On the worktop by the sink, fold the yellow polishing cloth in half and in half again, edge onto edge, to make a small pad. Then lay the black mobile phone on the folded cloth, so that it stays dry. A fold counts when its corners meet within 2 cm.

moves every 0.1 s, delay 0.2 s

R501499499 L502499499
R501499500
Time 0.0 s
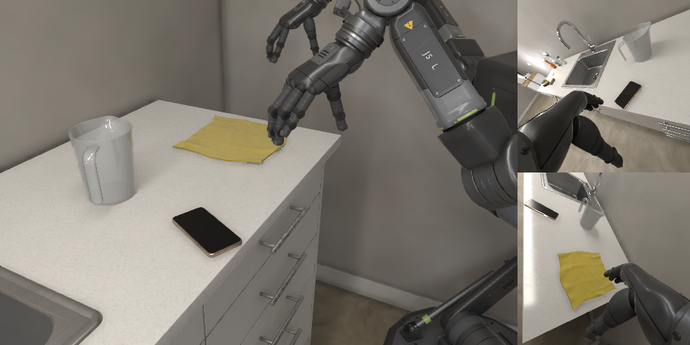C529 R524571539500600500405500470096t515488623i521606624m504606625r487607622l472604602e610536592 L521570417500600500595500530096t515512623i521394624m504394625r487393622l472396602e590575390

R501498505
R501498512499501501500 L501499499
R500500521498502502500
R499503528497503502500
R499506532496503501500
R498510534496502500500e501538518
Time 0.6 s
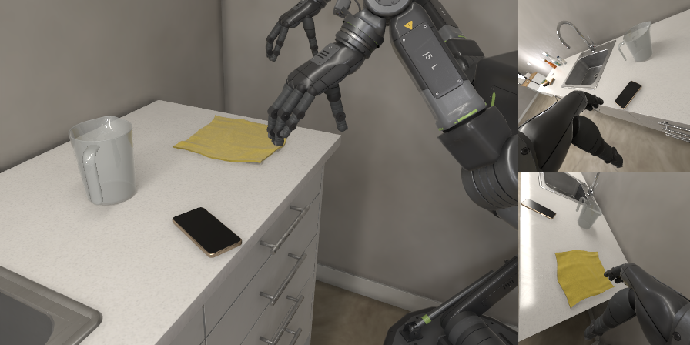C529 R524571545499600498404498471096t515488623i521606624m504606625r487607622l472604602e611542597 L521570417501600500595499530096t515512623i521394624m504394625r487393622l472396602e590575390

R497516533496501500500e497545517
R495522528495500500500e493550514
R493527521495498499500e488553510
R490530511496496498500e481553504
R486531499497493498500e473553498
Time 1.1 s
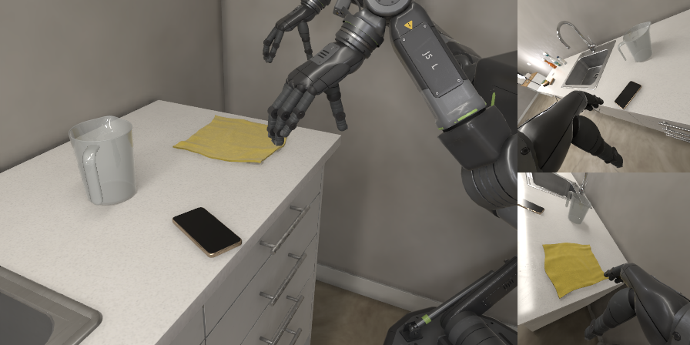C529 R521580561498599489404495474096t515488623i521606624m504606625r487607622l472604602e610565605 L521570417500600500595500530096t515512623i521394624m504394625r487393622l472396602e590576390

R484530487498491498500e466550490
R482526475499489499500e462543483
R481519464501487500500e458535477
R481512457503485501500e457527472
R483505454504485501500e458519469
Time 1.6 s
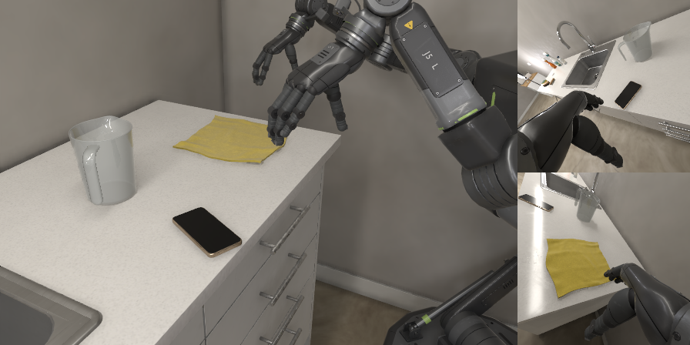C529 R513595556503599484408497460096t515488623i521606624m504606625r487607622l472604602e593588599 L521570417501600500595499530096t515512623i521394624m504394625r487393622l472396602e590576390

R486500452505485502500e461511468
R488496454506486503500
R491491458506488504500
R494490463505490503500
R497490471504492503500
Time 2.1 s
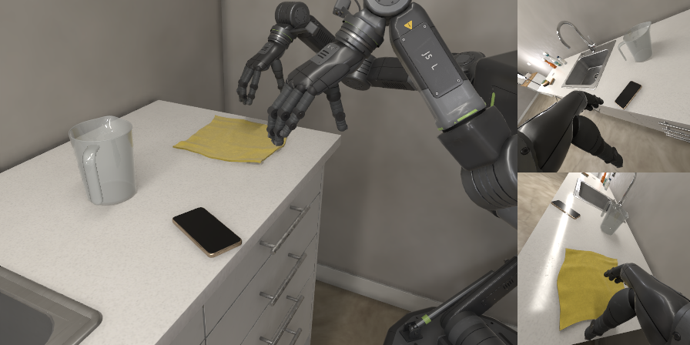C529 R505596534504600494422499438096t515488623i521606624m504606625r487607622l472604602e573594583 L521570417500600500595500530096t515512623i521394624m504394625r487393622l472396602e590575390

R499492480503494502500
R500495489502497502500
R500497495501499501500
hold
hold
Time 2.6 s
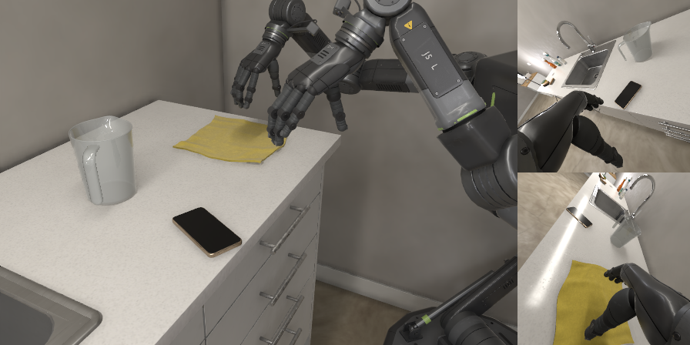C529 R503593523500600500429500430096t515488623i521606624m504606625r487607622l472604602e567593576 L521570417500600500595500530096t515512623i521394624m504394625r487393622l472396602e590575390

hold
hold
R502498499
R503497499
hold
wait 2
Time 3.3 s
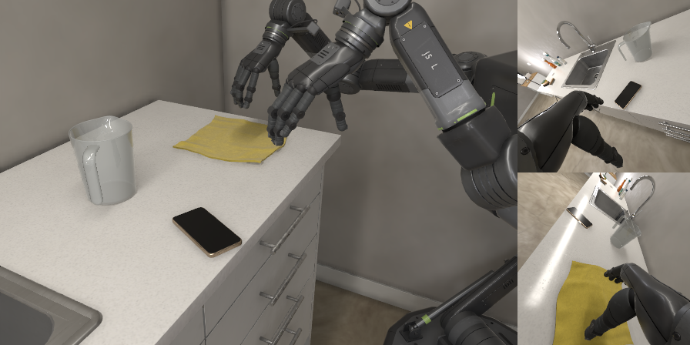C529 R503593522500600500429500430096t515488623i521606624m504606625r487607622l472604602e567593576 L521570417500600500595500530096t515512623i521394624m504394625r487393622l472396602e590575390

R495501494500498500500t500502501i500498501m500497500r500497500l500498501
R488504489500495500500t500508501i500492501m500492500r500492500l500494503
R481507483500492500500t500511501i500489501m500488500r500488500l500492504
R477507480500490500500t500512500i500487500m500488500r500488500
R475507479500490501500t500512500i500489500m500488500r500488500l501495502
R475508479500490501500t500513500i500489500m500488500r500488500l501493503
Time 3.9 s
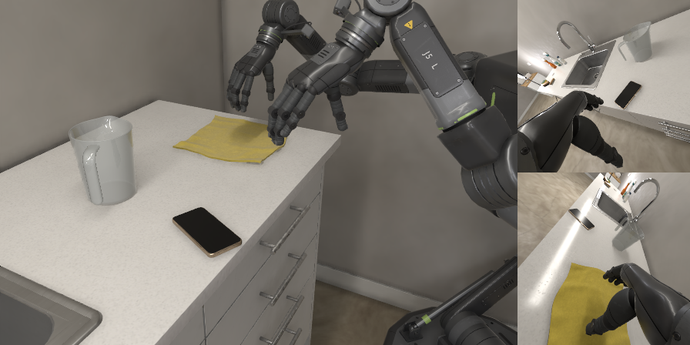C529 R497595518501600500435500424083t515498624i521595626m504596625r488596622l472597606e562593568 L521570417500600500595500530096t515512623i521394624m504394625r487393622l472396602e590575390

R476508480500490501500t500514500i500488500m500488500r500488500l500488503
R475509479500489501500t500512500i500489500m500488500r500488500l500485502
R476509479500488501500t500510500i500488500m500488500r500488500l500488500
R476511479501488501500t500509500i500488500m500488500r500488500l500490499
R478514481501491501500t500509500i500494500m500495500r500495500l500490500
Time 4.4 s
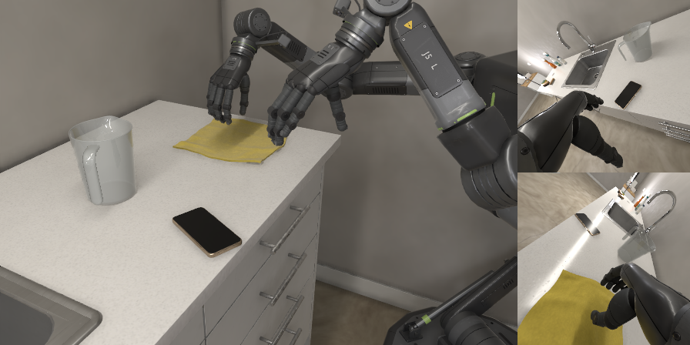C529 R483600508500600500450500413045t515517624i521577626m504577625r488577622l473581610e555589553 L521570417500600500595500530096t515512623i521394624m504394625r487393622l472396602e590575390

R481518482500494501500t500502500i500495500m500495500r500496500l500495500
R487520487t500503500i500498500l500496500
R494520491t500503499i500497499m500498499
R498518495t501513497i500493498m500497499
R500515496t500502500i500499500m500499500
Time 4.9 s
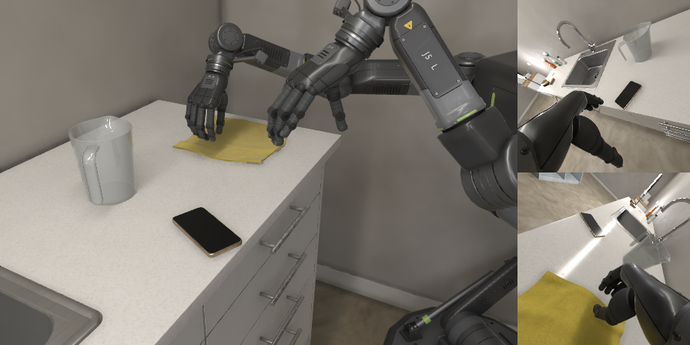C529 R473609499500600500461500408026t515525624i521566626m504567625r488567622l472570609e551585539 L521570417500600500595500530096t515512623i521394624m504394625r487393622l472396602e590575390

R501511497t500506499i500497500m500498500
R501507498t499495502i500504501m500501501
hold
R502500499t500495501
Rm500501500
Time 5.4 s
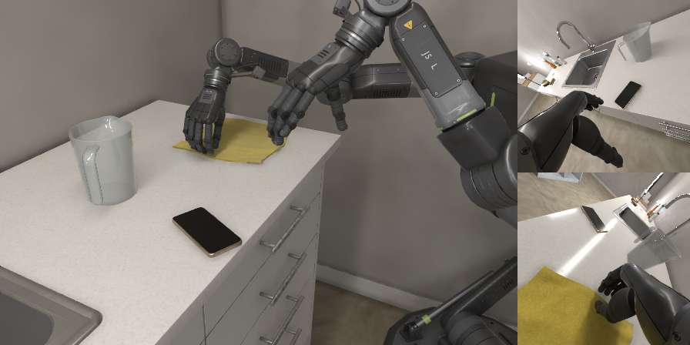C529 R473616498500600500461500408019t515531624i521564625m504565625r488567622l472569609e551588539 L521570417500600500595500530096t515512623i521394624m504394625r487393622l472396602e590575390

hold
hold
R502499500
R502501501
R502503501
R502504500
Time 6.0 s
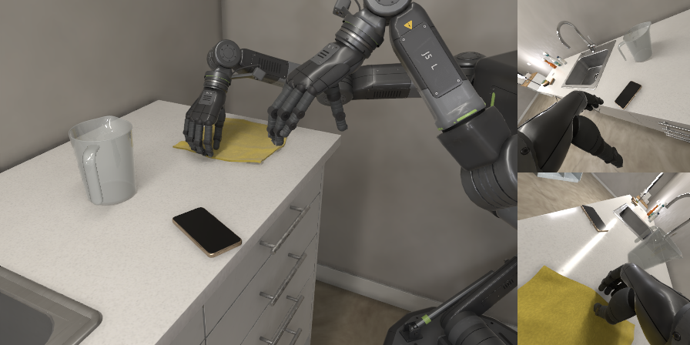C529 R473617498500600500461500408024t515527624i521566625m504567626r488567622l472569609e552589539 L521570417500600500595500530096t515512623i521394624m504394625r487393622l472396602e590575390

R502505499
R502505499
R502505500
R502498500
hold
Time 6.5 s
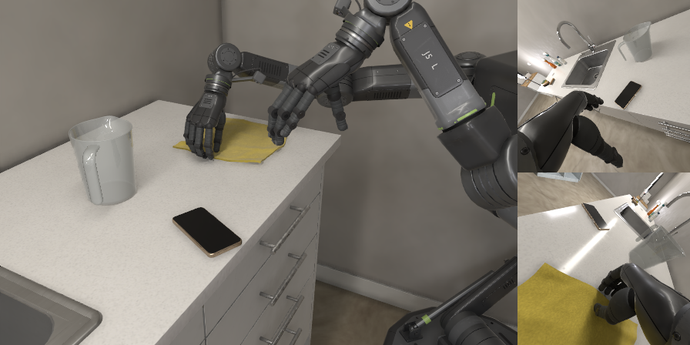C529 R473618498499600500461500408024t515527624i521566625m504567626r488567622l472569609e552590540 L521570417500600500595500530096t515512623i521394624m504394625r487393622l472396602e590575390

R501499499
hold
hold
hold
Rt500505500i500496500m500495500r500495500l500495500
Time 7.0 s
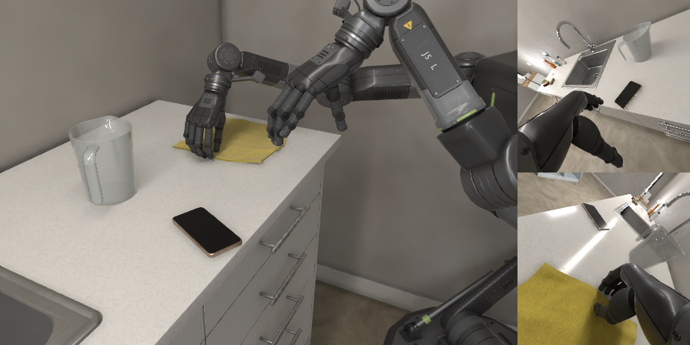C529 R473618498500600500461500408024t515527624i521566625m504567626r488567622l472569609e552590540 L521570417500600500595500530096t515512623i521394624m504394625r487393622l472396602e590575391

R502501499i500495500
R502502499t500505500i500495500m500494500r500495500l500495500
Rt500505500i500495500m500494500r500495500l500495500
R501503500t500505500i500495500m500494500r500495500l500495500
Rt500505500i500495500m500494500r500494500l500495500
Rt500506500i500494500m500494500r500494500l500495500
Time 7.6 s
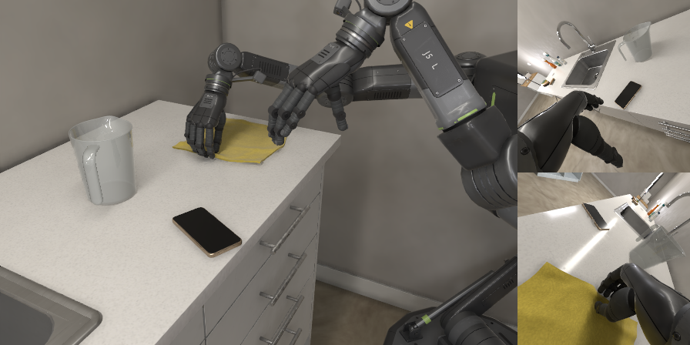C529 R473618498500600500461500408012t515532625i521560626m504559626r488560622l472562609e552590540 L521570417500600500595500530096t515512623i521394624m504394625r487393622l472396602e590575391

Rt500506500i500494500m500494500r500494500l500495500
R501502499t501507499i500494499m500494499r500494500l501495500
Rt501502499i500493499m500494499r500494500l501495500
Rt501509498i500496499m500497499l500494500
Rt503525491i499488495m501494496r500497499
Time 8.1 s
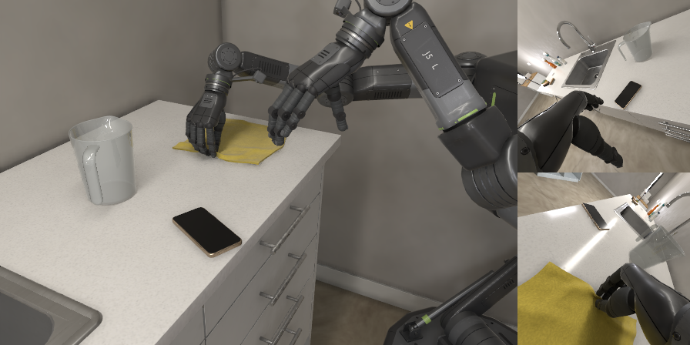C529 R473618498500600500461500408002t514535625i521553626m504551626r487551622l472554609e552590540 L521570417500600500595500530096t515512623i521394624m504394625r487393622l472396602e590575391

Rt505540481i498481491m501490494
R502503499t506545475i497477488m501487493
hold
Ri498476488m501487492
Rm500486492
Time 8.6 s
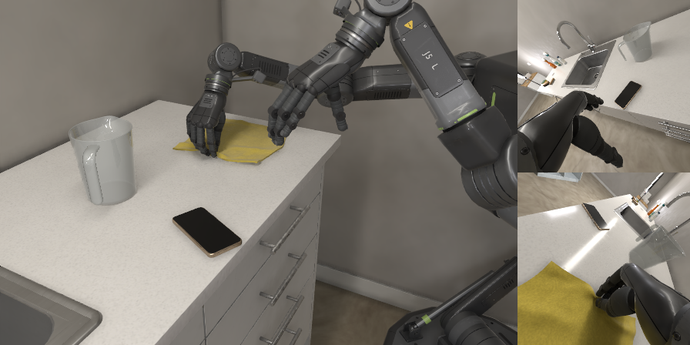C529 R473618498499600500461500408000t515537625i521552626m505551626r487547621l472549609e552590540 L521570417500600500595500530096t515512623i521394624m504394625r487393622l472396602e590575391

hold
Rt506544475i497475488
hold
Ri497474487m503486493
Rt506544475
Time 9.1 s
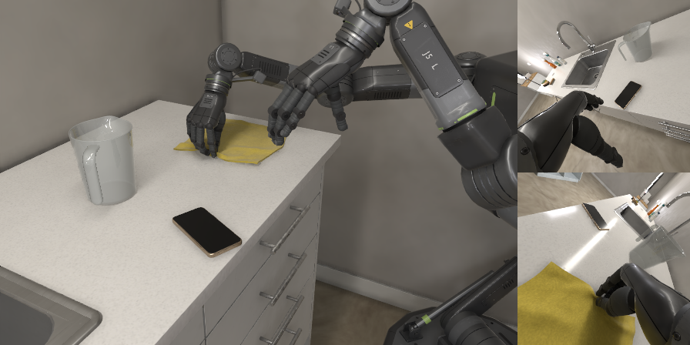C529 R473618498499600500461500408000t515539625i522553626m502550626r487547621l472549609e552590540 L521570417500600500595500530096t515512623i521394624m504394625r487393622l472396602e590575391

hold
hold
hold
R504495504496500501500
R506488510492501503500
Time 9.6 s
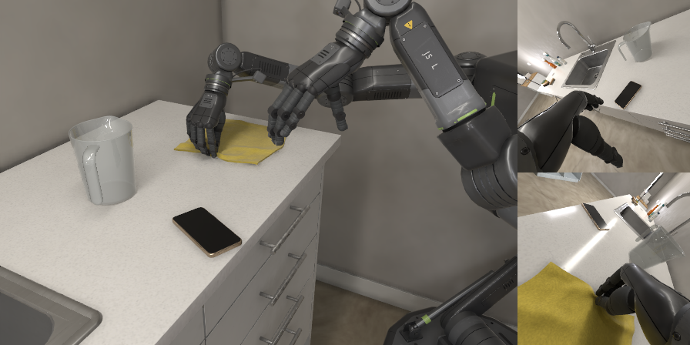C529 R473618498499600500461500408000t516540625i522553627m505550626r487547621l472549609e552590540 L521570417500600500595500530096t515512623i521394624m504394625r487393622l472396602e590575391

R509483518488502505500
R512482522485501507500
R514487526483500507500
R514492527483500507500
R514496529483500507500
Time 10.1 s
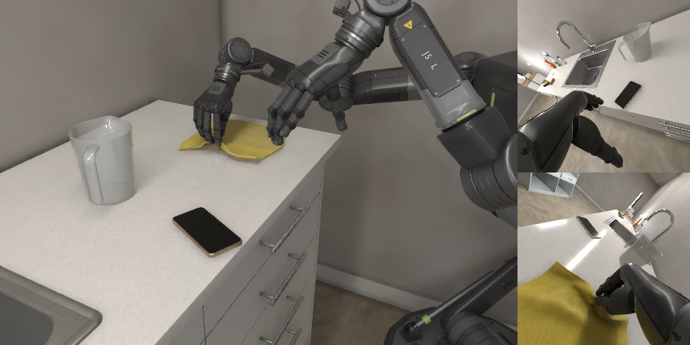C529 R477612506490597479461477411000t517540625i522554627m505551627r487547621l472549609e557599555 L521570418500600500595500530096t515512623i521394624m504394625r487393622l472396602e590575391

R515497530484500507500
R516497532486500506500
R517497534487500505500
R517499534489500504500
R517500535492500504500
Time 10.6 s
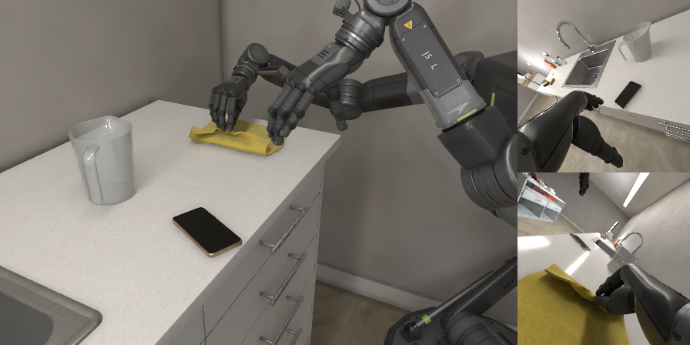C529 R483610521480587455465450421000t517540625i522554627m505551627r487547621l472549609e569611570 L521570417500600500595500530096t515512623i521394624m504394625r487393622l472396602e590575390

R516500533495500502500
R516500533
R516501532
R516501533
R514501528e512495515
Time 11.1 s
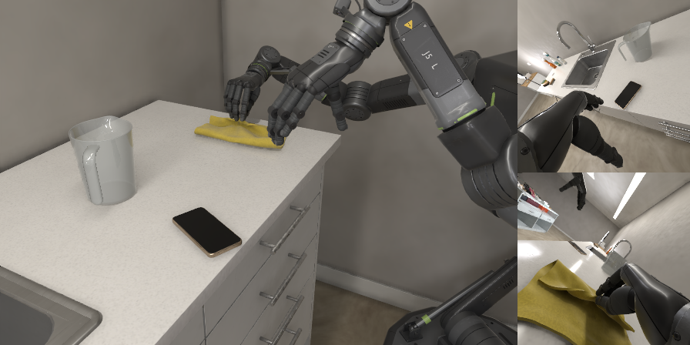C529 R491610539476582448466442426000t517540625i522554627m505551627r487547621l472549609e579614579 L521570417500600500595500530096t515512623i521394624m504394625r487393622l472396602e590575390

R511500521
R507500511
hold
hold
hold
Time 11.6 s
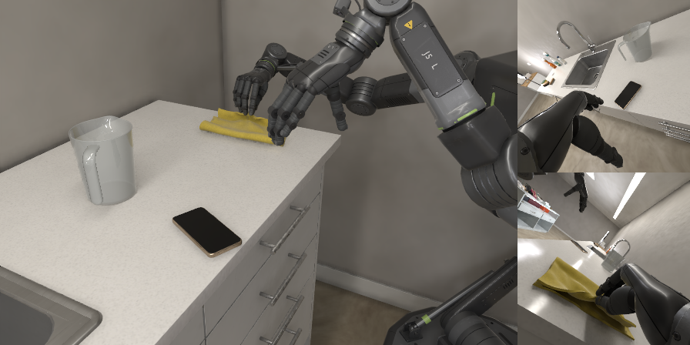C529 R495611548477582448466443426000t517540625i522554627m505551627r487547621l472549609e583613584 L521570417500600500595500530096t515512623i521394624m504394625r487393622l472396602e590575390

hold
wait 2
R502498501t504542476
R503498502t502530484i497482492m500493494r499506501l499505501
R503498504501500500500t500505496i499501498m499509499r500511501l499515501
R503499504502500500500t498486499i497514499m499516499r499520501l500521500
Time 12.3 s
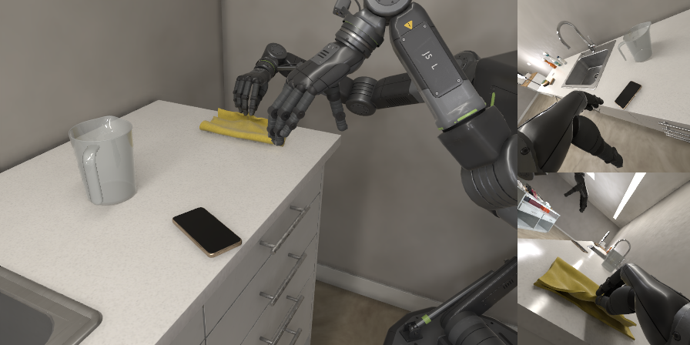C529 R495611548477582448466443425000t517540625i524554627m505551627r487548621l472550610e583612584 L521570417500600500595500530096t515512623i521394624m504394625r487393622l472396602e590575390

R505498507504500499500t499481500i494515499m500514499r500515500
R506497510506500497500t499480501i497516499m500513499r501509499l501508499
R507491515509500496500t499492501i499506500m500506500r501505499l501504499
R506486517510502495500t500499501m500502501
R502481512506512494500
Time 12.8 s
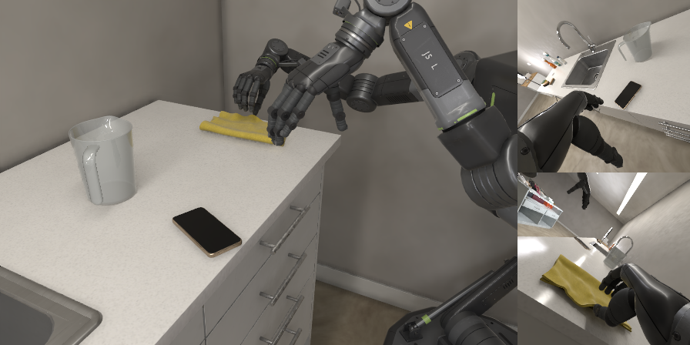C529 R497611553480587455464450421033t515523624i520571625m504570625r488568621l472571609e583609587 L521570417500600500595500530096t515512623i521394624m504394625r487393622l472396602e590575390

R496480504501522493500
R490480497498528492500i500499500
R485481493497530492500
R482485491500530491500
R482490490502528490500
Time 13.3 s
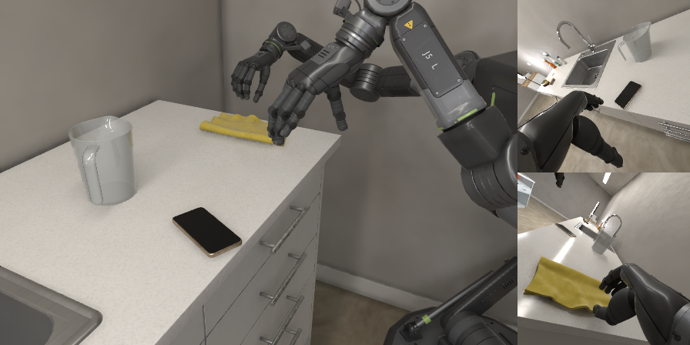C529 R494602556478591465432460438030t515524625i521569625m504570626r488570621l472572609e587603592 L521570417500600500595500530096t515512623i521394624m504394625r487393622l472396602e590575390

R483494491504528489500
R483496491505528488500
R482498491505528487500
R481499490505528487500
R481501491506528487500
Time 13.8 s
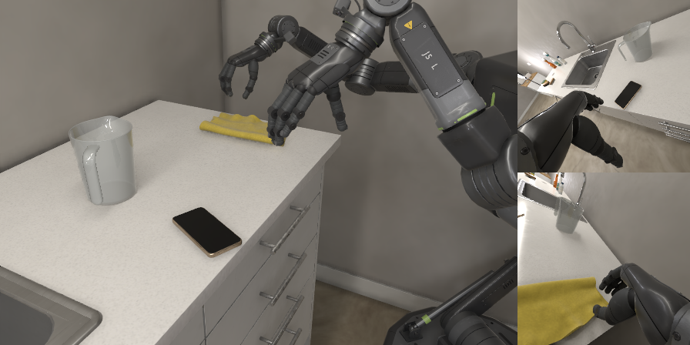C529 R484600552484597481405480477030t515524625i521569625m504570626r488570621l472572609e579598587 L521570417500600500595500530096t515512623i521394624m504394625r487393622l472396602e590575390

R482501491506528487500
R483502492506528487500
R484505492505526488500
R484513492505521490500
R483522492504515493500
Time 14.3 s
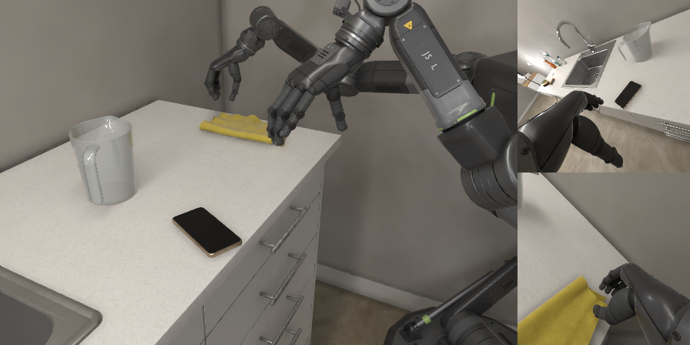C529 R475601549500600493403502524030t515524625i521569625m504570626r488570621l472572609e563592570 L521570417500600500595500530096t515512623i521394624m504394625r487393622l472396602e590575390

R487523494502509495500
R492519496501506497500
R498510498501503499500
hold
hold
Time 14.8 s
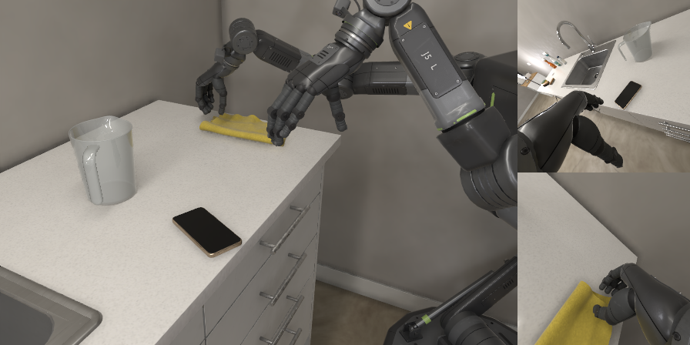C529 R469611547508600496409509540030t515524625i521569625m504570626r488570621l472572609e558592560 L521570417501600500595500530096t515512623i521394624m504394625r487393622l472396602e590575390

R501498499500500500500
hold
hold
R501507500
R501515500
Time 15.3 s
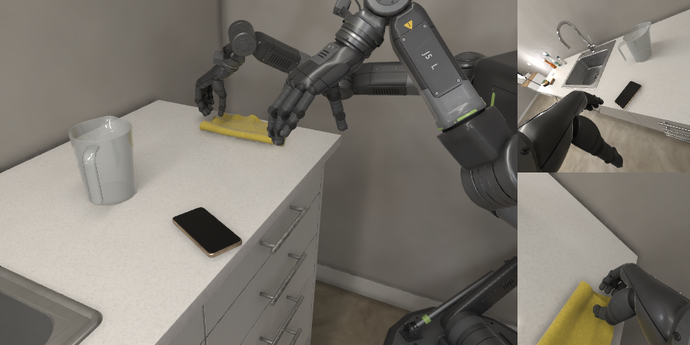C529 R469611547508600497409509541030t515524625i521569625m504570626r488570621l472572609e558592560 L521570417500600500595500530096t515512623i521394624m504394625r487393622l472396602e590575390

R501517500
R501510499
R502505499
R502502499
hold
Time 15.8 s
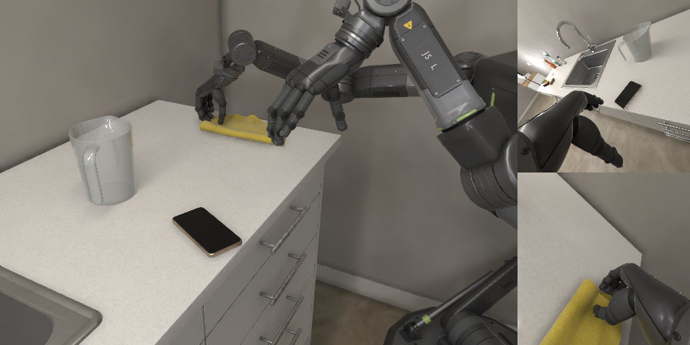C529 R469618547508600497409509540030t515524625i521569625m504570626r488570621l472572609e559595561 L521570417501600500595499530096t515512623i521394624m504394625r487393622l472396602e590575390

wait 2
R501500499t500506500i500495500m500494500r500496500l500495500
R501501499
Rt500506500i500495500m500494500r500496500l500495500
R502502500t500506500i500495500m500494500r500496500l500495500
Rt500507499i500495500m500494500r500496500l500495500
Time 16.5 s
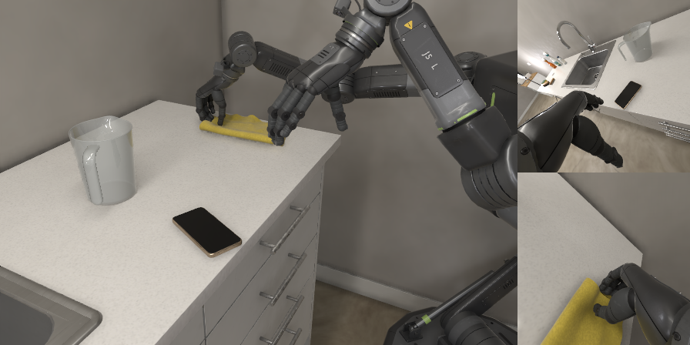C529 R469618547508600496409509540022t515528625i521565625m504564626r488566621l472568609e559595560 L521570417500600500595500530096t515512623i521394624m504394625r487393622l472396602e590575390

Rt500508499i500495500m500494500r500496500l500495500
Rt500503499i500494500m500494500r500496500l500496500
R501503500i500494500m500494500r500496500l500495500
Ri500494500m500494500r500496500l500495500
R501502500i500494499m500493499r500496500l500495500
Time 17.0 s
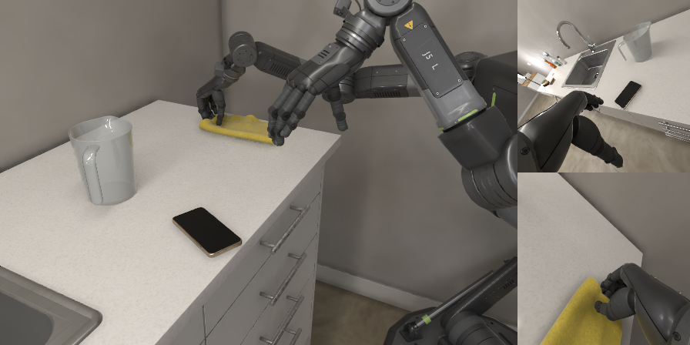C529 R469618547508600496409509540010t515532625i521557626m504556626r488560621l472561609e559595561 L521570417500600500595500530096t515512623i521394624m504394625r487393622l472396602e590575391

Ri500493499m500493499r500496500l501495500
Rr500496500l501495500
Rm501498499r500495500l500495500
R502503499t502519495i499492497m501494497r500492500l500496500
Rt504534486i499484492m501490494l500497500
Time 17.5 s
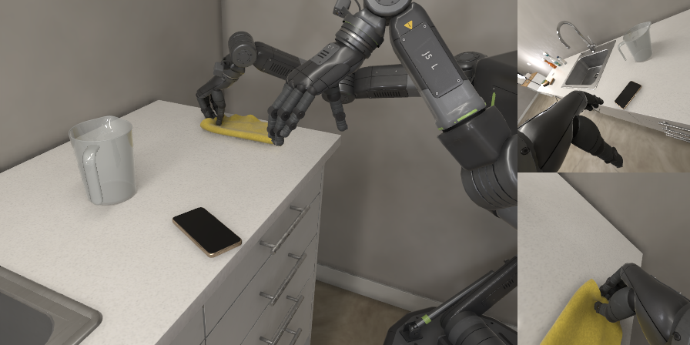C529 R469618547508600496409509540005t515530625i521550626m503549626r488554621l473553609e559595560 L521570417500600500595500530096t515512623i521394624m504394625r487393622l472396602e590575391

R502502499t506544477i498478488m501486492
R501502500t506542478
hold
Rt505541478i498477488
hold
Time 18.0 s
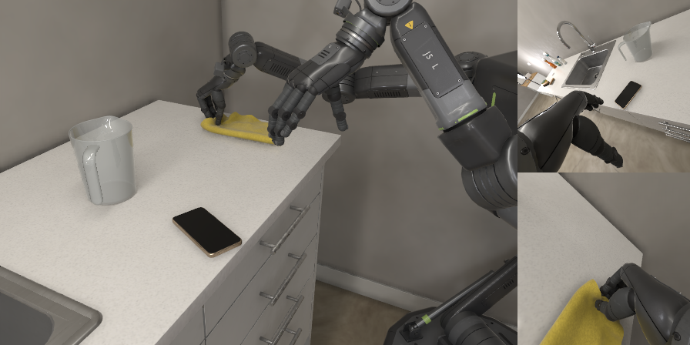C529 R469618547508600496409509540000t516534624i521549625m505549626r488547621l472549609e559595561 L521570417500600500595500530096t515512623i521394624m504394625r487393622l472396602e590575391

Rt505541478
R502501499
R504496498502500504500
R508489497504500508500t505541478
R513482495506500513500
R518477493507500516500t505541478
R522480491507499517500
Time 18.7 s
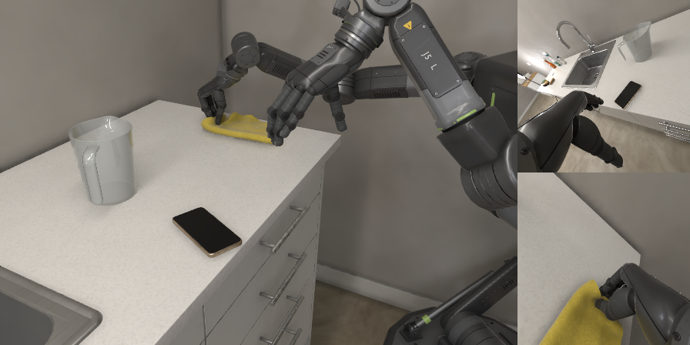C529 R470616546501600500409501541000t516535624i521550625m505550626r488547621l472549609e562598565 L520570417501600500595499530096t515512623i521394624m504394625r487393622l472396602e590575390

R524484489508499518500
R527490488508500517500i497475487
R529493486507500517500
R533495486506500515500
R534496485506500514500m500484491
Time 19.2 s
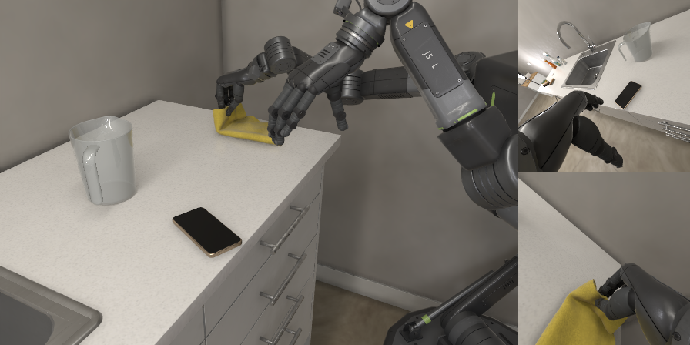C529 R481608542471595513413468538000t516536624i521551626m505550627r488547621l472549609e571603577 L521570417500600500595500530096t515512623i521394624m504394625r487393622l472396602e590575390

R536498484506500513500
R536500484506500512500e511503510
R536502485504500508500
R535505485502500504500
R529506487
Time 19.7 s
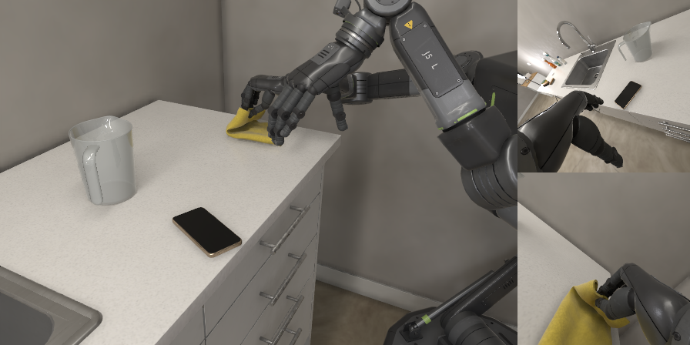C529 R497607535449583522424444533000t516537624i522551626m505551627r488547621l472549609e577605583 L521570417501600500595499530096t515512623i521394624m504394625r487393622l472396602e590575390

R522506490
R513503494
hold
hold
hold
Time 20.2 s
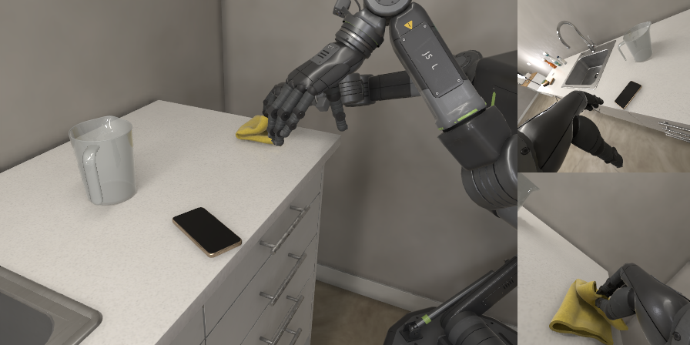C529 R508610530447582523425443532000t516537624i522551626m505551627r488547621l472549609e578608582 L521570417501600500595499530096t515512623i521394624m504394625r487393622l472396602e590575391

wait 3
R502499499t504534483i497480490m500489493r499505501l499504501
R504499498t500508497i500505500m498511499r498521504l495517503 L502499499
R505499498500500499500t499474502i500536502m499533500r498538502l497536501 L504499496
R506498497499500498500t499460501i500542500m499542499r500539499l500538498 L506499492e504499491
R509497496498500497500t499460500i498535497m500533497r502524498 L510499487e508497482
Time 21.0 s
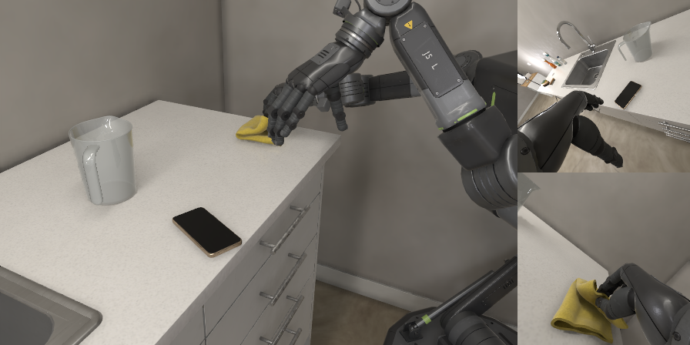C529 R509610530448582523424443533013t516536624i522562628m504564627r485568625l468567612e578608582 L521570417500600500595500530096t515512623i521394624m504394625r487393622l472396602e590575390

R513496494498500495500t500480498i499515497m500515497r502512498l502512496 L514499482e512495475
R517491490497500492500t500495499i499504499r501506499l502507497 L518499476e516495470
R517483484496499490500l502504498e484492486 L521498473e520493467
R507471473499490492500i500499500r500502499e479486482 L523499470e524493465
R494462463502481495500l501500500e476484479 L524499468e527491464
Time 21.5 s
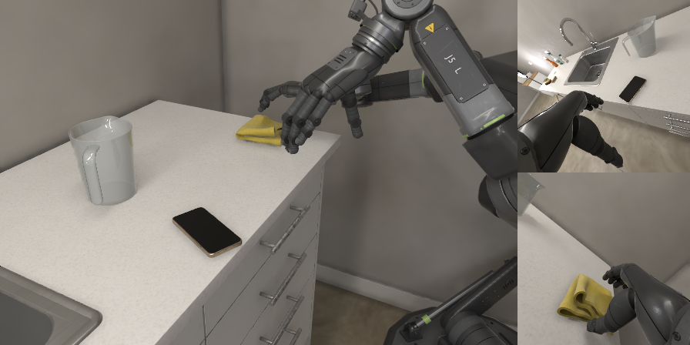C529 R515607526457588518419453535083t515498624i521596626m504596625r487595622l472596606e574607578 L528570408500600500595500530096t515512623i521394624m504394625r487393622l472396602e597573377

R483465455502475493500l501499501e476486474 L524499467e530490465
R478475452501474488500e476488470 L524499468e532490467
R475484448499474484500l500501500 L523498470e532490471
R473488444499475483500 L522499471e530493475
R475491449499478485500 L519499475
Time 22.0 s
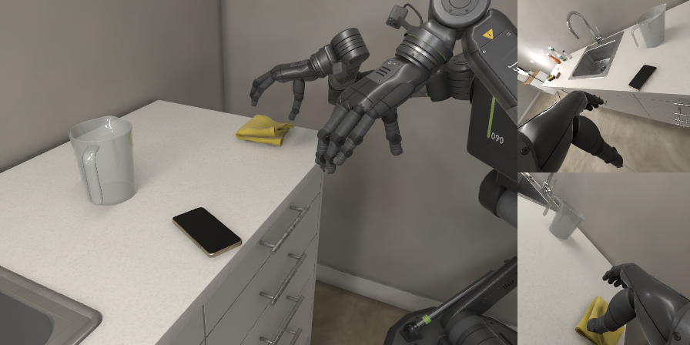C529 R507593503469595505405469499082t515498624i521595626m504596625r487596621l473596607e561600564 L539570392500600500595500530096t515512623i521394624m504394625r487393622l472396602e612569360

R479492458499482488500 L516499479
R486495471498487491500 L512499486
R490496480498491494500 L508498491
R495498490 L505499496
hold
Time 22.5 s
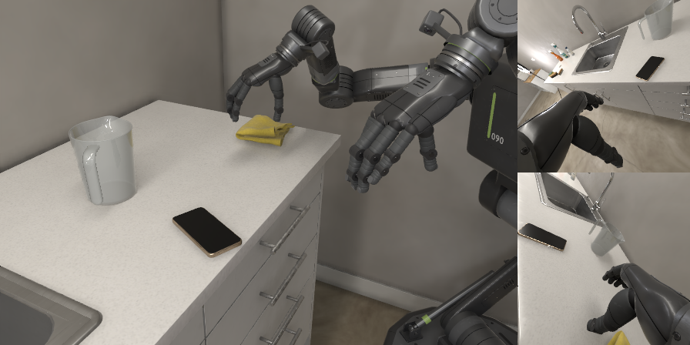C529 R499590483490599497405489471082t515498624i521595625m504596625r487596621l473596606e554594547 L546570382500600500595500530096t515512623i521394624m504394625r487393622l472396602e621569353

R500500501500500500500 L501499501
hold
hold
R501499500
hold
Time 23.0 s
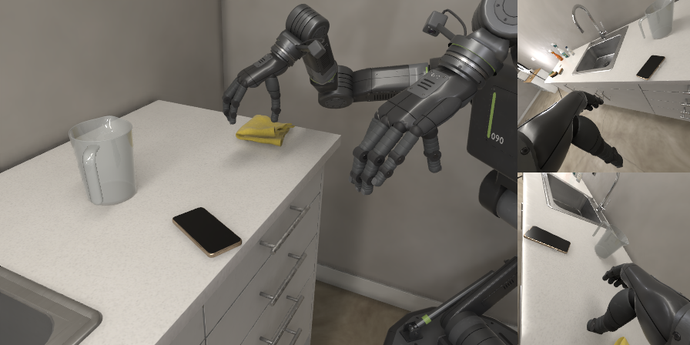C529 R498590482490599497405490470082t515498624i521595625m504596625r487596621l473596606e554593546 L546570382500600500595500530096t515512623i521394624m504394625r487393622l472396602e621569353

R501499501 L502497501
hold
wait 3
R506501508500503502500t500506500i500495500m500494500r500494500l500495502
R512503517500507505500t500511500i500489500m500488500r500488500l500490503
R519505527500511508500t500512500i500489500m500488500r500488500l500488502
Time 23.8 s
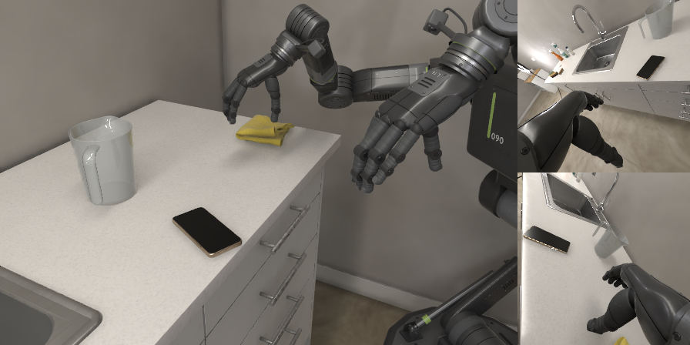C529 R498590483490599497405490470082t515499624i521595626m504596625r487595621l473596607e554594547 L546570382500600500595500530096t515512623i521394624m504394625r487393622l472396602e621569353

R522505531500513509500t500511500i500489500m500488500r500488500l500489500
R523506533500514509500t500511500i500488500m500488500r500488500
R523506533500514509500t500510500i500488500m500488500r500488500l499492499
R523506534501514509500t500509500i500495500m500495500r500495500l500495500
R523506533501514509500t500502500i500495500m500496500r500496500l500494500
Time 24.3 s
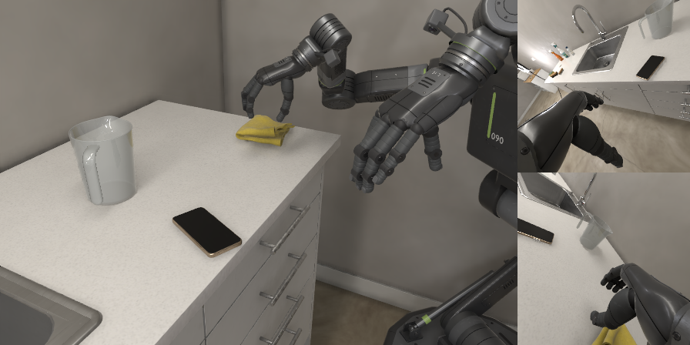C529 R507593497476597500403476490045t515516624i521576626m504576625r487576622l473579609e560600562 L547570382500600500595500530096t515512623i521394624m504394625r487393622l472396602e621569353

R523507533500514509500t500503500m500497500l500497500
R522507532500514509500t500503499i500497499m500499500e518502526
R520506529501514509500t501516496i500491498m500496499
R518506526501514509500t500502500i500499500m501500500
R516507523500513508500t500509498i500495499m500497499e512499515
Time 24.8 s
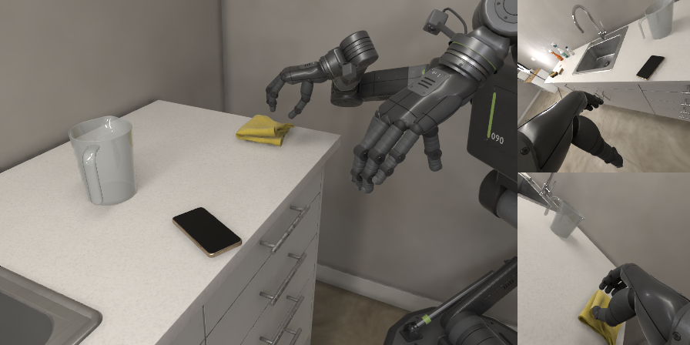C529 R517597513461592508409460513031t515524624i521569625m504570625r487570621l472572609e569602575 L546570382500600500595500530096t515512623i521394624m504394625r487393622l472396602e621569353

R513510523500511507500t499494502i500504501m500501501e515488523
R510519526501507504500e523486530
R506528529e533489535
R503531525
R499526518
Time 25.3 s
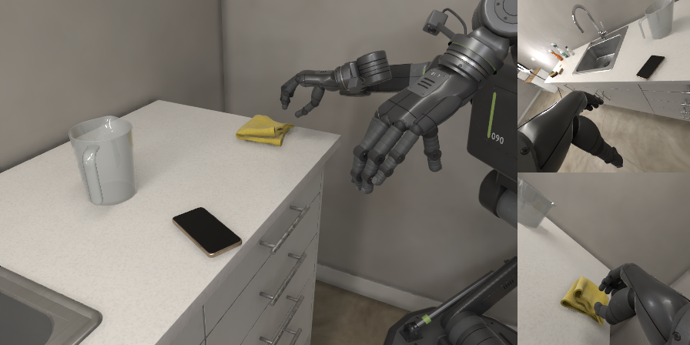C529 R523604526452586517418450528027t515526624i521568625m504569625r487570621l472572609e580598588 L546570382500600500595499530096t515512623i521394624m504394625r487393622l472396602e621569353

R496520509t500499500
R493514505
R492507504
R491502504
R492497504
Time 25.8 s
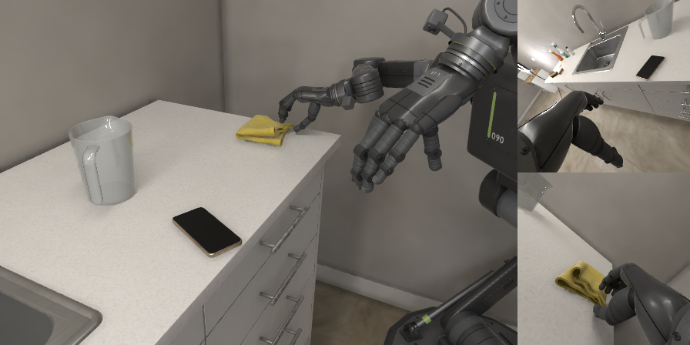C529 R521615533453587517418450528029t515525624i521569625m504569625r487570621l472572609e587597594 L546570382500600500595499530096t515512623i521394624m504394625r487393622l472396602e621569353

R492494504
R492492504
R491493504
R495496503
R498498502
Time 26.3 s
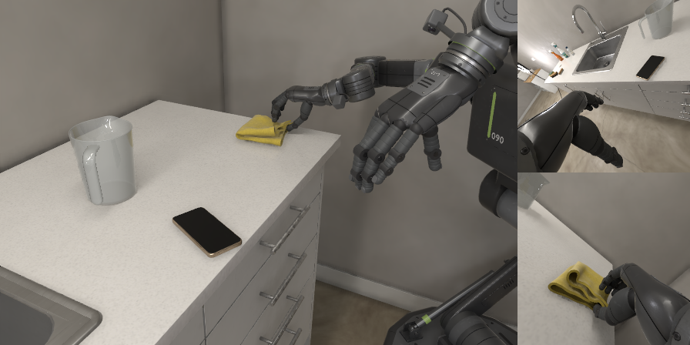C529 R517614536453587517418450528030t515524624i521569625m504569625r487570621l472572609e587596594 L546570382500600500595500530096t515512623i521394624m504394625r487393622l472396602e621569353

hold
hold
hold
R505499499
R508499499
R509498500
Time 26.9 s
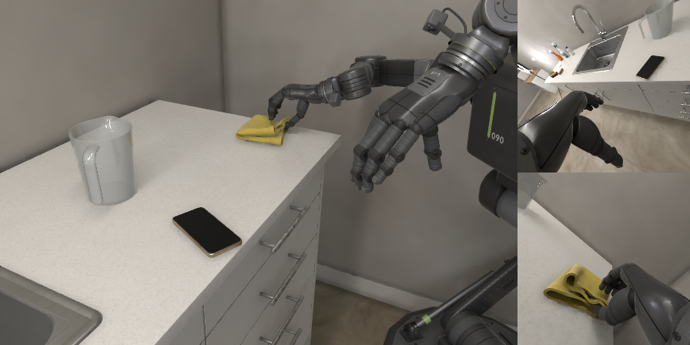C529 R515613536453587517418450528030t515524624i521569625m504569625r487570621l472572609e588596594 L546570382500600500595500530096t515512623i521394624m504394625r487393622l472396602e621569353

R509498501
hold
hold
hold
R501498499t500503500i500497500m500497500r500497500l500497500
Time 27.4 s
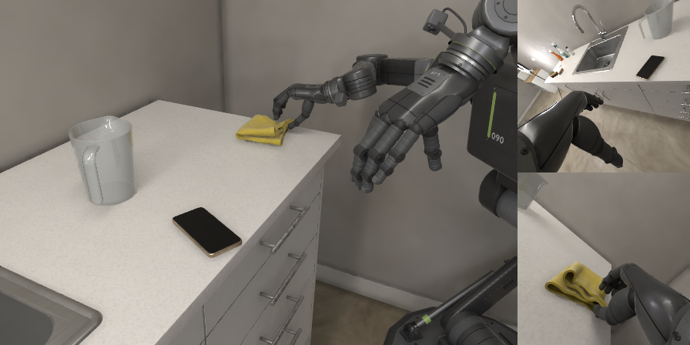C529 R519613536453587517418450528030t515524624i521569625m504569625r487570621l472572609e589595595 L546570382500600500595500530096t515512623i521394624m504394625r487393622l472396602e621569353

R501496498t500505500i500495500m500495500r500495500l500495500
Rt500505500i500495500m500495500r500495500l500495500
R500498499t500505500i500495500m500495500r500495500l500495500
R499500499t500504500i500495500m500495500r500495500l500495500
Rt500504500i500495500m500495500r500495500l500495500
R501500499t500504500i500494500m500494500r500495500l500495500
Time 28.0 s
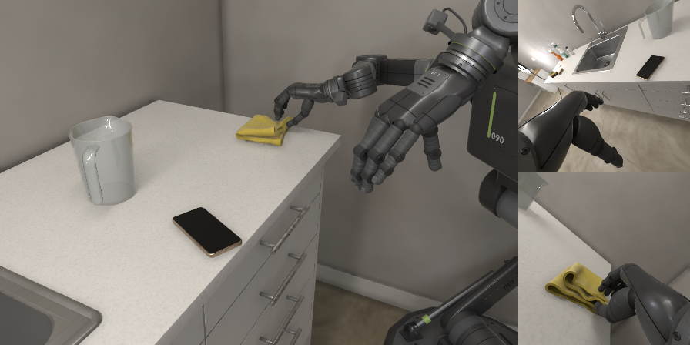C529 R518613536453587517418450528017t515531624i521562626m504563626r487563622l472565609e588595595 L546570382500600500595500530096t515512623i521394624m504394625r487393622l472396602e621569353

R501500500t500505500i500494500m500494500r500495500l500495500
R501501500t500505500i500494500m500494500r500495500l501495500
Rt500505500i500494500m500494500r500495500l501495500
Rt500506500i500493499m500494500r500495500l500495500
Rt500507499i500492498m500493499r500495500l500495500
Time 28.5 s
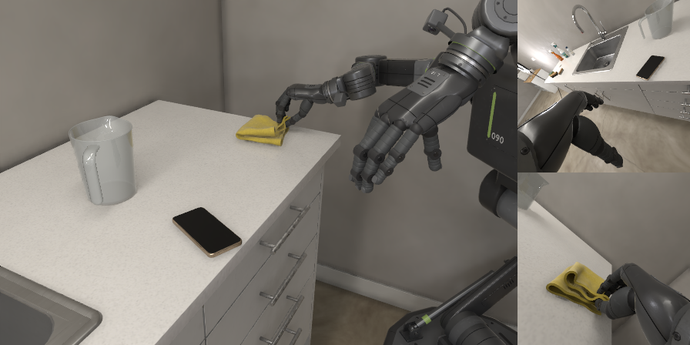C529 R518613536453587517418450528004t515536625i521555626m504554626r487555622l472557609e588596595 L546570382500600500595500530096t515512623i521394624m504394625r487393622l472396602e621569353

Rt501512497i500492498m500496498r500494500l500494500
Rt503528488i498484493m501491495
Rt505542479i497476489m502488493
Rt506545474i498473486m502486492
hold
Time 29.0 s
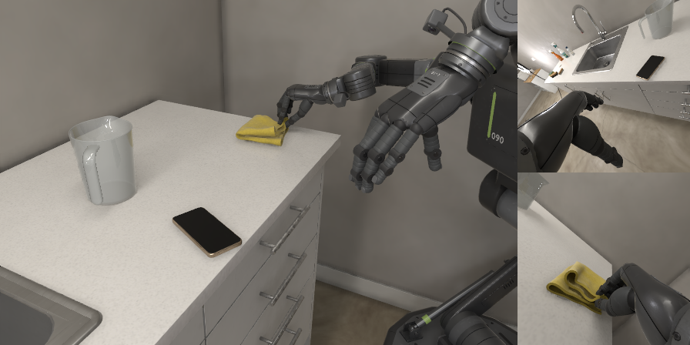C529 R518614536453587517418450528000t514537625i519552626m504551626r487547622l472549609e588596595 L546570382500600500595500530096t515512623i521394624m504394625r487393622l472396602e621569353

Ri497474487
hold
hold
R501495500
R499489500t506544475
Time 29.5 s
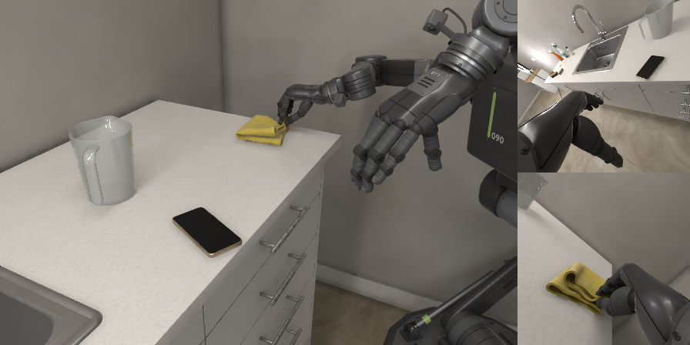C529 R518613536453587517418450528000t515538625i522551626m502550626r487547622l472549609e588596595 L546570382500600500595500530096t515512623i521394624m504394625r487393622l472396602e621569353

R496486502
R493488505
R492493507
R491500507
R496505504
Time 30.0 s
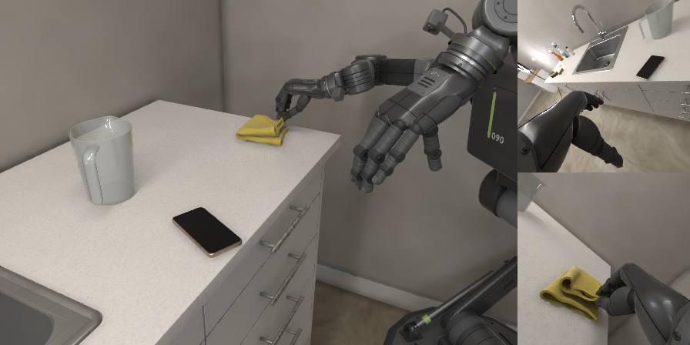C529 R516609537453587517418450528000t515539625i522551626m502550626r487547622l472549609e588594595 L546570382500600500595500530096t515512623i521394624m504394625r487393622l472396602e621569353

R502508500
R506507497
R506505497
R504503498
hold
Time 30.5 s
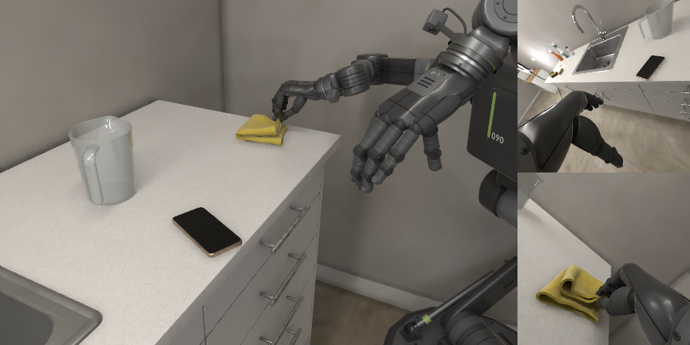C529 R515612538453587517418450528000t515539625i522551626m502550626r487547622l472549609e589595595 L546570382500600500595500530096t515512623i521394624m504394625r487393622l472396602e621569353

hold
hold
R500498500t506542477i497476488m503489494r500502500l499501501
R500497501t503520492i499495498m501505500r499511502l497512503
R499497501t500482501i500526502m500530502r498536503l498529502
R500496500t500460500i499540500m501542500r499542500l501537499
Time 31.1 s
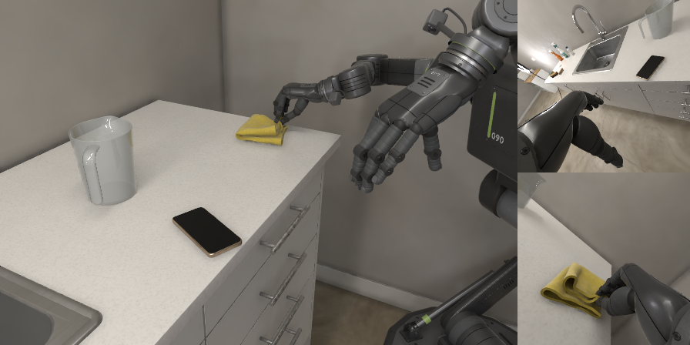C529 R515613538453587517418450528000t515539625i521552626m503551626r487548622l472550610e589595595 L546570382500600500595500530096t515512623i521394624m504394625r487393622l472396602e621569353

R501496499t501454499i499536498m501534498r501529498l501529496
R503496499t500472498i499523497r502512498
R506496498499500499500t500492498i500508498m500507498r501508498l502508497
R509494496499500498500m500503500
R512491492498500495500t500501500l501507497
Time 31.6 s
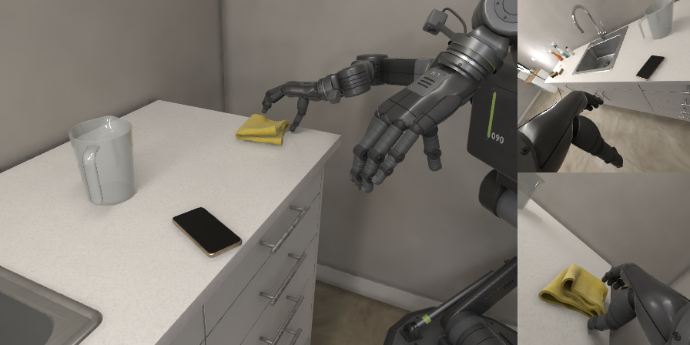C529 R515612538453587517418450528082t515497624i521594626m504593625r487591623l471588610e589595595 L546570382500600500595500530096t515512623i521394624m504394625r487393622l472396602e621569353

R514486486498499493500l500505498
R507478473499492492500e477502483
R498471460501485492500e468502474
R490469451502482493500e461502465
R486469447502482495500
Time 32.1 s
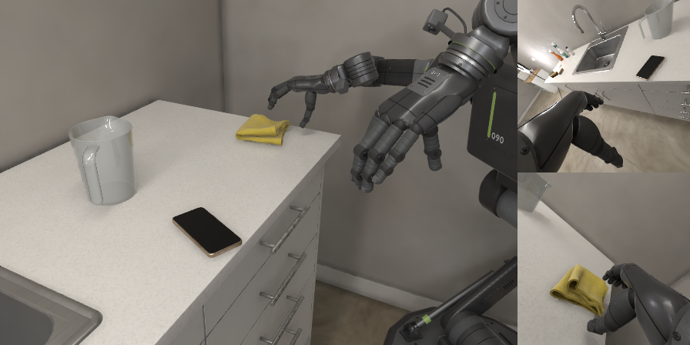C529 R520605529461591512412460523082t515498624i521595625m504595625r487596621l473595607e580596589 L546570382500600500595500530096t515512623i521394624m504394625r487393622l472396602e621569353

R483474444502481495500
R482479443502481494500
R482485442502483493500
R482489441501485493500
R481491439501485493500
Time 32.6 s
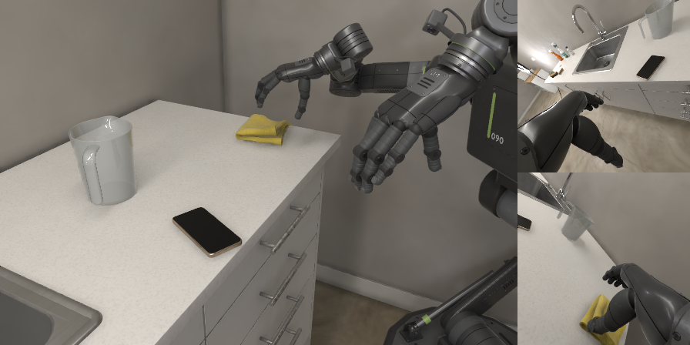C529 R512593502470595504405470492082t515498624i521595625m504595625r487596621l473596607e561594566 L546570382500600500595500530096t515512623i521394624m504394625r487393622l472396602e621569353

R481492439501486493500
R480492438500487493500e484485448
R480492438500487493500
R480491440500487494500
R481492441500487494500
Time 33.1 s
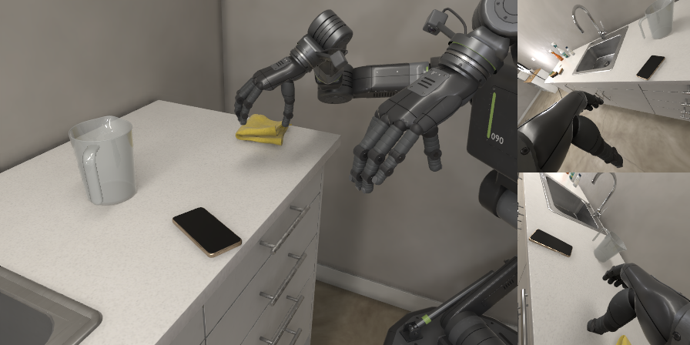C529 R502589470483599501407484467082t515498624i521595625m504596625r487596621l473596607e551588538 L546570382500600500595500530096t515512623i521394624m504394625r487393622l472396602e621569353

R481493441500487494500
R481493443500488494500
R483493451500490495500
R486494459500491496500
R489496471500494498500
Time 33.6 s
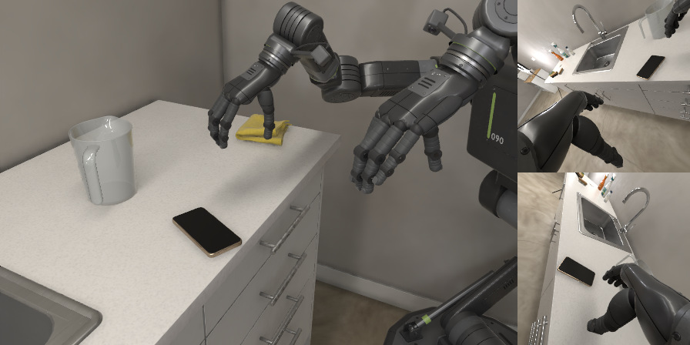C529 R493585440496600500416496447082t515498624i521595625m504595625r487596621l473596607e553575508 L546570382500600500595500530096t515512623i521394624m504394625r487393622l472396602e621569353

R492497480499496499500
R495498491499498500500
hold
hold
hold
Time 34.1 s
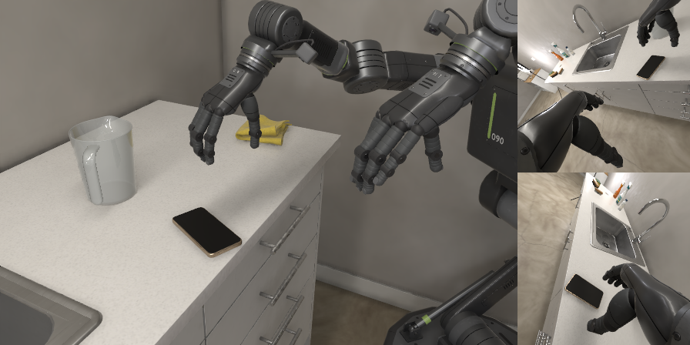C529 R489584427500600500421500439082t515498624i521595625m504595625r487596621l473596607e558565494 L547570382500600500595500530096t515512623i521394624m504394625r487393622l472396602e621569353

hold
L501499501
hold
R501499503
hold
hold
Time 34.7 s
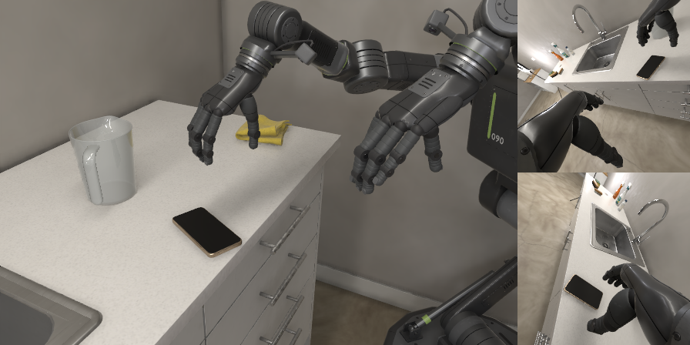C529 R488584428499600500421499439082t515498624i521595625m504595625r487596621l473596607e558566495 L547570382500600500595500530096t515512623i521394624m504394625r487393622l472396602e621569353

R502499502
hold
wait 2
Rt500498500i501503500m501501500r500494500
Rt500494500i502506500m501505500r501469493l501483504
R501499502t500491499i502506500m502508500r502448471l505455495
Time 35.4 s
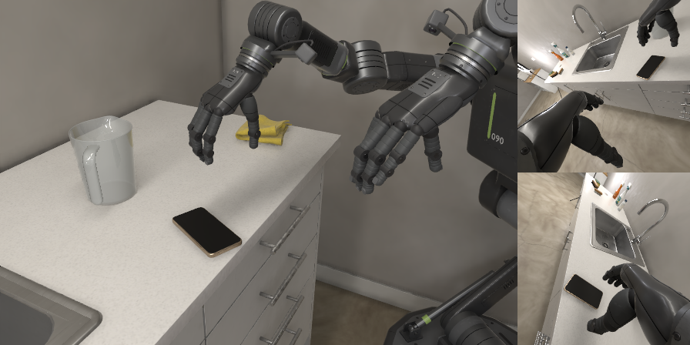C529 R489584428499600500421499439082t515498624i521595625m504596625r487596621l473596607e558566495 L546570382500600500595500530096t515512623i521394624m504394625r487393622l472396602e621569353

Rt500492499i502507499m502509500r502455453l507445469
Rr502477459l504465449
Rr501495478l500491462
Rl499502483
Rr500500495l501501495
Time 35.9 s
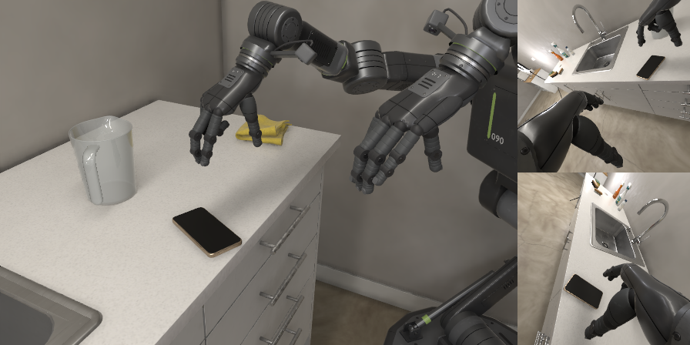C529 R488584428499600500421499439096t515488623i524605624m506606626r490540573l479537569e558566495 L546570382500600500595500530096t515512623i521394624m504394625r487393622l472396602e621569353

Rr500501496l501500497
hold
R501502502 L500501501
R500510501500500499500r500500499e497511498 L500509501e492516502
R499520501e493526497 L499518501500500499500e485531502
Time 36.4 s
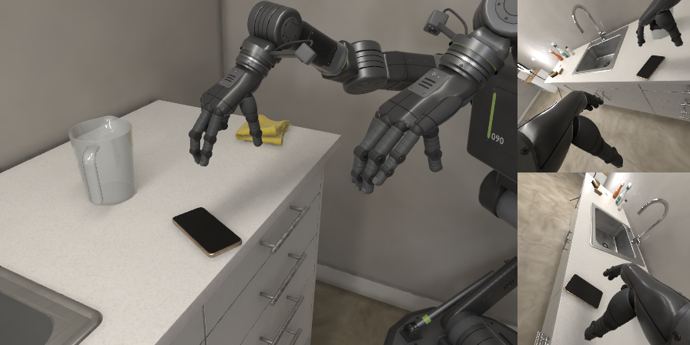C529 R488584428499600500421499439096t515488623i524606624m506606626r490540567l479539559e558566495 L546570382500600500595500530096t515512623i521394624m504394625r487393622l472396602e621569353

R499529501e489540497 L498528501e481542502
R499528501e489542499 L498527500e485539501
R501524502500500500500e490536499 L500524501e487534500
R502518502e491529498 L501517502500500500500e488527500
R502515501e491527497 L502515502e489524499
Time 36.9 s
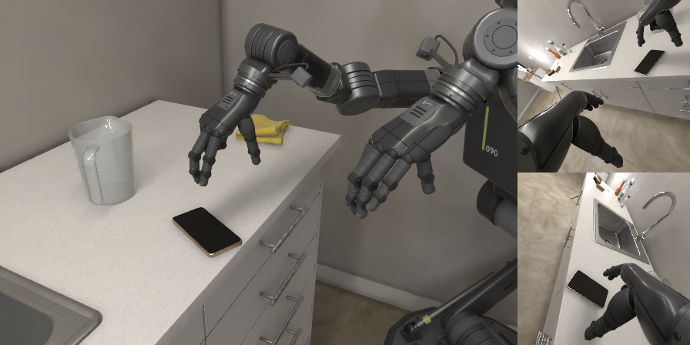C529 R487596428500600500421500439096t515488623i524606624m506606626r490540566l479539559e553584495 L545582381501600501595499530096t515512623i521394624m504394625r487393622l472396602e614587354

R502519501e490532497 L501519502e490525497
R501521501e490533496 L501521501e493523495
R501516502e491529496 L501517501e495518494
R503513502e491528495 L503513502e497514493
R504508502e491526494 L504509502e495512494
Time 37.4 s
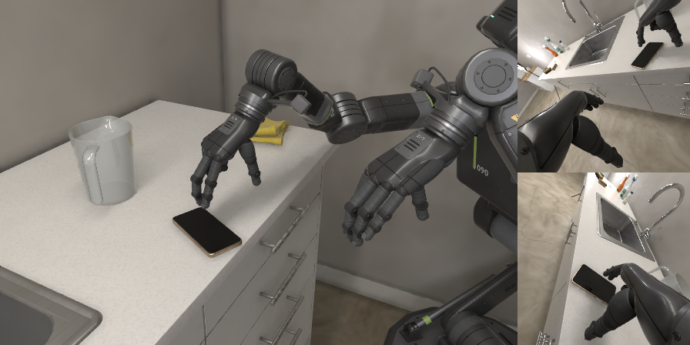C529 R488607428500600500421500439096t515488623i524606624m506606626r490540566l479539559e548600495 L545592381501600501595498530096t515512623i521394624m504394625r487393622l472396602e610598352

R504503502500500501500e493519492 L504503502499500501500e495508496
R502496502e498507494 L502498502
hold
L502498502
hold
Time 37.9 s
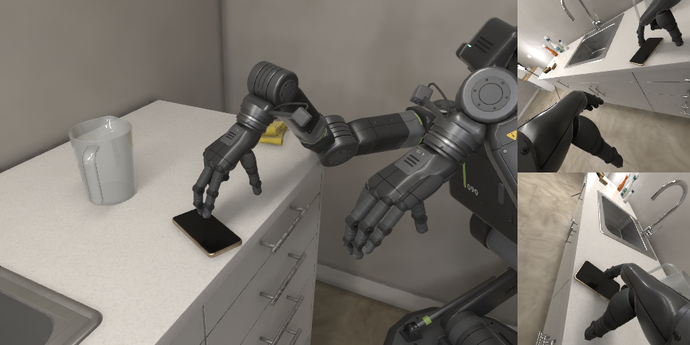C529 R488609428499600500420499439096t515488623i524606624m506606626r490540566l479539559e545608492 L546595382500600500595500530096t515512623i521394624m504394625r487393622l472396602e609601350

hold
hold
hold
hold
hold
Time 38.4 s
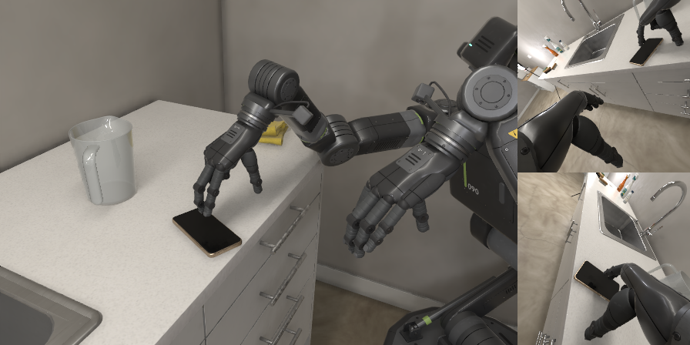C529 R489609428499600500421499439096t515488623i524606624m506606626r490540566l479539559e545608492 L547595382500600500595500530096t515512623i521394624m504394625r487393622l472396602e609601350

R501499501
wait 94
R496501498t500510502i500491502m500495500e500493500
R490502494i500491502m500490500e501486498
R483504489t500508501i500493501e504478493
R481505487499500500500t500503500i500497500e507473487
R481507486t500504501i500499500m500499500e512471482
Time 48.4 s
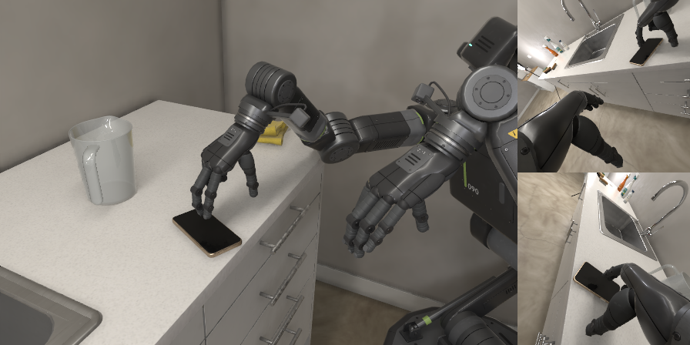C529 R486610426500600500421500439087t515496625i524598626m506599626r490540566l479539559e546603491 L546595382500600500595500530096t515512623i521394624m504394625r487393622l472396602e609601350

R482508488t500500499i500501500m500499500e517467477
R488510493t500506501i500499500m500497500
R494510498t500516501i499492501m500491500r500500497l500501498
R499511501t500499500i500501500m500500499r500501500l500500501
R500510502t500493499i500502499m500503500r500500501l500500501
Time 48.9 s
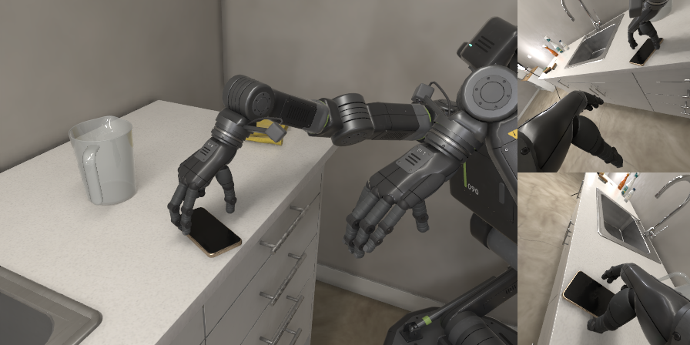C529 R477614420500600500420500439078t515502625i524595626m506594626r490540566l479539559e552592484 L547595382500600500595500530096t515512623i521394624m504394625r487393622l472396602e609601350

R502508502
R503505501e497504503
R502502502
hold
hold
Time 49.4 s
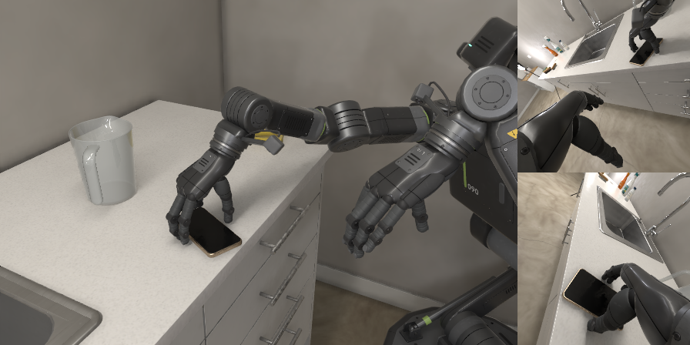C529 R477619420499600500421499439082t515498625i524596625m506595625r490540566l479539560e549596487 L546595382500600500595500530096t515512623i521394624m504394625r487393622l472396602e609601350

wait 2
R502501502t500504500i500494500m500495500
R502504502t500510500i500489500m500490500
R502506502t500511500i500488500m500488500
R502507502t500511500i500495500m500494500
R500508502t501505500i500502500m500495500
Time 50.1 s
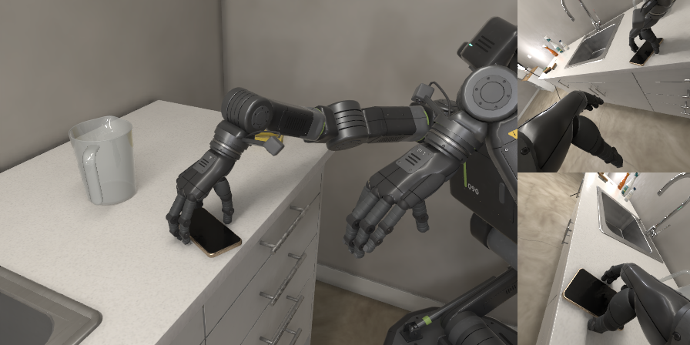C529 R477619420499600499421499439073t515501624i524588625m506590625r490540566l479539560e549597487 L547595382500600500595500530096t515512623i521394624m504394625r487393622l472396602e609601350

R499509501i500498500m500498500r500500499
R499510501t501512501i500493500m500494500r500500498l500500498 L500499501
Rt502521500i499489499m500491499r500500497l501500497
R500510502t502523500i499489500m500491499r500500497
Rt502524499i499489499m500491499r500500497l501501497
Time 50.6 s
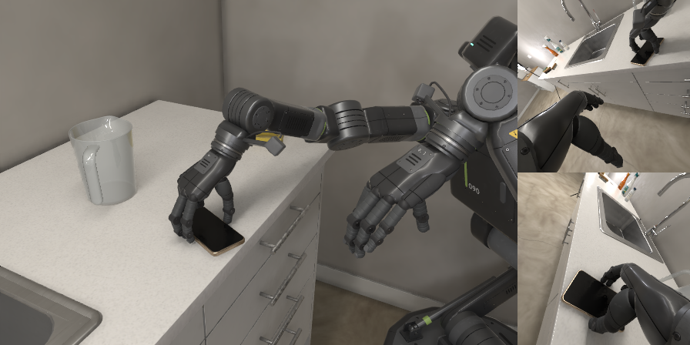C529 R477619420499600499421499439068t514502624i524584625m506585625r490540565l478539558e549597487 L547595382500600500595500530096t515512623i521394624m504394625r487393622l472396602e609601350

Rt502524499m500491499r500500497
Rr500500497l500500498
Ri499489499r500500497l500500498
hold
R499508501r500501497l500501498
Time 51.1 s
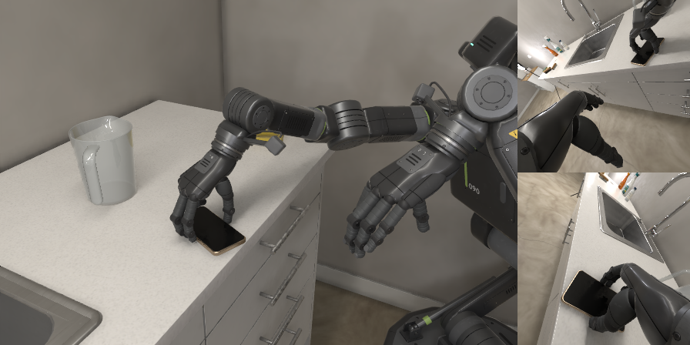C529 R477619420500600499421499439065t514503624i523583625m507584625r490540560l479540555e549597487 L547595382500600500595500530096t515512623i521394624m504394625r487393622l472396602e609601350

R499505502
R500501502
R501495504r500501499l500501499
R502486507e499490505
R504477510e499484509
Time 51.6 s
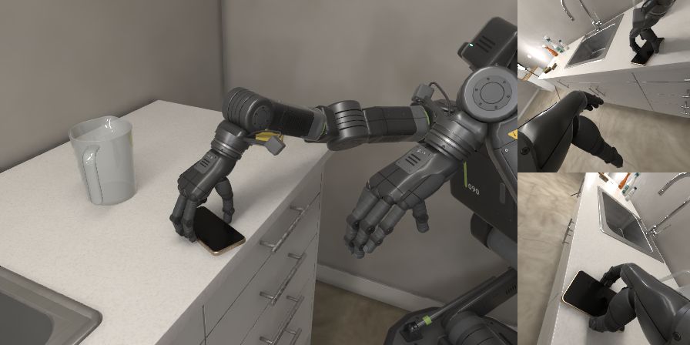C529 R477619420500600500421500439065t514503624i523583625m507584625r490541557l478541552e549597487 L546595382501600500595499530096t515512623i521394624m504394625r487393622l472396602e609601350

R508472517m499490499r499501499l500500499e494486519
R510475523e491494527
R509479528e489499530
R509482528e491500528
R509486524
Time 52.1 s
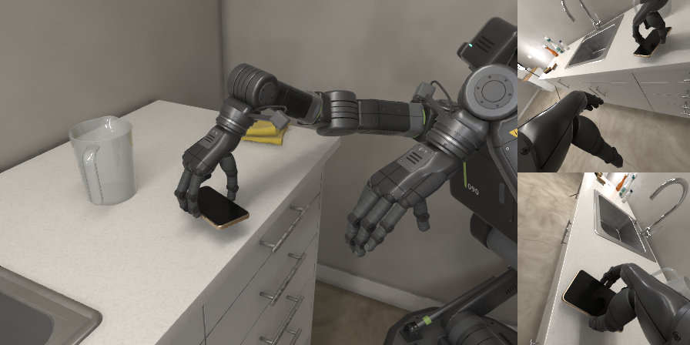C529 R480608428499600499420499439065t514504624i523583625m506584625r490542556l478542551e545593498 L547595382500600500595500530096t515512623i521394624m504394625r487393622l472396602e609601350

R507488519
R505493511
R502496505
hold
hold
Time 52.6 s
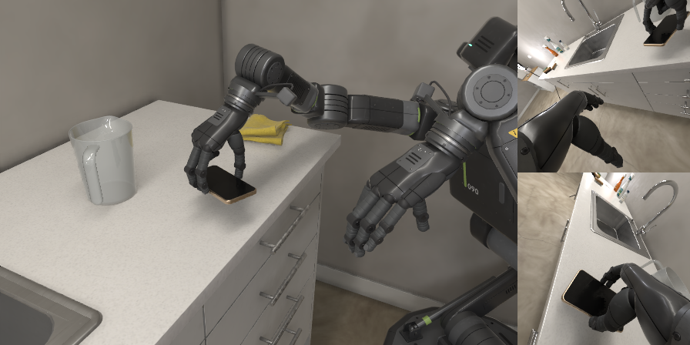C529 R482604436499600499421499439065t514504624i523583625m506584625r490542556l478542551e543593507 L547595382500600500595500530096t515512623i521394624m504394625r487393622l472396602e609601350

hold
R502496502 L501496502
R503488502e505495492 L503489502500500501500e502492502
R503477502500500501500e510486488 L504479502e505484504
R504469501t500523498r500501500e514477485 L504471502e503479508
R504471502e515476486 L503473502e500481509
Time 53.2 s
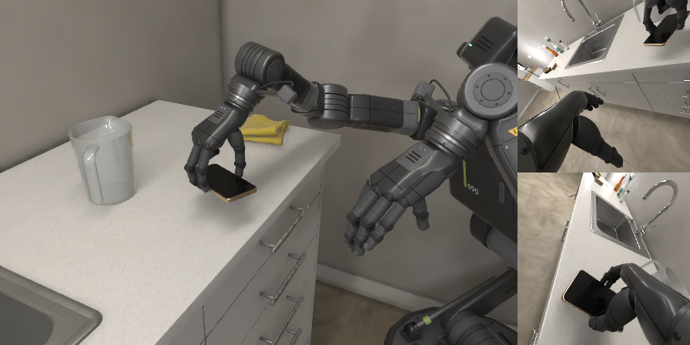C529 R482601436500600499420499439065t514504624i523583625m506584625r490542556l478542551e544590505 L547592382500600500595500530096t515512623i521394624m504394625r487393622l472396602e610598351

R502479501500500500500e513478488 L500480502500500500500e500485508
R499484501e513479490 L499482501e502486507
R499483501e514476490 L500482501e503485507
R501478502e515471489 L501479501e503482508
R502478502e516469488 L501479501e503482508
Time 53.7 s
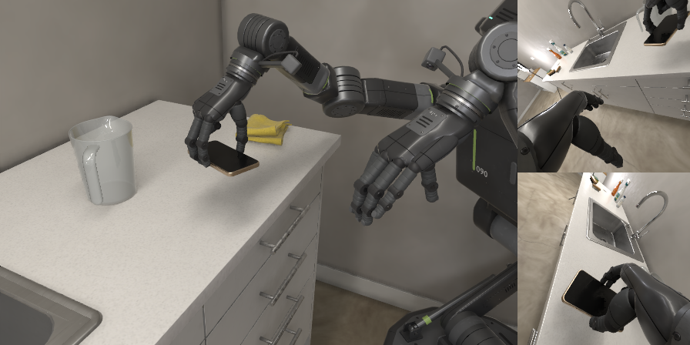C529 R483589436499600499420499439065t513504624i523583625m506584625r490543556l478542551e551578499 L547580382499600500595501530096t515512623i521394624m504394625r487393622l472396602e611588354

R501479501e519464486 L499478501e502481509
R499482501500500500500e521460484 L498481501e501483509
R499487501e521460485 L498486501500500499500e502487508
R499495501500500499500e516472488 L498494501e502494506
R500501501 L499499501e499500503
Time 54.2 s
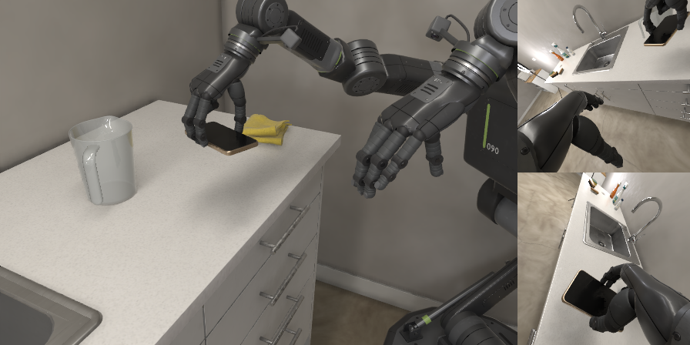C529 R483578436499600499421499439065t513504624i523583625m506584625r490543556l478542551e560560493 L547570382499600500595500530096t515512623i521394624m504394625r487393622l472396602e612580358

hold
R501497502500500501500
hold
hold
R503498507499499500500
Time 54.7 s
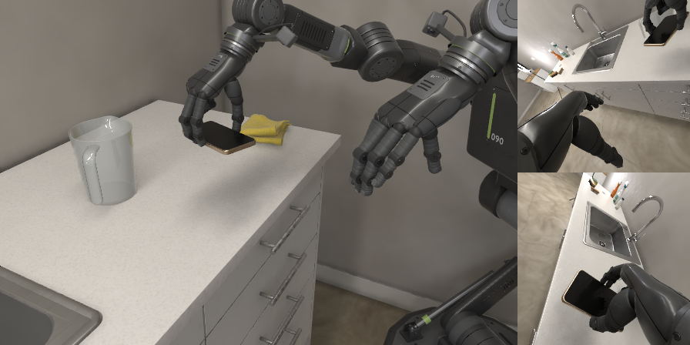C529 R482579435500600499421500439065t513504624i523583625m506584625r490543556l478542551e562558492 L546570382500600500595499530096t515512623i521394624m504394625r487393622l472396602e612580359

R505503513500497500500
R506509523500494500500t502523499m500490497e479538530
R508513530500491500500e481540536
R509516538500489500500e484539539
R510517542500488499500
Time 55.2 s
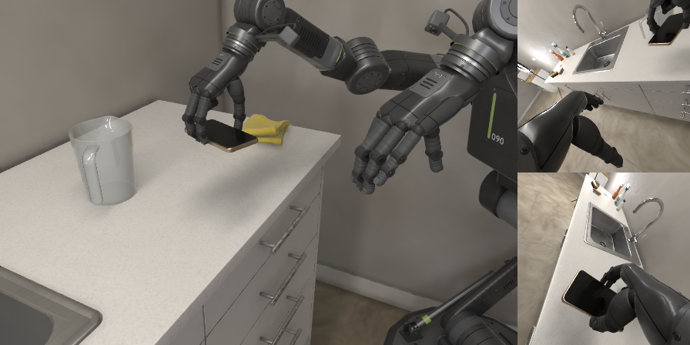C529 R483581441499600499424499435065t513504624i523583625m506584625r490543556l478542551e554572502 L546570382500600500595500530096t515512623i521394624m504394625r487393622l472396602e612580359

R510518543500487499500
R510518544500487499500
R510519544500487500500
R510518545500487500500
R511514545499487499500
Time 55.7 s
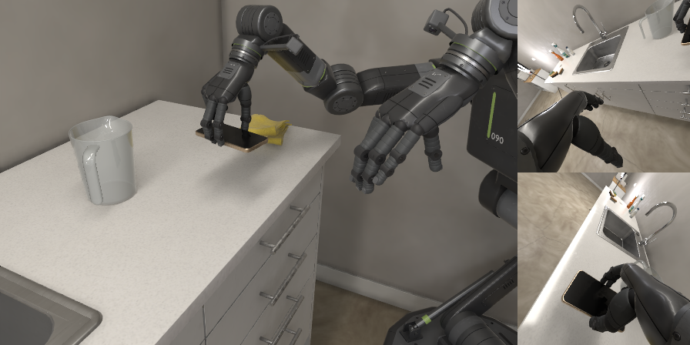C529 R488591462499600500439499420065t514504624i523583625m506584624r490543556l478542551e551590521 L547570382500600500595500530096t515512623i521394624m504394625r487393622l472396602e612580359

R512510546499486499500
R513506547500485499500
R513504547500485500500
R514502546500486500500
R514502546500487500500e507499538
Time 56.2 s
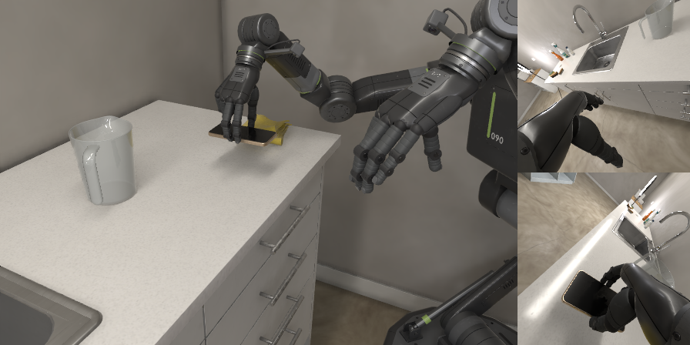C529 R493598484499600499460499408065t514504624i523583625m506584624r490543556l478542551e553598538 L546570382500600500595500530096t515512623i521394624m504394625r487393622l472396602e612579359

R514501546500486499500e509492544
R514501548500486499500e511489545
R514501547500486499500e512487541
R513501547500486500500e514487537
R513502545500486500500e514487533
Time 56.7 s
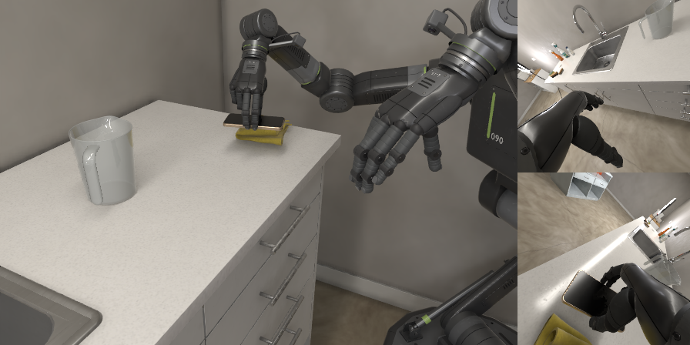C529 R500600508499600499483499401065t514504624i523583625m506584624r490543556l478542551e558596559 L546570382500600500595500530096t515512623i521394624m504394625r487393622l472396602e612580359

R513502541500487500500e513487528
R512506538500488499500e513490524
R510510532500490500500e511496518
R507516521
R504520510
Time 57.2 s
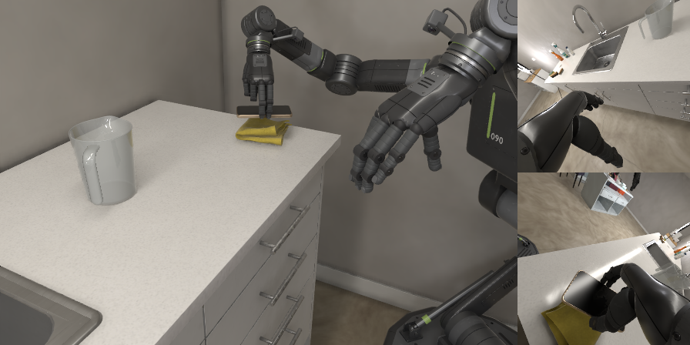C529 R506603529500600499506499400065t514504624i523583625m506584624r490543556l478542551e565591573 L546570382500600500595500530096t515512623i521394624m504394625r487393622l472396602e612580359

R502519502
R502515500
R502509499
R502505499
R501502499
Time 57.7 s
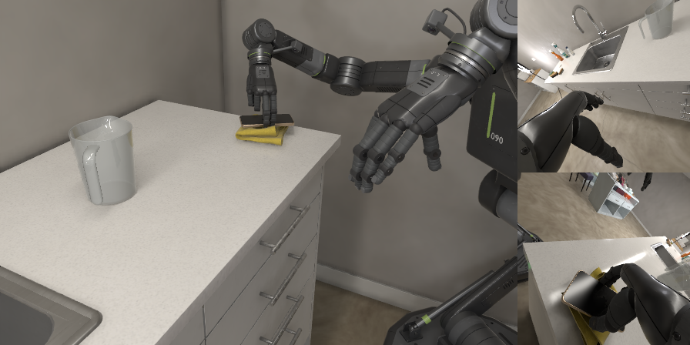C529 R507612533500600499509499400065t514504624i523583625m506584624r490543556l478542551e568595576 L546570382500600500595500530096t515512623i521394624m504394625r487393622l472396602e612580359

hold
hold
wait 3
R501498498
R501498497
hold
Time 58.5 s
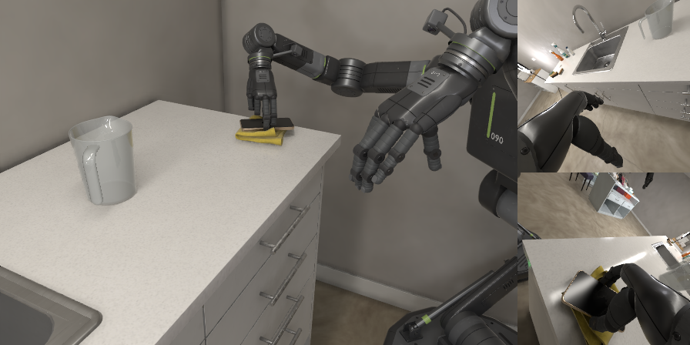C529 R507613533500600499509499400065t514504624i523583625m506584624r490543556l478542551e568596576 L546570382500600500595500530096t515512623i521394624m504394625r487393622l472396602e612580359

R502498499
hold
hold
R501500499t502523499m500491499
R501501499t502513501i500497501m500498501r500499502l501499503
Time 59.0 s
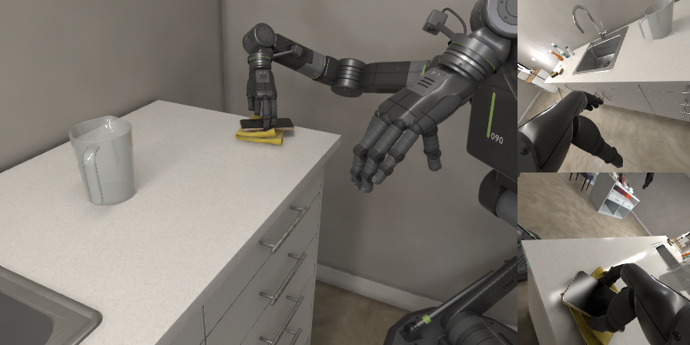C529 R507613533500600499509499400065t514504624i523583625m506584624r490543556l478542551e568596576 L546570382500600500595500530096t515512623i521394624m504394625r487393622l472396602e612580359

Rt501501501i500507501m500507501r500499504l501498507
R502498500t501495500i500511500m500511500r500498508l501498505
R502493500t501493499i500511499m500510499r500499504
R501486499i500507499r500500502l500500502
R501469495t500497500i500502500m500502500r500500502
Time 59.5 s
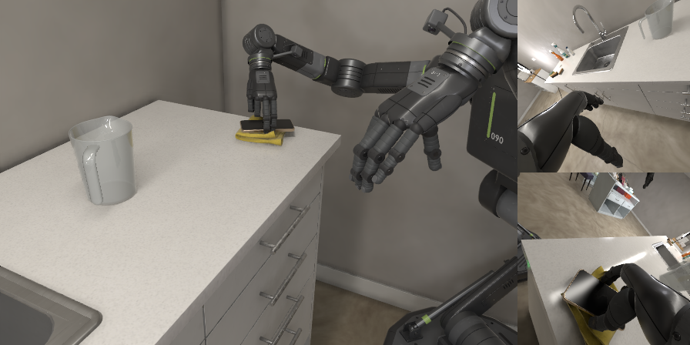C529 R507613533500600499509499400078t515500624i523594626m506594625r490541563l479539556e568596576 L546570382500600500595500530096t515512623i521394624m504394625r487393622l472396602e612580359

R502457491e489478491
R504457484500506500500t500501500r500500502l500500502e493477496
R505468477500512500500t500501500m500499500r500500502e498485500
R506475469500517500500l501500501
R506477463500519500500
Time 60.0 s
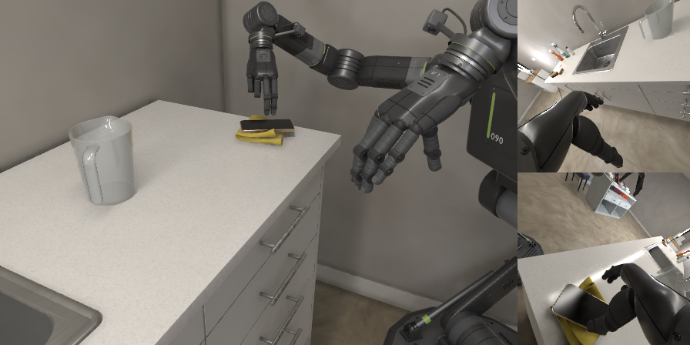C529 R508597527500600499501499400082t515498624i523596626m506596625r490541565l478539559e565588574 L546570382500600500595500530096t515512623i521394624m504394625r487393622l472396602e612580359

R506477459500520500500
R506477460500519500500
R506480466499515500500
R505486475499511500500
R503492487500506500500
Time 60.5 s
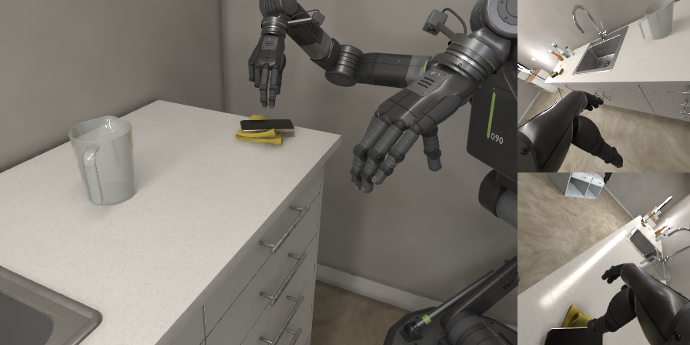C529 R510586508500600499470499405082t515498624i523596626m506595625r490541566l479539560e562585570 L546570382500600500595500530096t515512623i521394624m504394625r487393622l472396602e612580359

hold
hold
hold
hold
hold
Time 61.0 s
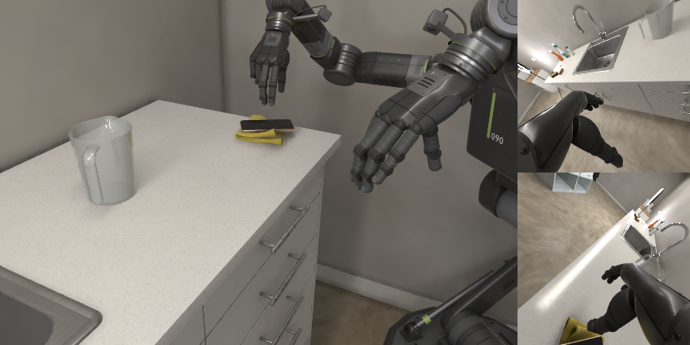C529 R510584505500600499465499406082t515498624i523596626m506595625r490541566l479539560e561584569 L546570382500600500595500530096t515512623i521394624m504394625r487393622l472396602e612580359

R501499500
hold
hold
hold
hold
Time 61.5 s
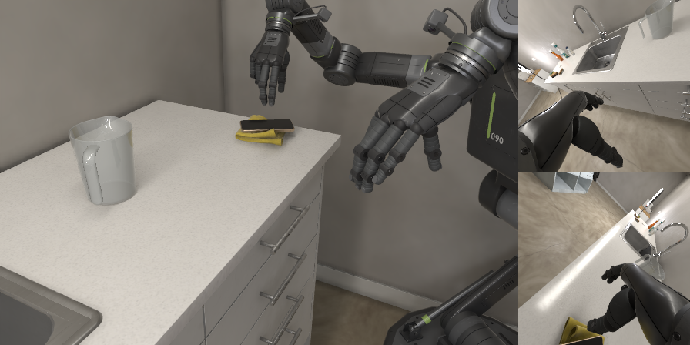C529 R510584505500600499465499406082t515498624i523596626m506595625r490541566l479539560e561584569 L546570382500600500595500530096t515512623i521394624m504394625r487393622l472396602e612580359

done
